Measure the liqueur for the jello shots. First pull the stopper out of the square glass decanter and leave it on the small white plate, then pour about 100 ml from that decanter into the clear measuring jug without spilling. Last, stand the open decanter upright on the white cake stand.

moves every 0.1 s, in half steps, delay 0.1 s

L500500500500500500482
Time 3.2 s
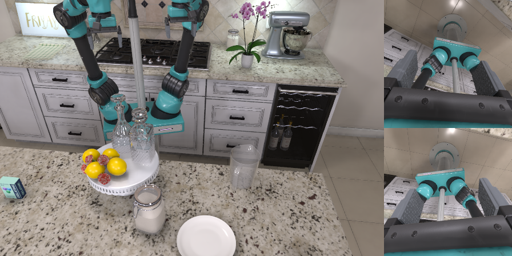C535 R422600523501600499403500474094 L491595543500600500403500475094

L496504494497502501500
L493508483493506501500
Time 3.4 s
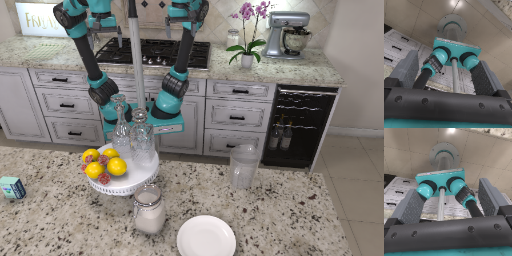C535 R422600523501600499403500474094 L491595543500600500403500475091

L487518467488510501500
L479528447480516504500
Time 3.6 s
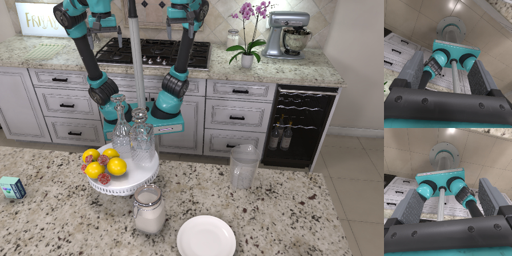C535 R422600523501600499403500474094 L490596540500600497402499478076

L474534434476522504500
L471536428473524505500
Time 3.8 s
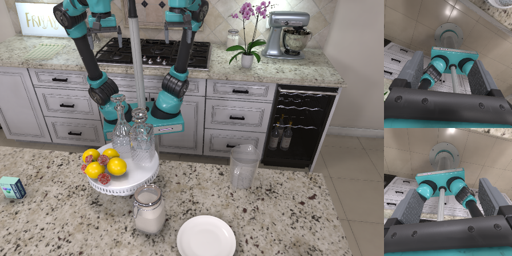C535 R422600523501600499403500475094 L488599534498599489401496485076

L470538425471524504500
L469538427471524506500
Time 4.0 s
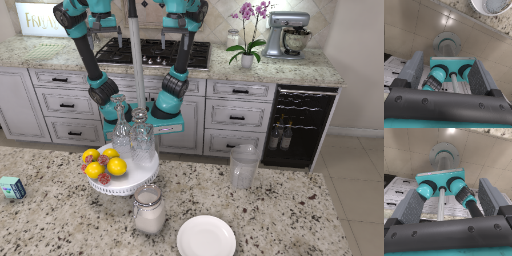C535 R422600523501600499403500475094 L484604525495598480400493495076

L468536429471524506500
L468538424471524506500
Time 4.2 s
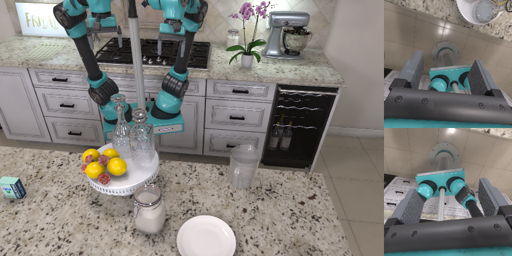C535 R422600523501600499403500475094 L482607520492596473400492502076

L470538425471524506500
L469536427471524504500
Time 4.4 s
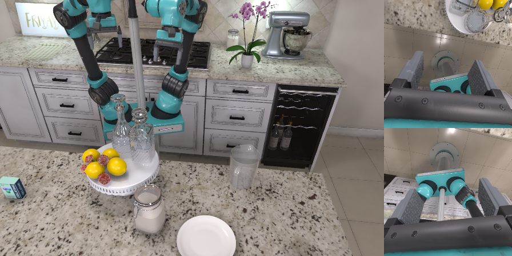C535 R422600523501600499403500475094 L478612509486591461402491515076

L468536429471524504500
L467538426471524506500
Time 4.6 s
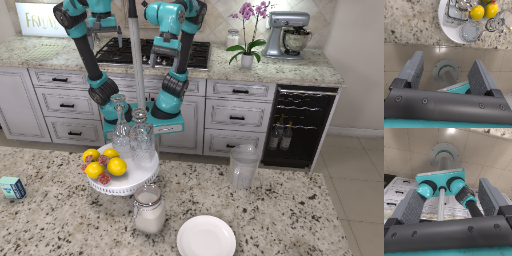C535 R422600523501600499403500474094 L474616502481586454403491525076

L470534430471524506500
L468534429471524506500
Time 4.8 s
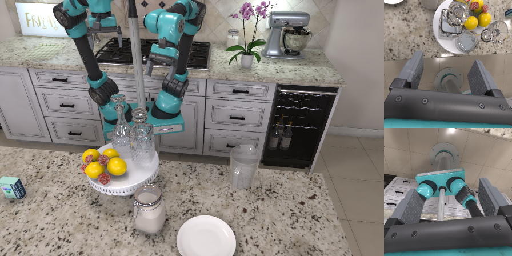C535 R422600523501600499403500474094 L471620494474581447406493534076

L469534431471522504500
L469532436473522505500
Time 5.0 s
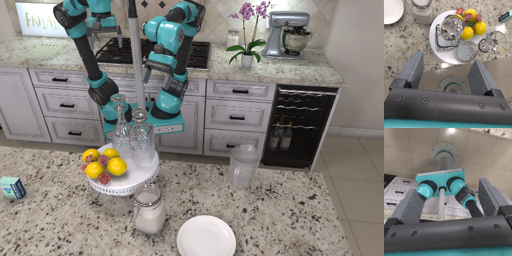C535 R422600523501600499403500474094 L467624486468574441410495543076

L474528448478518505500
L486518464485512504500
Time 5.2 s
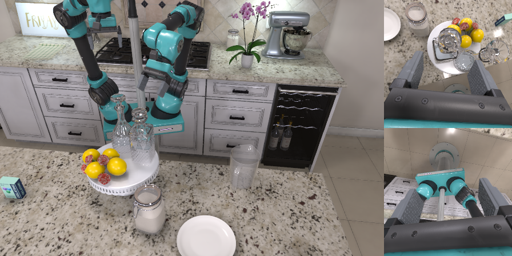C535 R422600523501600499403500475094 L464627479462568437414498550076

L492508480491506500500
L497502492496502500500
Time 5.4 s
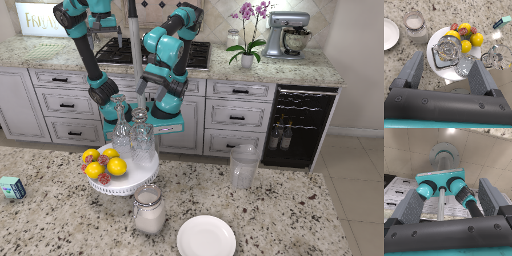C535 R422600523501600499403500475094 L463629476459565436416499554076

L498500499
hold
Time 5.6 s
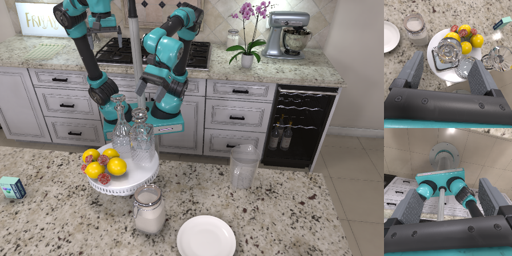C535 R422600523501600499403500474094 L462629476459564435416500554076

hold
L496504494
L489512486
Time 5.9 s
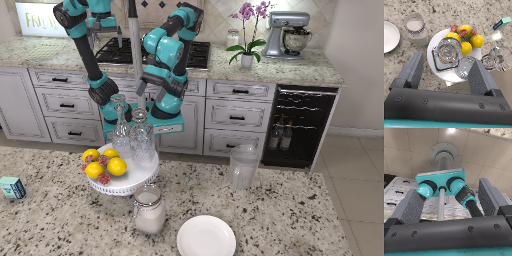C535 R422600523501600499403500475094 L462629476459564435416500554076

L481522475
L474530467
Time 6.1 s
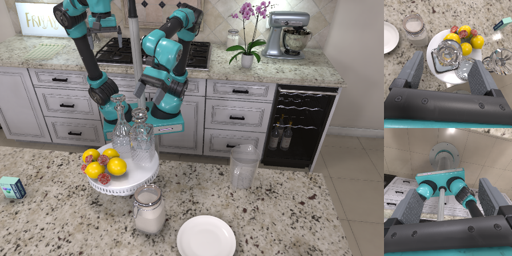C535 R422600523501600499403500475094 L461631474459564435416500554076

L473532465
L476530466
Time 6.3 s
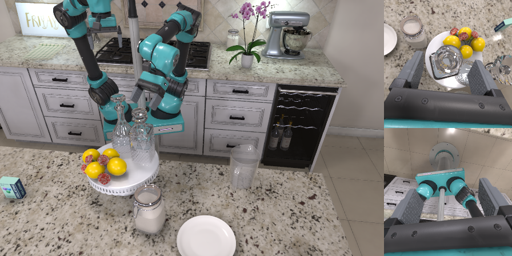C535 R422600523501600499403500475094 L458634470459564435416500554076

L482524473
L485522480
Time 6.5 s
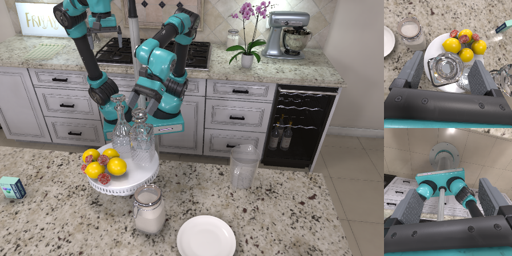C535 R422600523501600499403500475094 L455637466459564435416500554076

L491514487
hold
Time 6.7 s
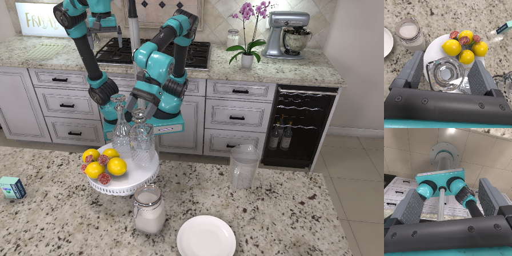C535 R422600523501600499403500474094 L454639465459564435416500554076

hold
L500500500500500500460
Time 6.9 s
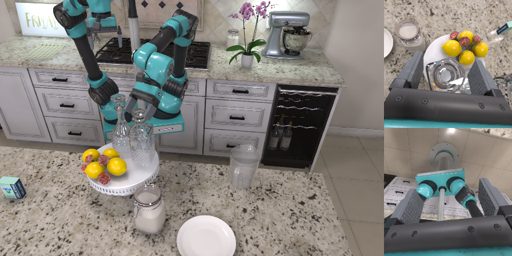C535 R422600523501600499403500474094 L454640464459564435416500554076

L500500500500500500460
L500500500500500500460
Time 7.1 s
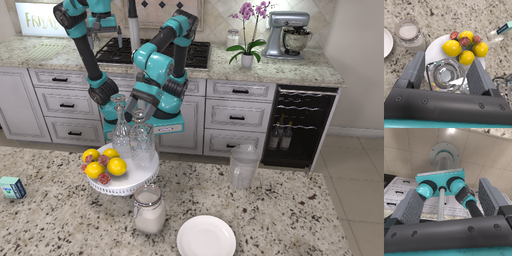C535 R422600523501600499403500475094 L454640464459564435416500554066

L500500500500500500460
L500500500500500500460
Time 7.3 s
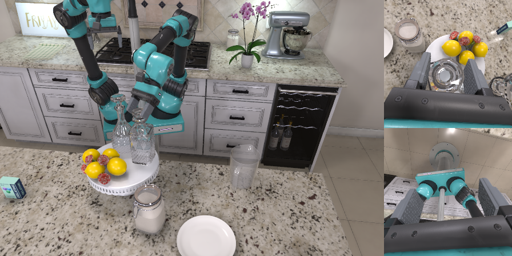C535 R421600523501600499403500475094 L454640464459564435416500554054

L500500500500500500490
L501500498500500500490
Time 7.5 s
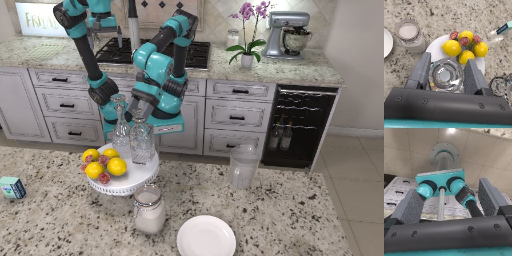C535 R422600523501600499403500475094 L454640464459564435416500554054

L501494498502500501490
L500482500
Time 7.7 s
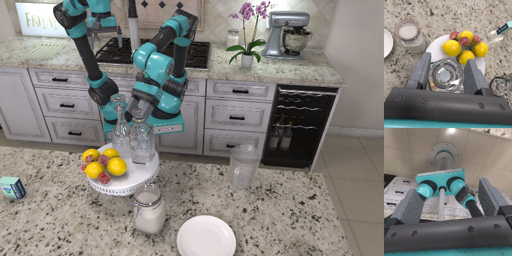C535 R422600523501600499403500474094 L454640464459564435416500554054

L500472500
L500466500
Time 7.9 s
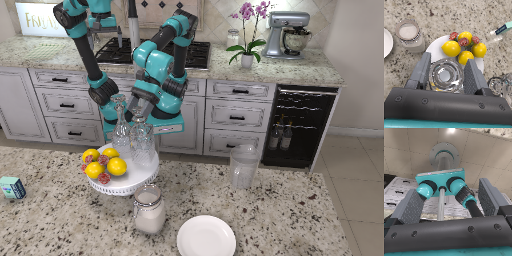C535 R422600523501600499403500474094 L454637464459564436416499554054

L500464500
L500468500
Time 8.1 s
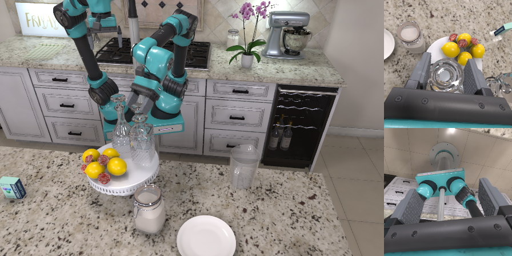C535 R422600523501600499403500474094 L454633464459564436416500554054

L500478500
hold
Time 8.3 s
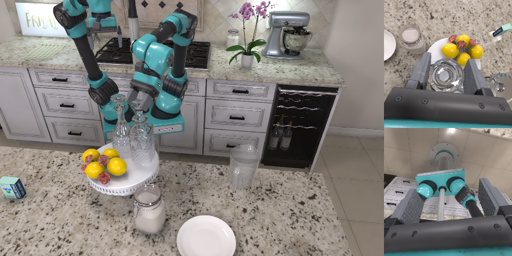C535 R422600523501600499403500475094 L454630464459564436416500554054

hold
L503500499
L512496490500498500500
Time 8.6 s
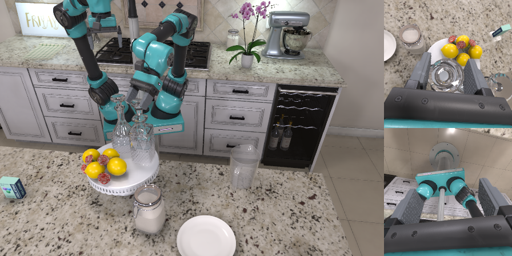C535 R422600523501600499403500475094 L454630464459564436416500554054

L523490476500496500500
L543488457500492500500
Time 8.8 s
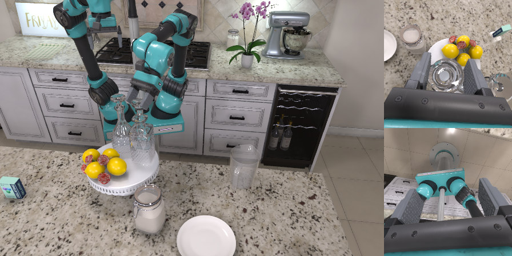C535 R422600523501600499403500475094 L455629463459564435415500553054

L561488439498486499500
L573500429498484499500
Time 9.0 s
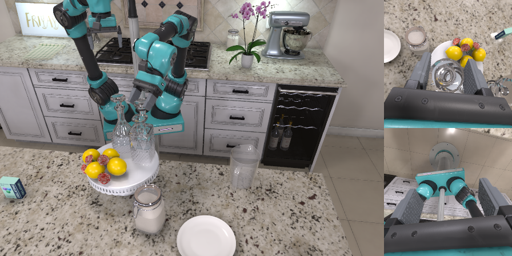C535 R421600523501600499403500475094 L459628459461564434414500551054

L573514427500484500500
L573534429500484500500
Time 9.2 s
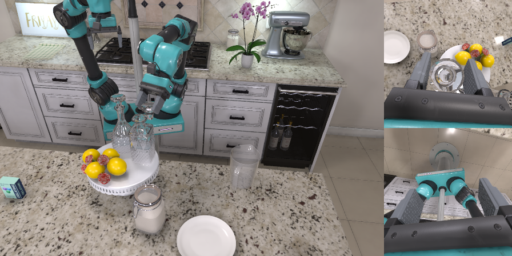C535 R421600523501600499403500475094 L467628451465564432411500546054

L566552432500484500500
L561568439498486499500
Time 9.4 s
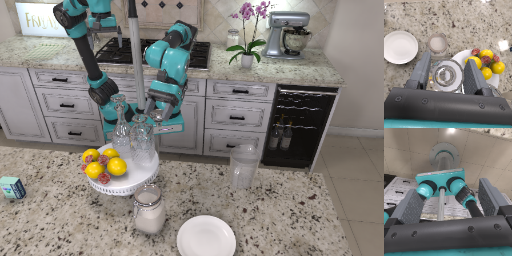C535 R422600523501600499403500475094 L475631443469565430409500541054

L553576446498488499500
L551584449500488500500
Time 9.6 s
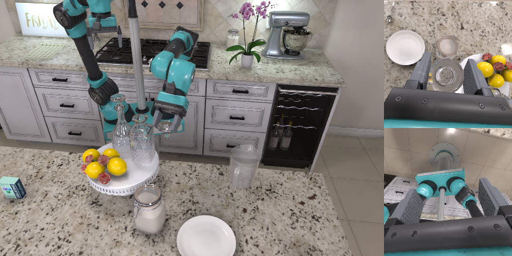C535 R421600523501600499403500475094 L482638436472564429407500536054

L548582452500490500500
L550582451500490500500
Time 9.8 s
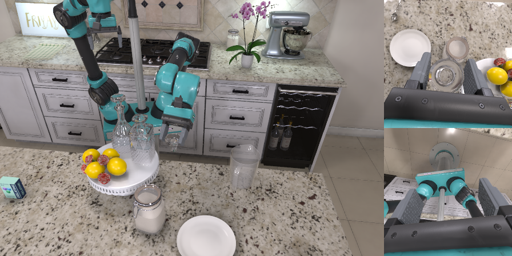C535 R422600523501600499403500475094 L487647431476565428405500532054

L549584450500488500500
L549586450498488499500
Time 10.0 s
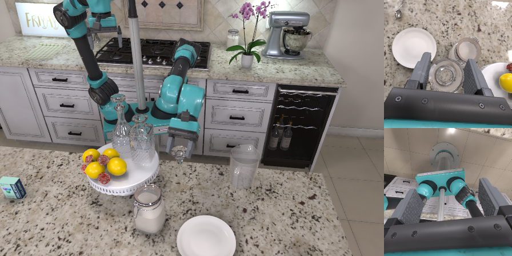C535 R422600523501600499403500475094 L493656425478565427404500529054

L549584450498490499500
L550584451500490500500
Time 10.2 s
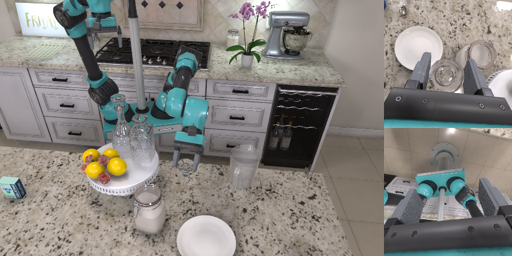C535 R421600523501600499403500475094 L498666420482564426403500524054

L550582453500488500500
L548582452500488500500
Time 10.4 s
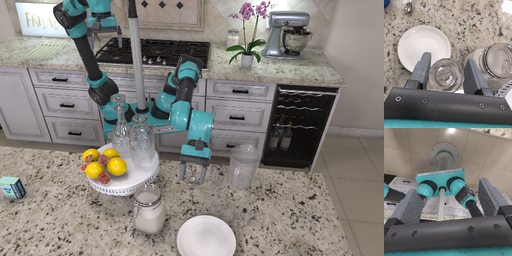C535 R422600523501600499403500475094 L504675414484565425402500521054

L546586451500490500500
L535578459498492499500
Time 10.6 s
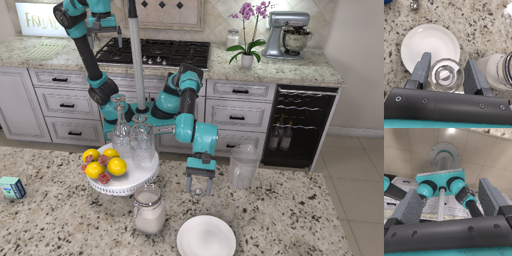C535 R422600523501600499403500475094 L509684409488565425401500516054

L525572468
L512566475
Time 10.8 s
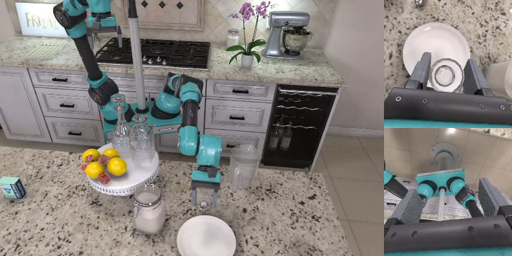C535 R421600523501600499403500475094 L512691405489565425401500514054

L506564478500498500500
L501552485
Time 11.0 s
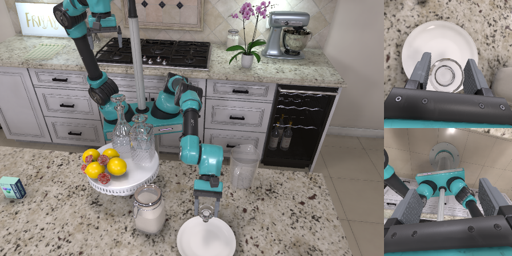C535 R422600523501600499403500475094 L515701402490564424401500513054

L498538490
L500518496
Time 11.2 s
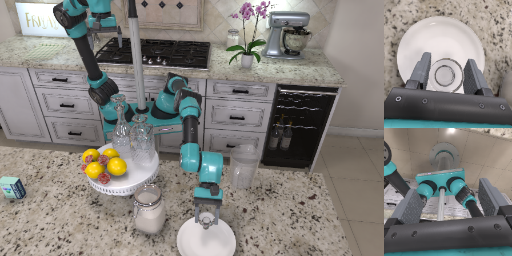C535 R422600523501600499403500475094 L515707400491565424401500512054

L501506498
hold
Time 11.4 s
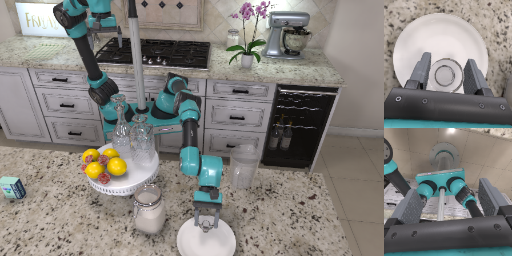C535 R422600523501600499403500475094 L515709399491564424401500512054

hold
hold
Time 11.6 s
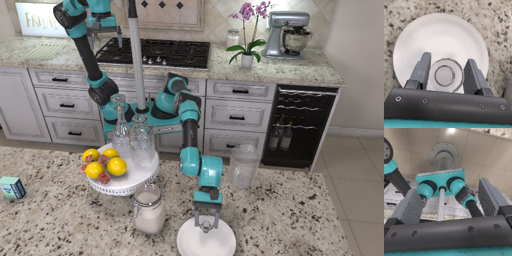C535 R422600523501600499403500475094 L515710399491564424401500512054

L500502500
L500506500
L500510500
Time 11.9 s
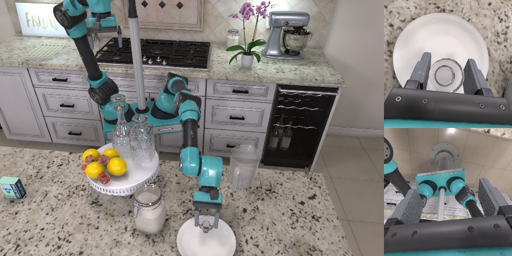C535 R422600523501600499403500475094 L515709399491564424401500512054

L500510500
L500508500
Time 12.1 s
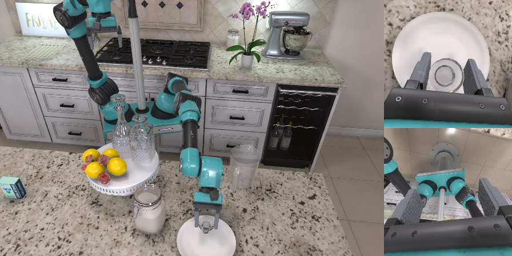C535 R422600523501600499403500475094 L515711399491564424401500512054

L500506500
L500500500
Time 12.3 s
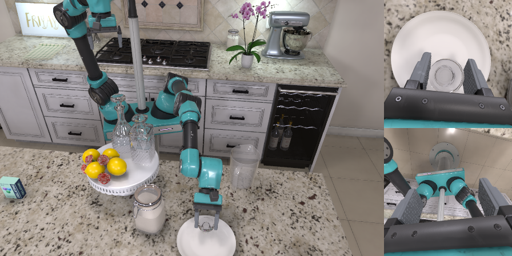C535 R422600523501600499403500475094 L515711399491564424401500512054

hold
hold
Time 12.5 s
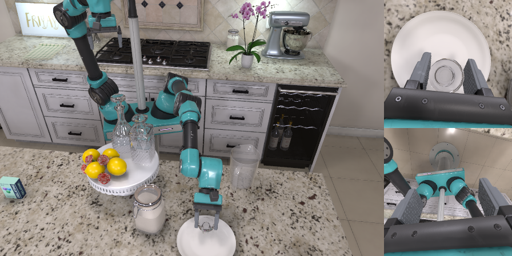C535 R422600523501600499403500475094 L515711399491564424401500512054

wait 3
L500500500500500500520
hold
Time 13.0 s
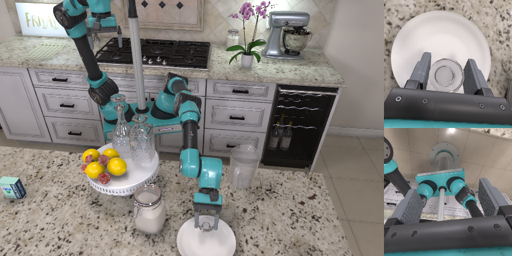C535 R422600523501600499403500475094 L515711399491564424401500512054

hold
hold
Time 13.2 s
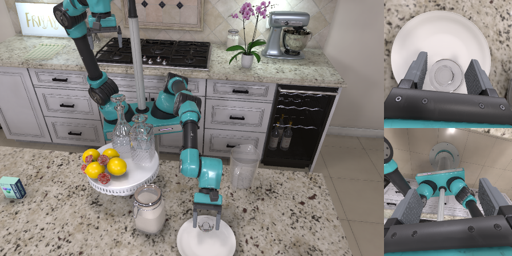C535 R422600523501600499403500475094 L515711399491564424401500512069

hold
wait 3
L501488507500500500520
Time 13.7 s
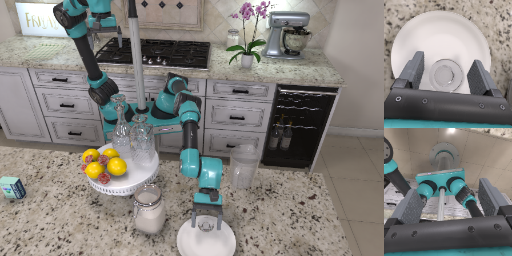C535 R422600523501600499403500475094 L515711399491564424401500512074

L500472518
L500448531499502502500
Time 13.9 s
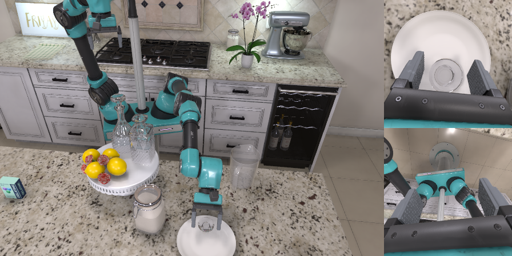C535 R422600523501600499403500475094 L515711400491564424401500512077

L497438543499506502500
L488442548498518504500
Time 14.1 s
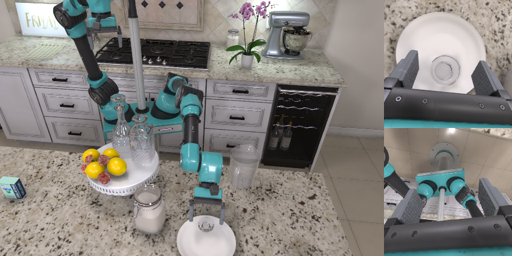C535 R422600523501600499403501474094 L515707402491564424401500512091

L475456548497530505500
L468468542497534507500
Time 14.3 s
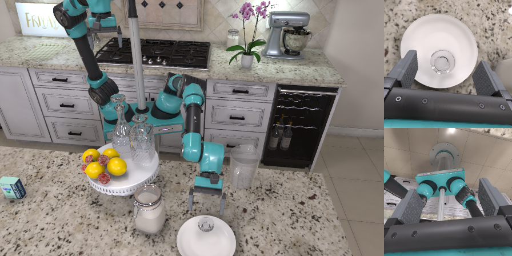C535 R421600523501600499403501474094 L514699408485563424402499518094

L466474539495536506500
L466478539495536506500
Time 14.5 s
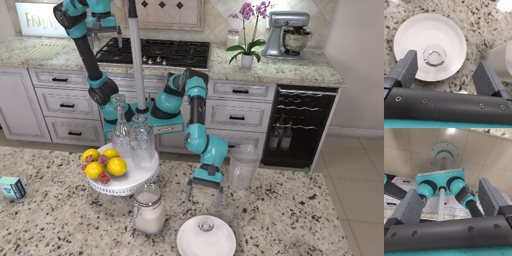C535 R422600523501600499403501475094 L512696412477562425404497527094

L466476542497538507500
L467476540497538507500
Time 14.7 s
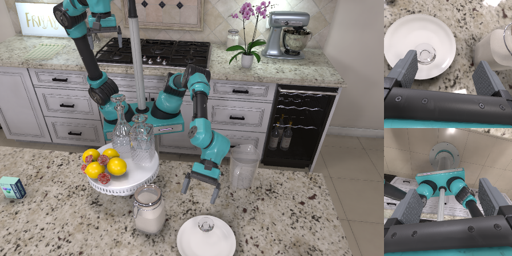C535 R422600523501600499403501475094 L507692417464559428409496542094

L467476540496536509500
L467476540496536509500
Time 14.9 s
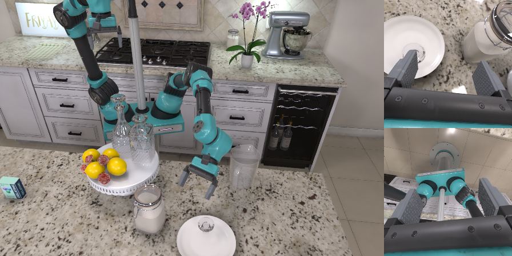C535 R422600523501600499403501475094 L503690422453557433416494555094

L467476540494538508500
L469476541495538506500
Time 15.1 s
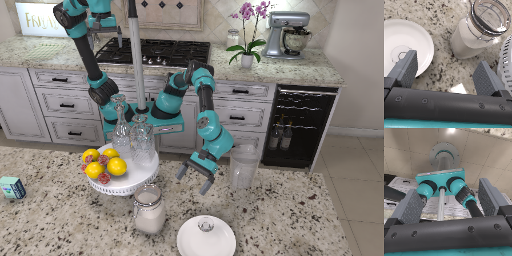C535 R422600523501600499403501475094 L500687426443555439424493565094

L469476541495536506500
L468476542494536508500
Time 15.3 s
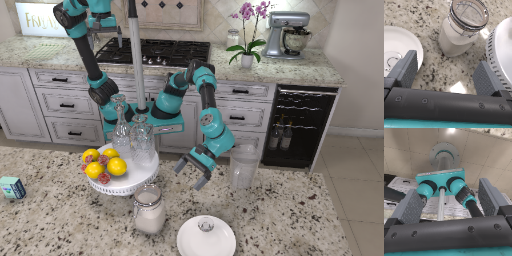C535 R422600523501600499403501475094 L496684430433552446434493575094

L468478542496536509500
L471478541497536507500
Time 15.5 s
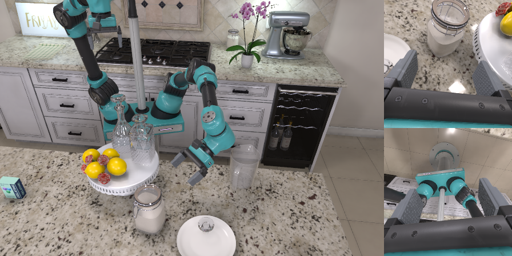C535 R422600523501600499403501475094 L494682434428550452442493581094

L470476543495538506500
L471476541495536506500
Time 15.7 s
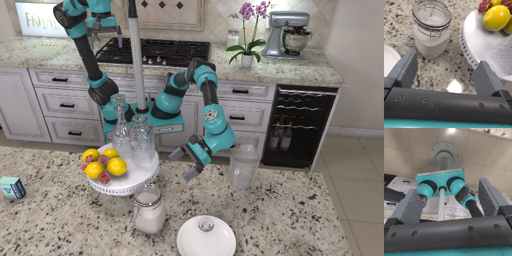C535 R422600523501600499403500475094 L489679440419546464456493590094

L471476541497536507500
L470478543497538507500
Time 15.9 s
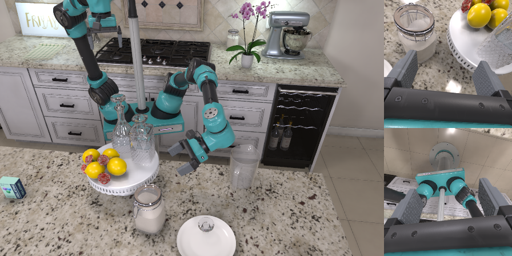C535 R422600523501600499403500475094 L486676444414544474468494595094

L473478542495536506500
L473478542495536506500
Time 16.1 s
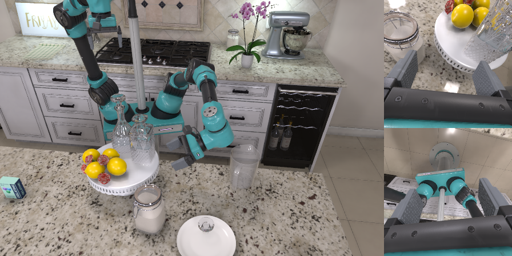C535 R422600523501600499403500475094 L483674449410541486482495598094

L470476543496536509500
L472478540497534507500
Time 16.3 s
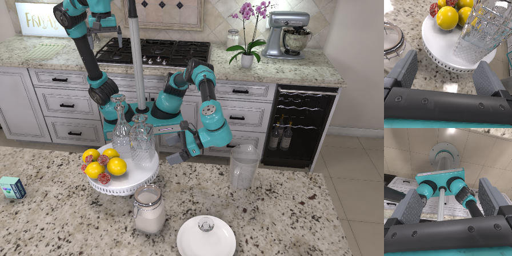C535 R422600523501600499403500475094 L481672453408539494491496600094

L477482538496532505500
L482488527497524505500
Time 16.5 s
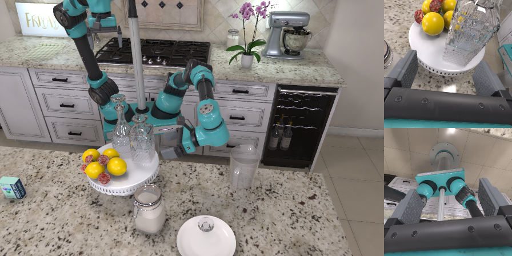C535 R422600523501600499403500474094 L477668458407536508508498600094

L489490517498516504500
L494496508
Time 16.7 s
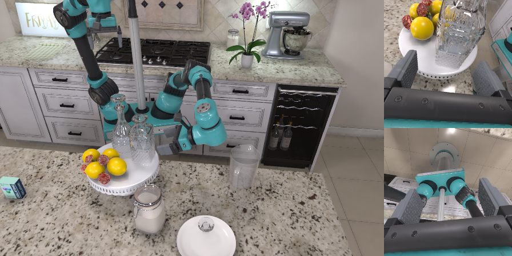C535 R422600523501600499403500475094 L475667461408535515516500599094

hold
L500500500
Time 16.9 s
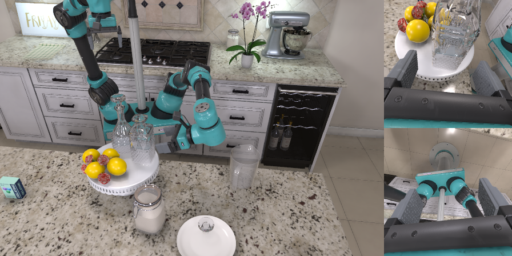C535 R421600523501600499403500475094 L474666463408534519520500598094

hold
L498500499
L489502504
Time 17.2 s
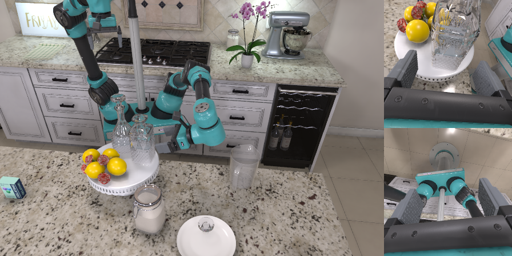C535 R422600523501600499403500475094 L474666463408534519520500598094

L477506507
L462508510
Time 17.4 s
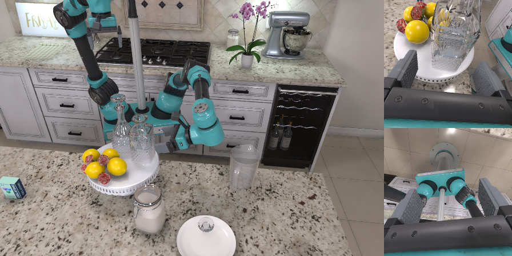C535 R422600523501600499403500475094 L473667463408534519520500598094

L449512513
L446512514
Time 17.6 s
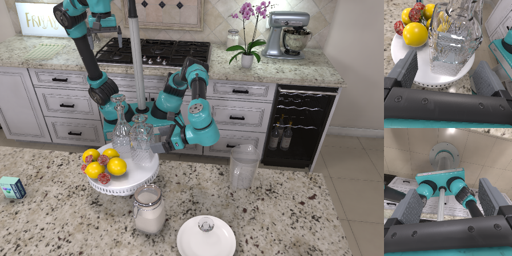C535 R422600523501600499403500475094 L468668465408534519520500598094

L450510511
L455508509
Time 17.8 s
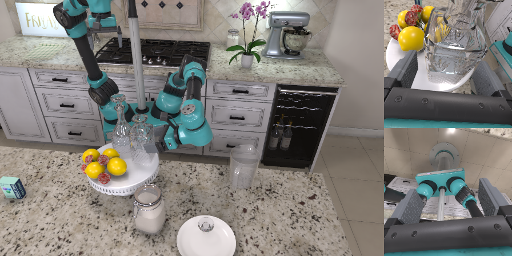C535 R422600523501600499403500475094 L462669466408534519520500598094

L463506508
L471504506
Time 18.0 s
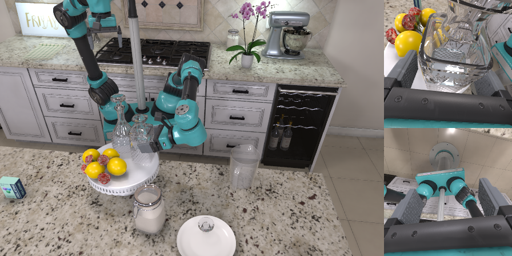C535 R422600523501600499403500475094 L457670467408534519520500598094

L476504504
L486502502
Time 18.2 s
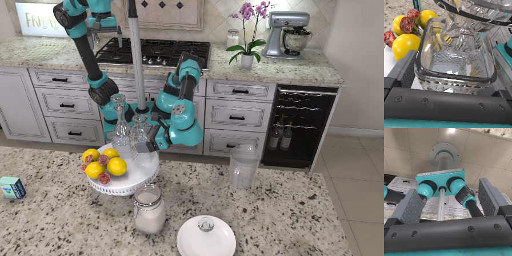C535 R422600523501600499403500474094 L454670467408534519520500598094

hold
hold
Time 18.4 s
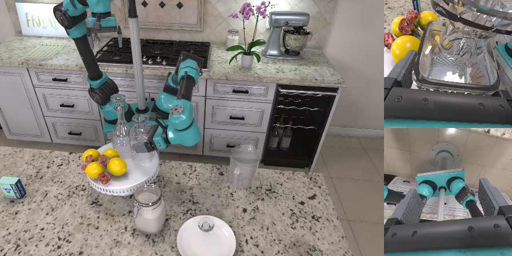C535 R422600523501600499403500474094 L453670468408534519520500598094

L499500502500500500460
L499500502500500500460
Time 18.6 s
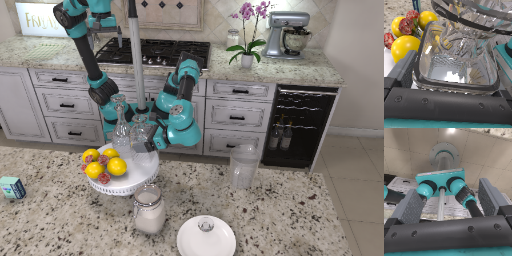C535 R422600523501600499403500475094 L453670468408534519520500598094

L500500500500500500460
L498500499500500500460
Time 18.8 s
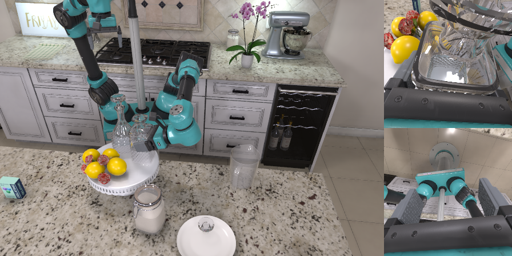C535 R422600523501600499403500475094 L453670468408534519520500598083

L498500499500500500490
L498500499500500500490
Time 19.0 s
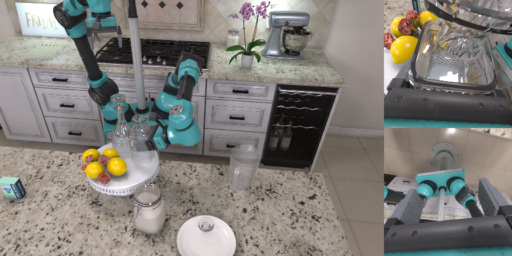C535 R422600523501600499403500475094 L453670468408534519520500598079

L500500500500500500490
L500494500
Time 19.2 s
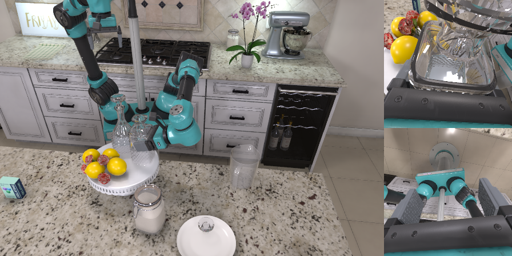C535 R422600523501600499403500474094 L453670468408534519520500598079

L501484498
L505472498
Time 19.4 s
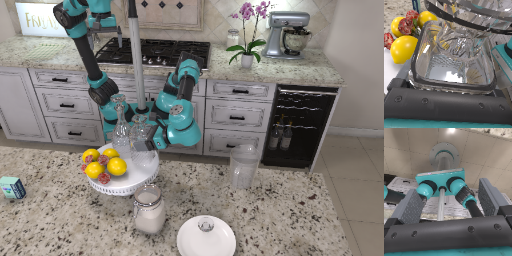C535 R421600523501600499403500475094 L453670468408534519520500598079

L510466498
L512466497
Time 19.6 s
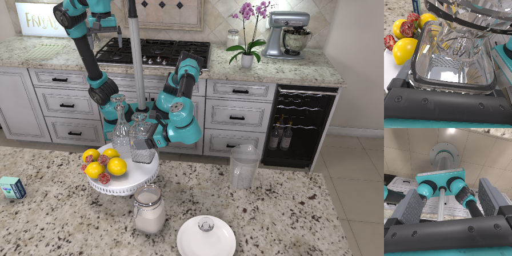C535 R422600523501600499403500475094 L454667468408534519520500598079

L512472499
L507484499
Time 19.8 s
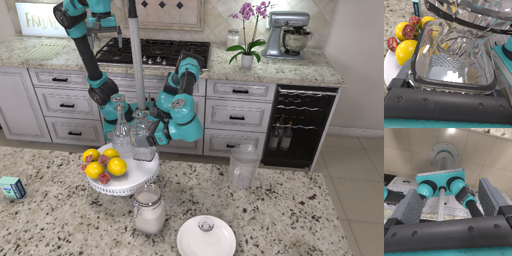C535 R422600523501600499403500474094 L455664467408534519520500598079

hold
hold
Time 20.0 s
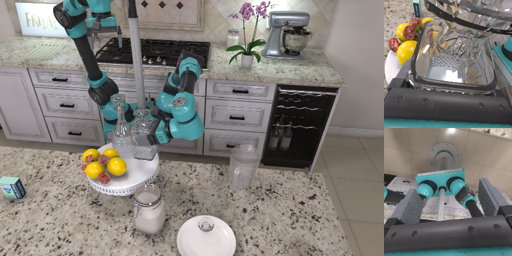C535 R422600523501600499403500474094 L456664467408534519520500598079

hold
L514490498
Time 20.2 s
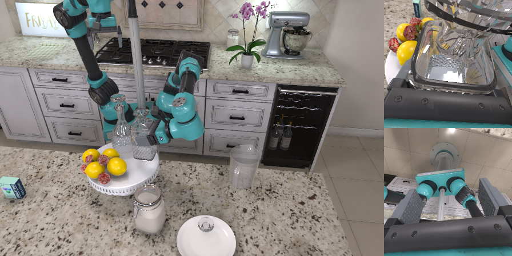C535 R422600523501600499403500474094 L456664467408534519520500598079

L530484497501498503500
L555480496504494502500
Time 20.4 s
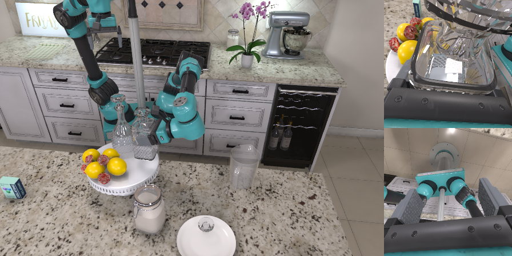C535 R421600523501600499403500475094 L458663467408534519520500598079

L573478500505488503500
L585486508509480504500
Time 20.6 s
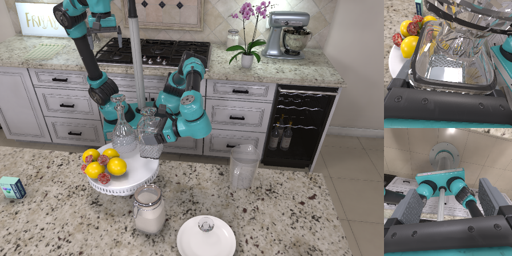C535 R421600523501600499403501475094 L464661466407534517517498598079

L587494518515474505500
L585496521517470506500
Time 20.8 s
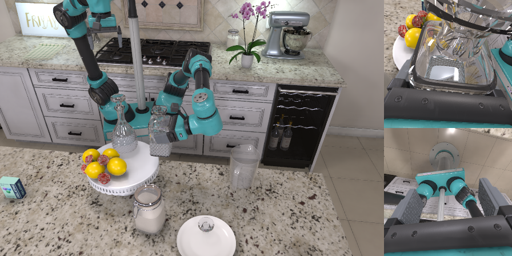C535 R422600523501600499403501474094 L474660468406531510508494599079

L587498522517470506500
L588498521517470506500
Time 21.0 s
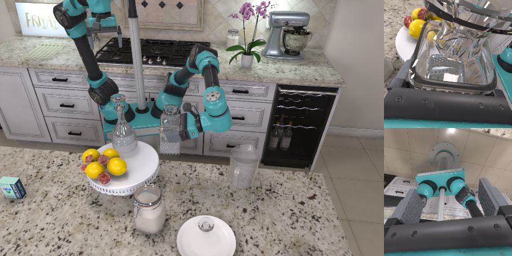C535 R421600523501600499403501475094 L483660470404529500497488599079

L586498520517470506500
L587498522517470506500
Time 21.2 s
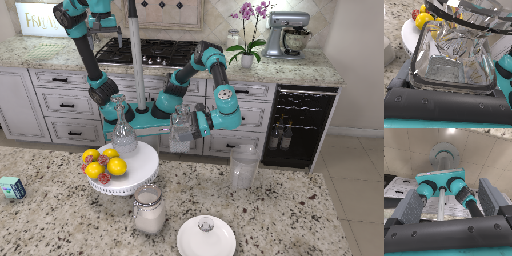C535 R421600523501600499403501475094 L492661472404527491486481597079

L588500521518470504500
L588500521516470503500
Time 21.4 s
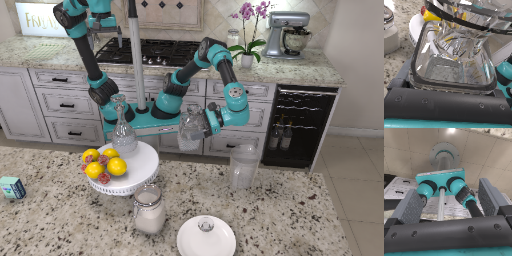C535 R422600523501600499403501475094 L502661475405526482475474593079

L587498522515470505500
L589498523517470506500
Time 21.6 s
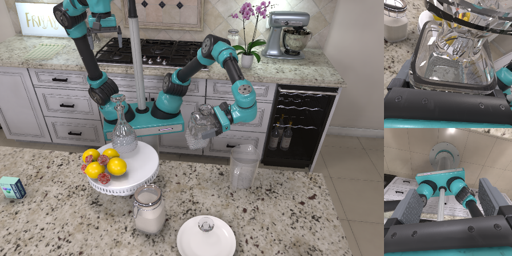C535 R421600523501600499403501475094 L511661477408527473465469588079

L588500521517470506500
L588500521517470506500
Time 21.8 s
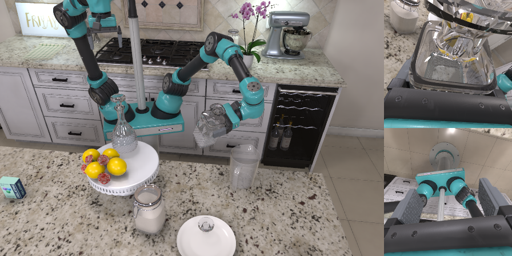C535 R422600523501600499403501475094 L521662479411527464456462581079

L584500523517470506500
L572504522520474510500
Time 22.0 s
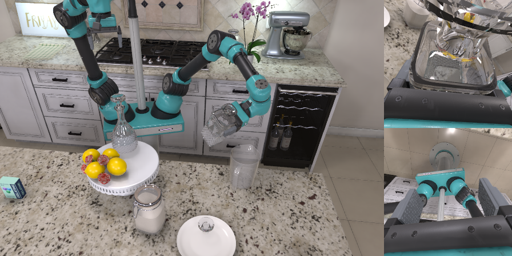C535 R422600523501600499403501475094 L531662481415528456448456573079

L557510521522478515500
L529514518524488519500
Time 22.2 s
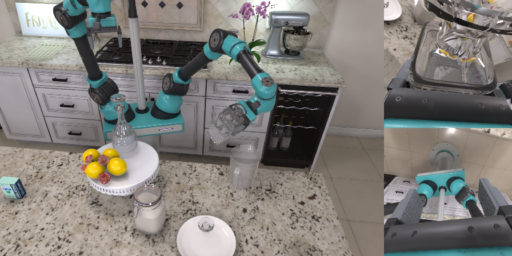C535 R422600523501600499403501474094 L538663484418528450443449564079

L503518517524496523500
L489520513524500525500
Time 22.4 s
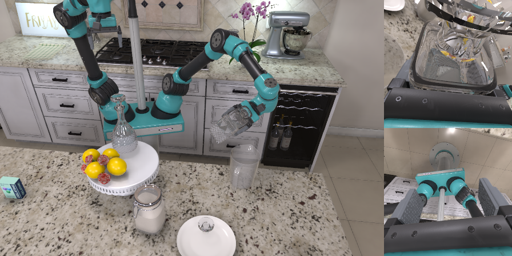C535 R422600523501600499403501474094 L541665486419527449444442558079

L489516513521500521500
L491510509517500515500
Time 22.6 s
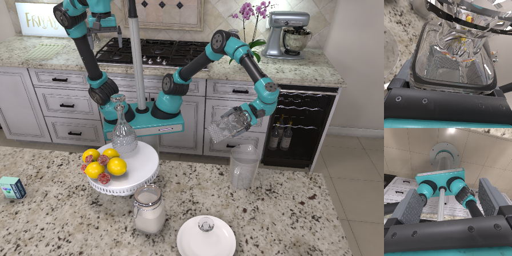C535 R422600523501600499403501475094 L539668487416524451451430551079

L495506506510500512500
hold
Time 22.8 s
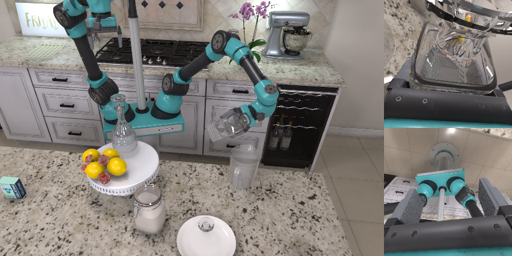C535 R422600523501600499403500474094 L538669488415523453454425547079

hold
hold
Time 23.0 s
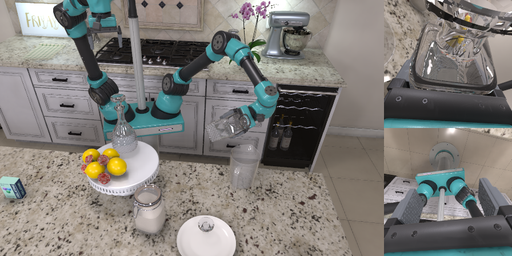C535 R422600523501600499403500474094 L538670488415522453455424547079

hold
L500496500501500503500
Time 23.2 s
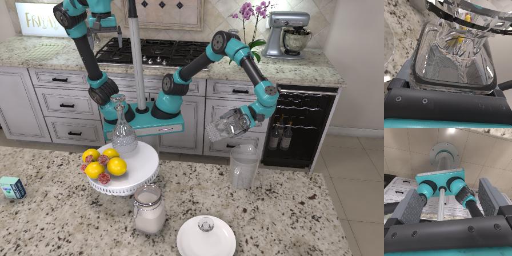C535 R422600523501600499403500474094 L538670488415522453455424547079

hold
hold
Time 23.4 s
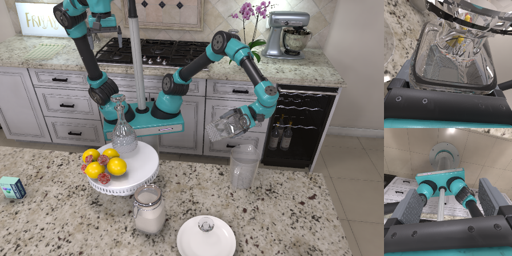C535 R422600523501600499403500475094 L538670488414522453455424546079

L496500503509500509500
L495504506518500518500
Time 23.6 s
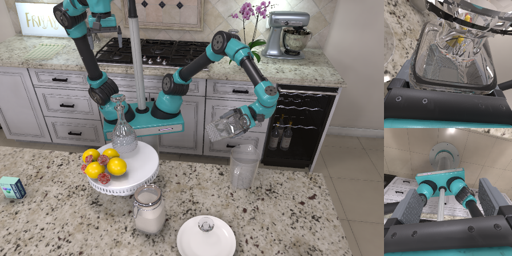C535 R422600523501600499403500475094 L538670488414521453456423546079

L494506508521500521500
L494506508524500525500
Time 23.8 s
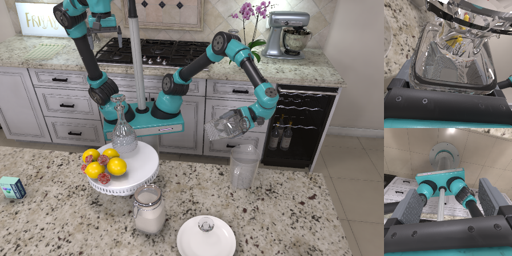C535 R422600523501600499403500475094 L537671489413519455462417539079

L495504506524500525500
L496502503524500525500
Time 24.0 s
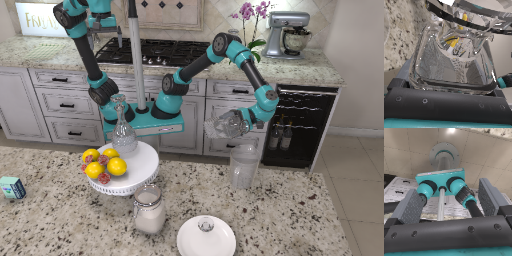C535 R422600523501600499403500475094 L537672490411515456469410532079

L497498501524500525500
L499498502523500522500
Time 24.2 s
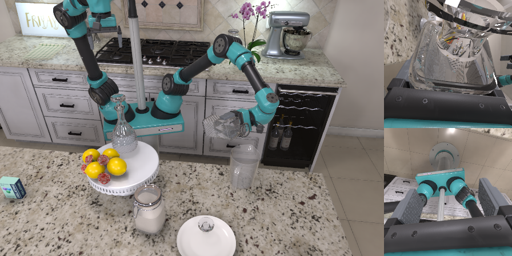C535 R422600523501600499403500475094 L536672490410511457477405523079

L501496503519500520500
L500494500514500516500
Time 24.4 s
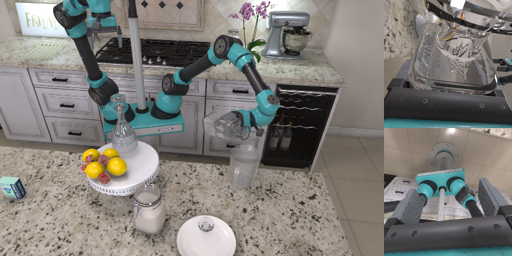C535 R422600523501600499403500475094 L536672490410508458483403517079

L501492498512500512500
L501492498510500512500
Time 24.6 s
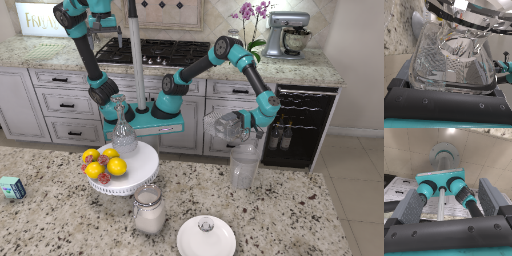C535 R422600523501600499403500474094 L536672490409505458490401511079

L501494498508500511500
L500494500507500508500
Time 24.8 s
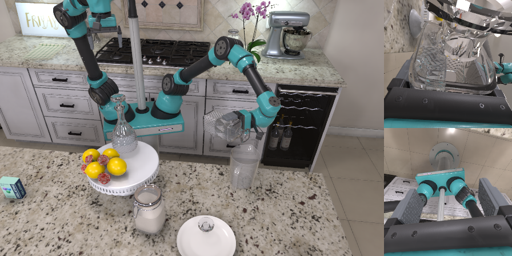C535 R422600523501600499403500475094 L536672490409503458494400507079

L502492501507500508500
L503492499507500508500
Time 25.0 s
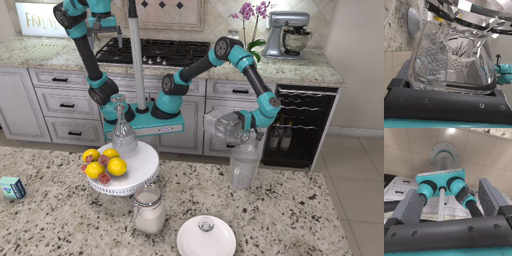C535 R422600523501600499403500475094 L536671490409502458496400505079

L501492498507500508500
L501492498507500508500
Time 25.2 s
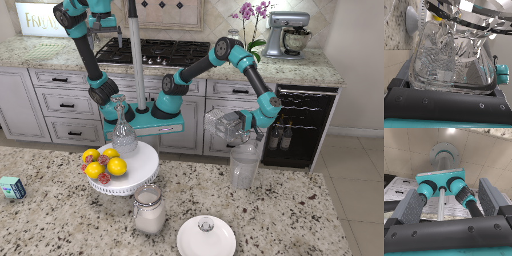C535 R422600523501600499403500474094 L537671490409501458498400502079

L501492498507500508500
L501494498507500508500
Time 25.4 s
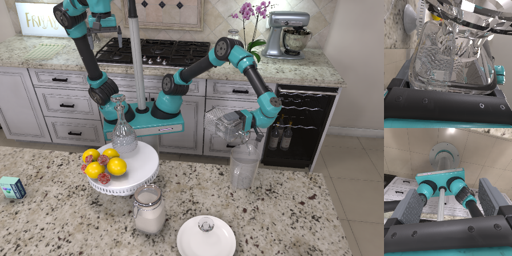C535 R422600523501600499403500475094 L537670490409500458500400500079

L501494498504500506500
L501494498502500505500
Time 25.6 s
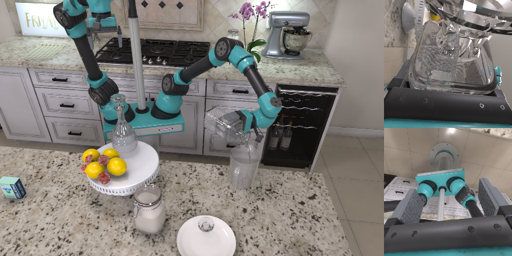C535 R422600523501600499403500475094 L537670489409499458503400497079

hold
hold
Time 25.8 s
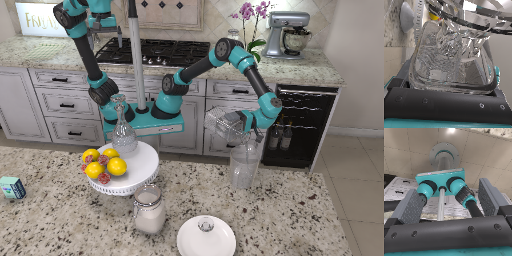C535 R422600523501600499403500475094 L537670489409498458504400497079

hold
hold
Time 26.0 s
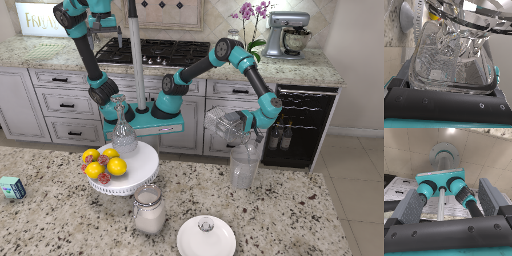C535 R422600523501600499403500475094 L537670489409498458504400497079

hold
hold
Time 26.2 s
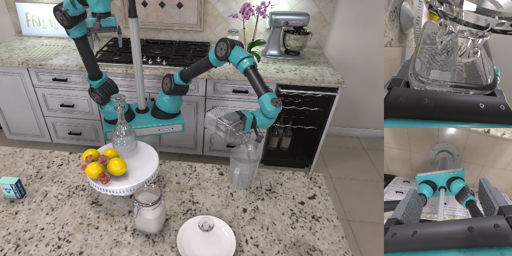C535 R422600523501600499403500475094 L537670489409498458504400497079

hold
hold
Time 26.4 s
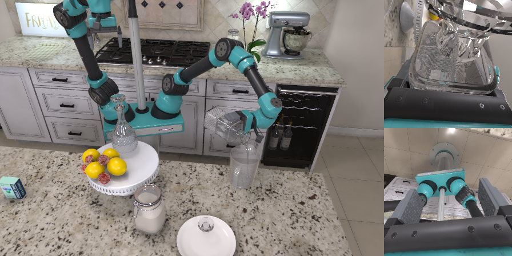C535 R422600523501600499403500475094 L537670489409498458504400497079

hold
hold
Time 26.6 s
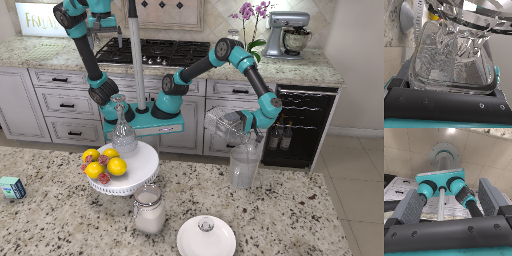C535 R422600523501600499403500475094 L537670489409498458504400497079

hold
hold
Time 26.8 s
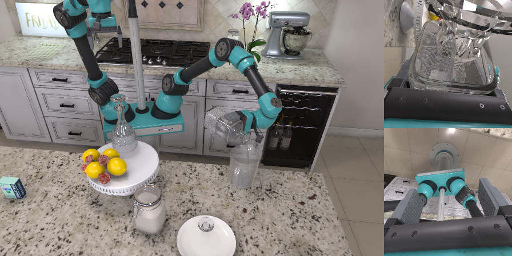C535 R422600523501600499403500475094 L537670489409498458504400497079

hold
hold
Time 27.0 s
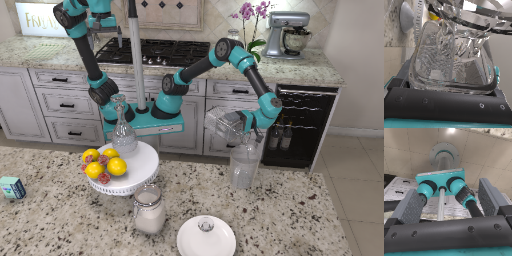C535 R422600523501600499403500475094 L537670489409498458504400497079

hold
hold
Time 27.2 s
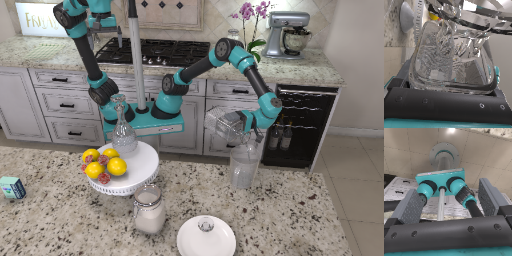C535 R422600523501600499403500475094 L537670489409498458504400497079

hold
hold
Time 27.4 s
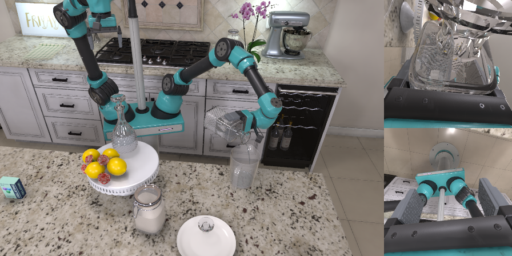C535 R422600523501600499403500475094 L537670489409498458504400497079

hold
hold
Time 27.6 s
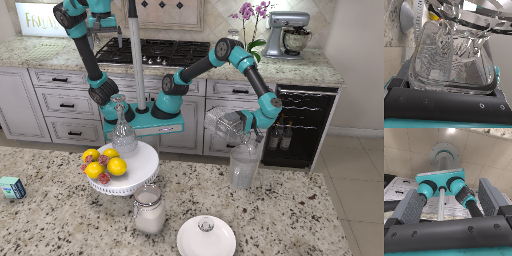C535 R422600523501600499403500475094 L537670489409498458504400497079

hold
hold
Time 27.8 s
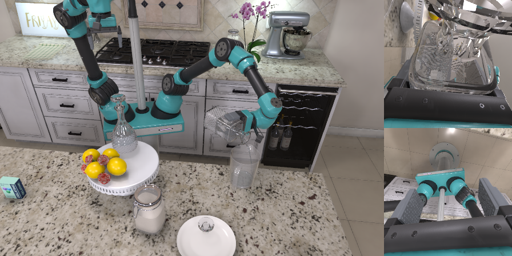C535 R422600523501600499403500475094 L537670489409498458504400497079

hold
hold
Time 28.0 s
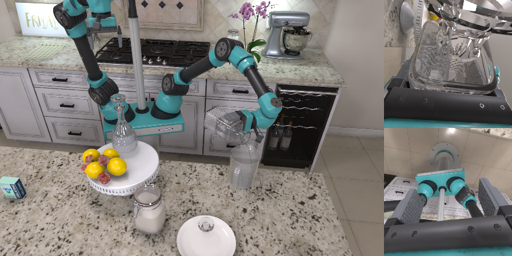C535 R422600523501600499403500475094 L537670489409498458504400497079

L499500502497500496500
L498502504491500491500
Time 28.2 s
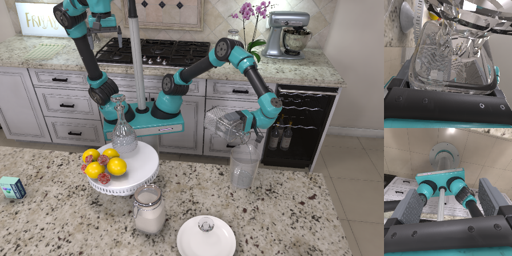C535 R422600523501600499403500475094 L537670489409498458504400497079

L496504505485500486500
L496506505480500481500
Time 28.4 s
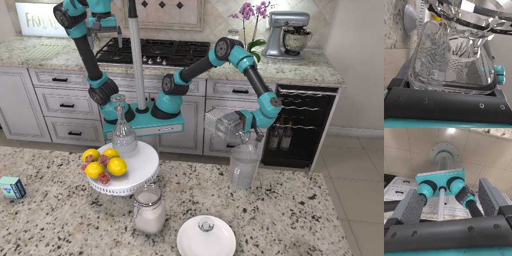C535 R422600523501600499403500475094 L537671490409501458499400502079

L496504503478500481500
L499500502477500480500
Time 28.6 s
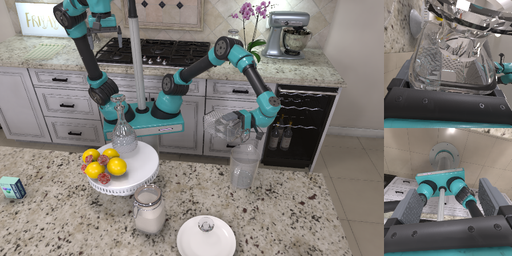C535 R422600523501600499403500475094 L536672490409505458490401510079

L499498502477500478500
L500496500477500478500
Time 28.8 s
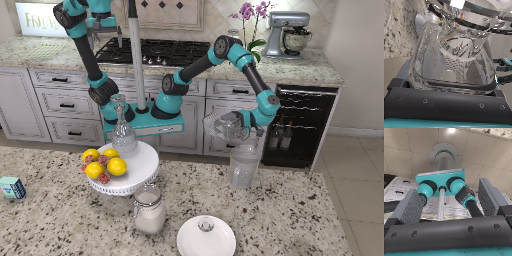C535 R422600523501600499403500475094 L536672490410509458481404520079

L502492496477500480500
L506490496477500480500
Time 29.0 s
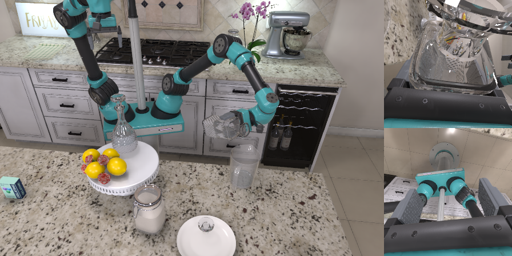C535 R422600523501600499403500475094 L536672490411512457475407526079

L507486495477500478500
L508484493477500478500
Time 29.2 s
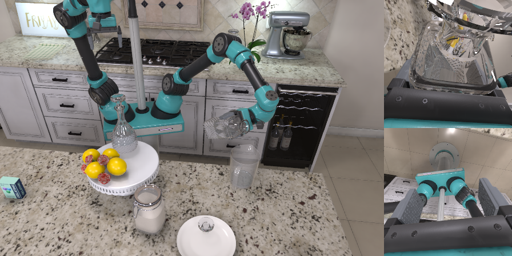C535 R422600523501600499403500475094 L537671489412517455465414537079

L508482493477500480500
L509480491478500481500
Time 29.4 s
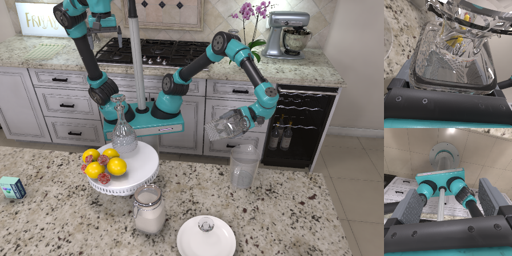C535 R422600523501600499403500475094 L538670488414521454457421544079

L509478491480500481500
L508480493483498485500
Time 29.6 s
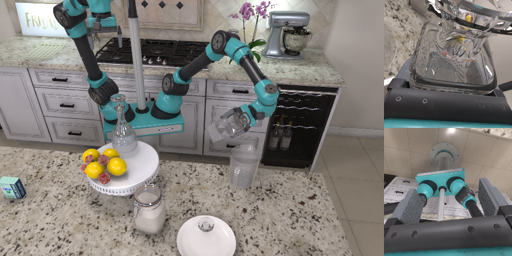C535 R422600523501600499403500475094 L539668487416524452451429551079

L506488496
L503494499498500499500
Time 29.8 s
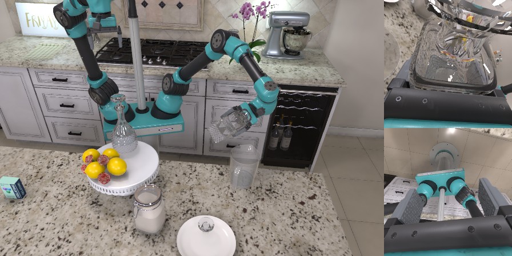C535 R422600523501600499403500475094 L540666487417526450447435555079

hold
hold
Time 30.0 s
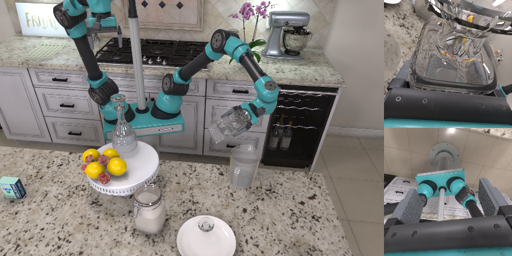C535 R422600523501600499403500474094 L540667486417526450447436555079

hold
hold
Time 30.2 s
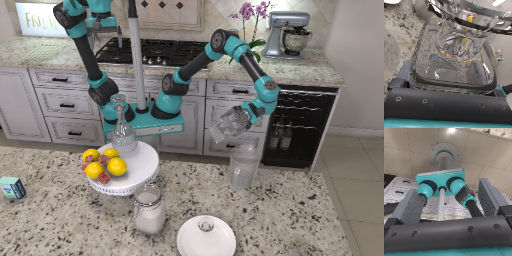C535 R422600523501600499403500474094 L540667486417526450447436555079

hold
hold
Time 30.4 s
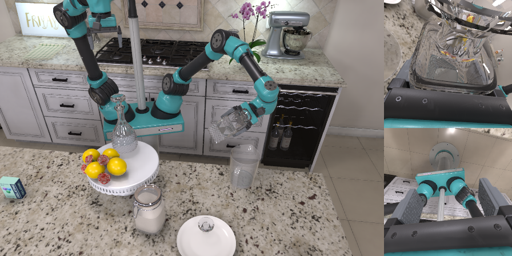C535 R422600523501600499403500475094 L540667486417526450447436555079

hold
L503492499496500498500
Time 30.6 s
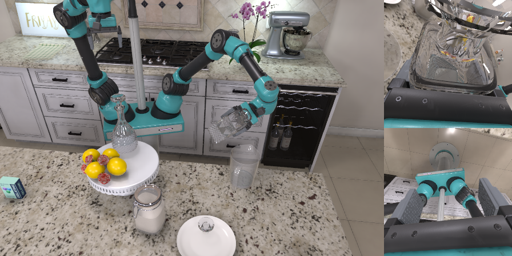C535 R422600523501600499403500475094 L540667486417526450447436555079

L504488495492500494500
L500480491486502489500
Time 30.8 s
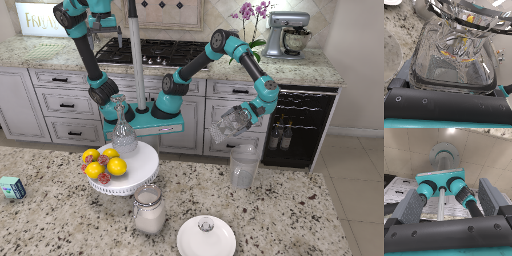C535 R422600523501600499403500475094 L540666486418526449445438556079

L489476486480506486500
L463478480479516488500
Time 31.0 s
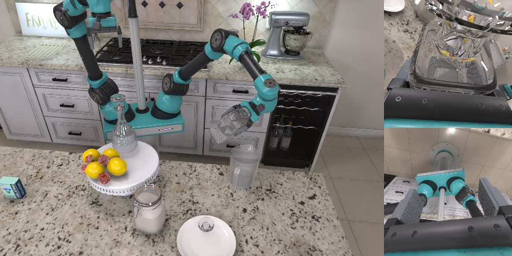C535 R422600523501600499403500474094 L540664485419528449443445561079

L436486476480524490500
L419492474481528493500
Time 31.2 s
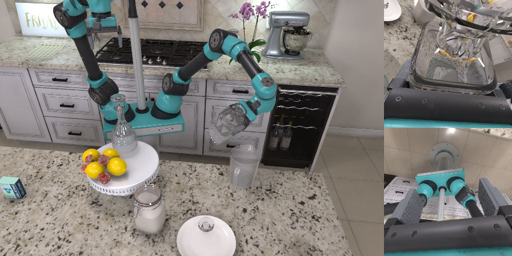C535 R422600523501600499403500475094 L535663482416528453445453569079

L412490475482530496500
L411492477484530497500
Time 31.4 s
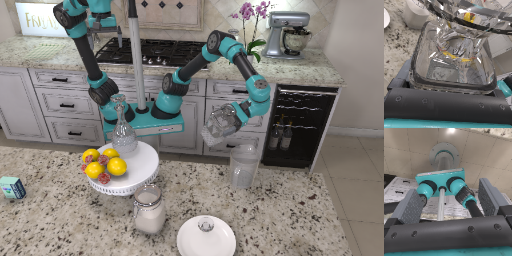C535 R422600523501600499403500475094 L525662480412527460452460578079

L411492477483530498500
L412494475484530497500
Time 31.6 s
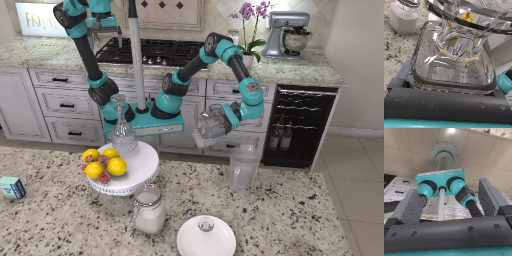C535 R422600523501600499403500475094 L516661477409527469461466585079

L410494474484532497500
L411492477484532497500
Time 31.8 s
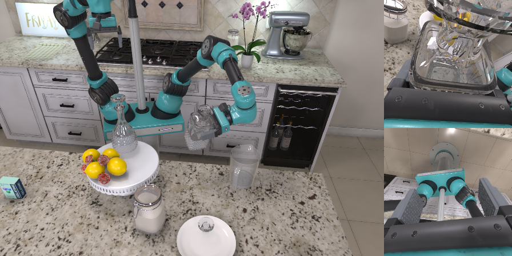C535 R422600523501600499403500474094 L508661475407526476468470590079

L414494476484530497500
L414494476482530496500
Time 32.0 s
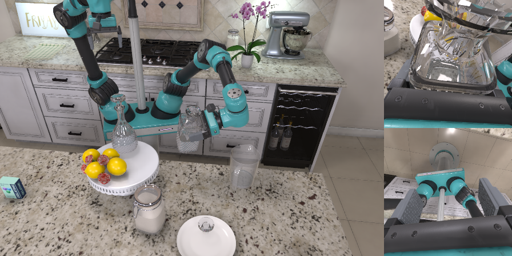C535 R422600523501600499403500475094 L498661472405527486479477595079

L414494476482530496500
L414494476484530497500
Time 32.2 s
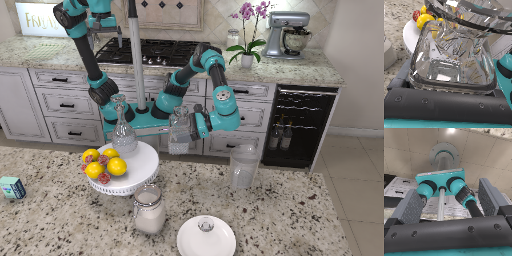C535 R422600523501600499403500475094 L486661469404529497493486599079

L414496476484530497500
L410500479484528497500
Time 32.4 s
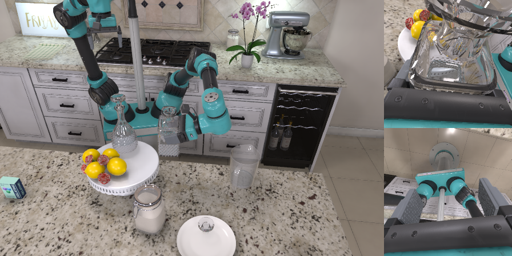C535 R422600523501600499403500474094 L477660466405531507505492600079

L410506483487524498500
L416520495491516500500
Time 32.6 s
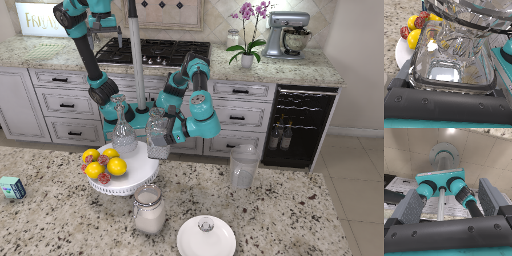C535 R422600523501600499403500475094 L470661464406533513513496599079

L430532506
L455528509
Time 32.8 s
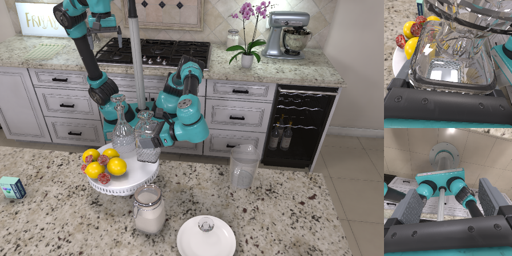C535 R422600523501600499403500475094 L458664464408534519520501598079

L479524506
L495518502
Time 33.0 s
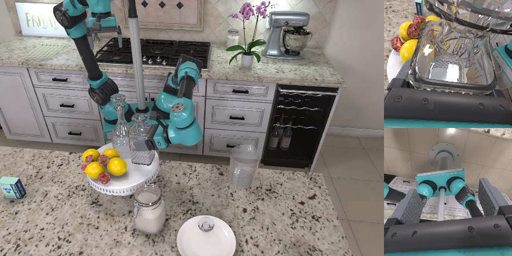C535 R422600523501600499403500474094 L453668464408533519520500598079

L500514500
hold
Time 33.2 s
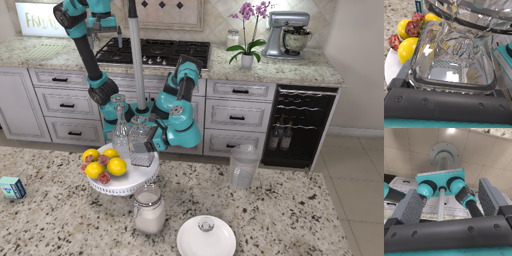C535 R422600523501600499403500474094 L453669465408534518520500598079

L502500501500502500500
hold
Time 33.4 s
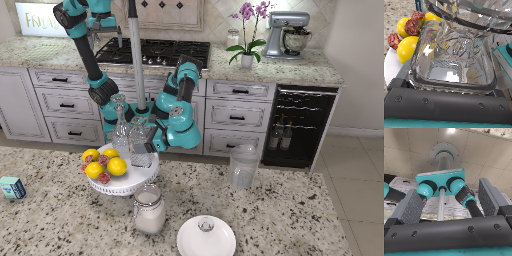C535 R422600523501600499403500475094 L453670465408534519520500598079

hold
L500496500
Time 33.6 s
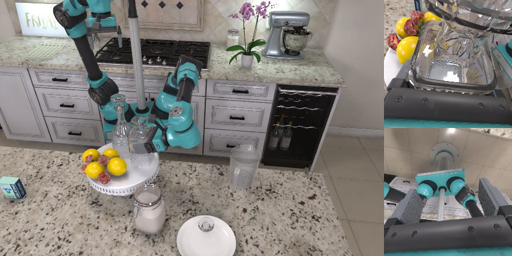C535 R421600523501600499403500475094 L453670465408534519520500598079

hold
hold
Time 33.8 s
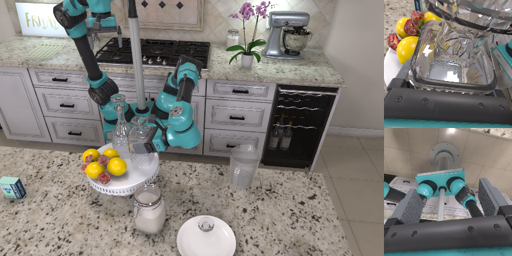C535 R422600523501600499403500474094 L453670465408534519520500598079

hold
L500500500500500500515
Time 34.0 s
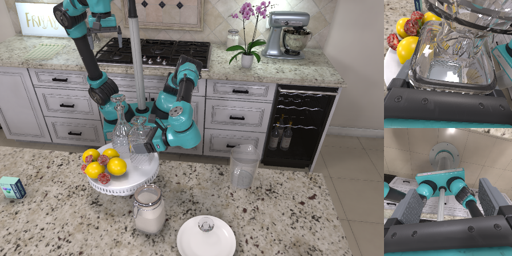C535 R422600523501600499403500474094 L453670465408534519521500598079

hold
hold
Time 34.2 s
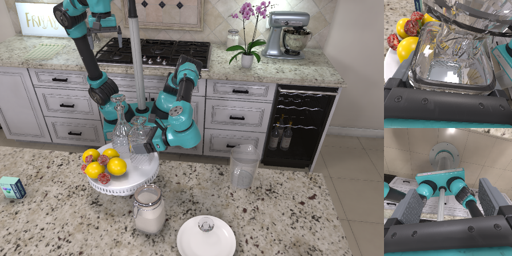C535 R422600523501600499403500474094 L453670465408534519521500598089

hold
hold
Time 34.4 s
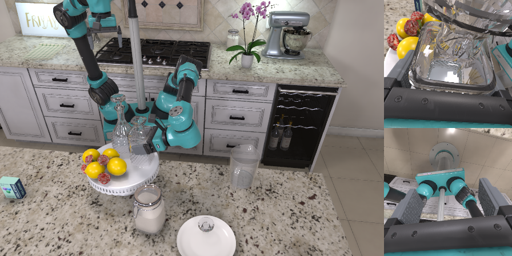C535 R422600523501600499403500475094 L453670465408534519521500598094

L512500497
L527498495
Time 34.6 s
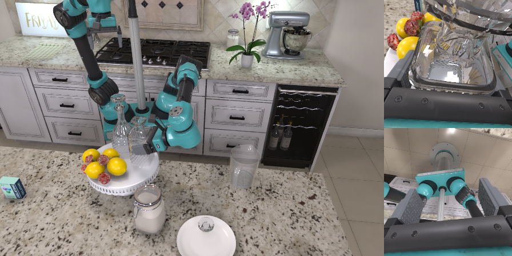C535 R421600523501600499403500475094 L453670465408534519521500598094

L546494491
L561488489
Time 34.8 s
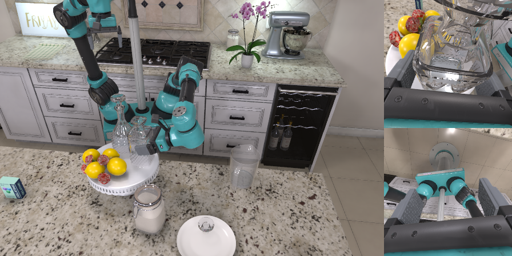C535 R422600523501600499403500474094 L457670464408534519521500598094

L570478494500494500500
L568466506500486500500
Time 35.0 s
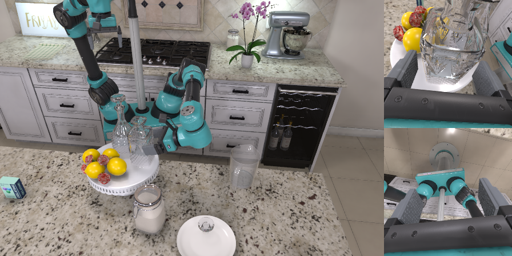C535 R422600523501600499403500474094 L464668463408534519520500598094

L568454520500480500500
L561450530500476500500
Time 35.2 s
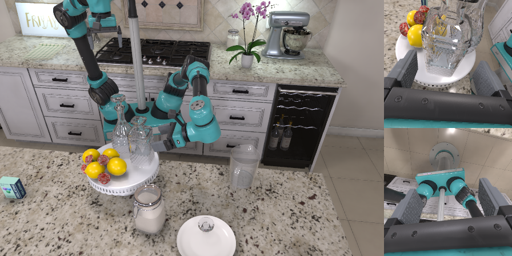C535 R422600523501600499403501474094 L472664464407534513514500599094

L549458528500478500500
L532472520500486500500
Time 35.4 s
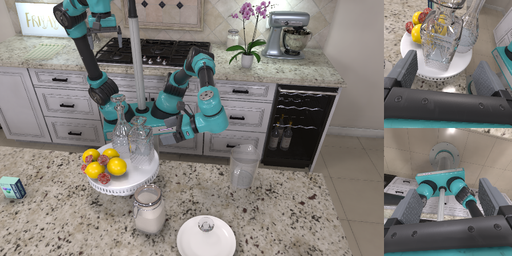C535 R421600523501600499403501475094 L477660466406534506507500600094

L515486510500494500500
hold
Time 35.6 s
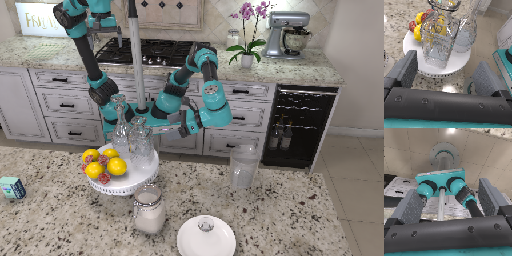C535 R421600523501600499403501475094 L481656469406534500500500600094

hold
hold
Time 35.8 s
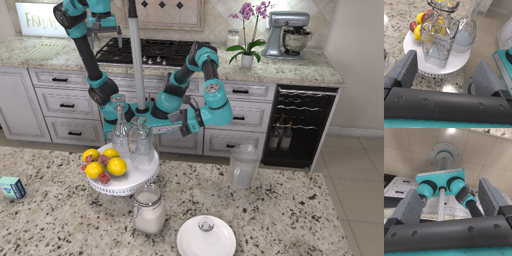C535 R421600523501600499403501475094 L481656469406534500500500600094

hold
hold
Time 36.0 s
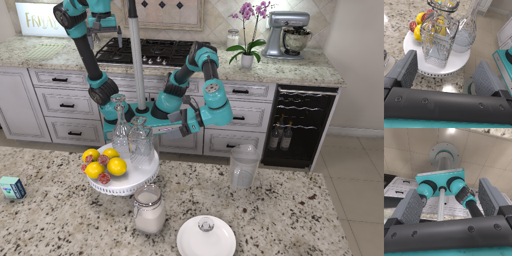C535 R422600523501600499403500475094 L481656469406534500500500600094

hold
hold
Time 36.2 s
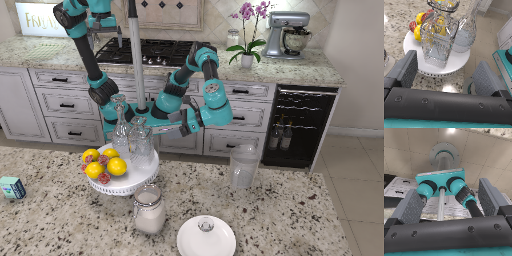C535 R422600523501600499403500475094 L481656469406534500500500600094

hold
hold
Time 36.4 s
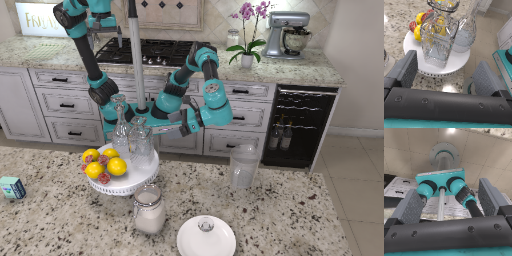C535 R422600523501600499403500475094 L481656469406534500500500600094

hold
hold
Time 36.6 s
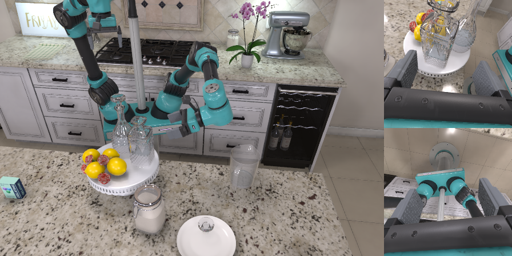C535 R421600523501600499403500475094 L481656469406534500500500600094

hold
hold
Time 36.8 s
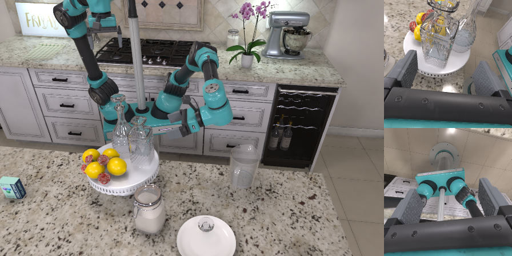C535 R421600523501600499403500475094 L481656469406534500500500600094

hold
hold
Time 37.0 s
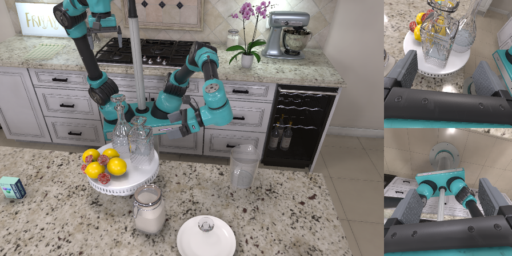C535 R422600523501600499403500475094 L481656469406534500500500600094

hold
hold
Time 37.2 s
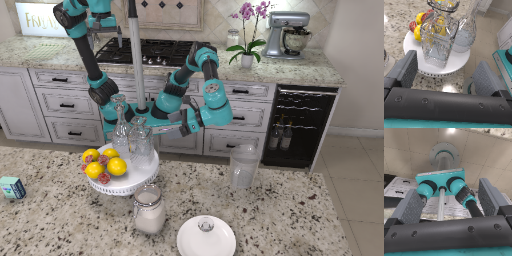C535 R422600523501600499403500475094 L481656469406534500500500600094

done
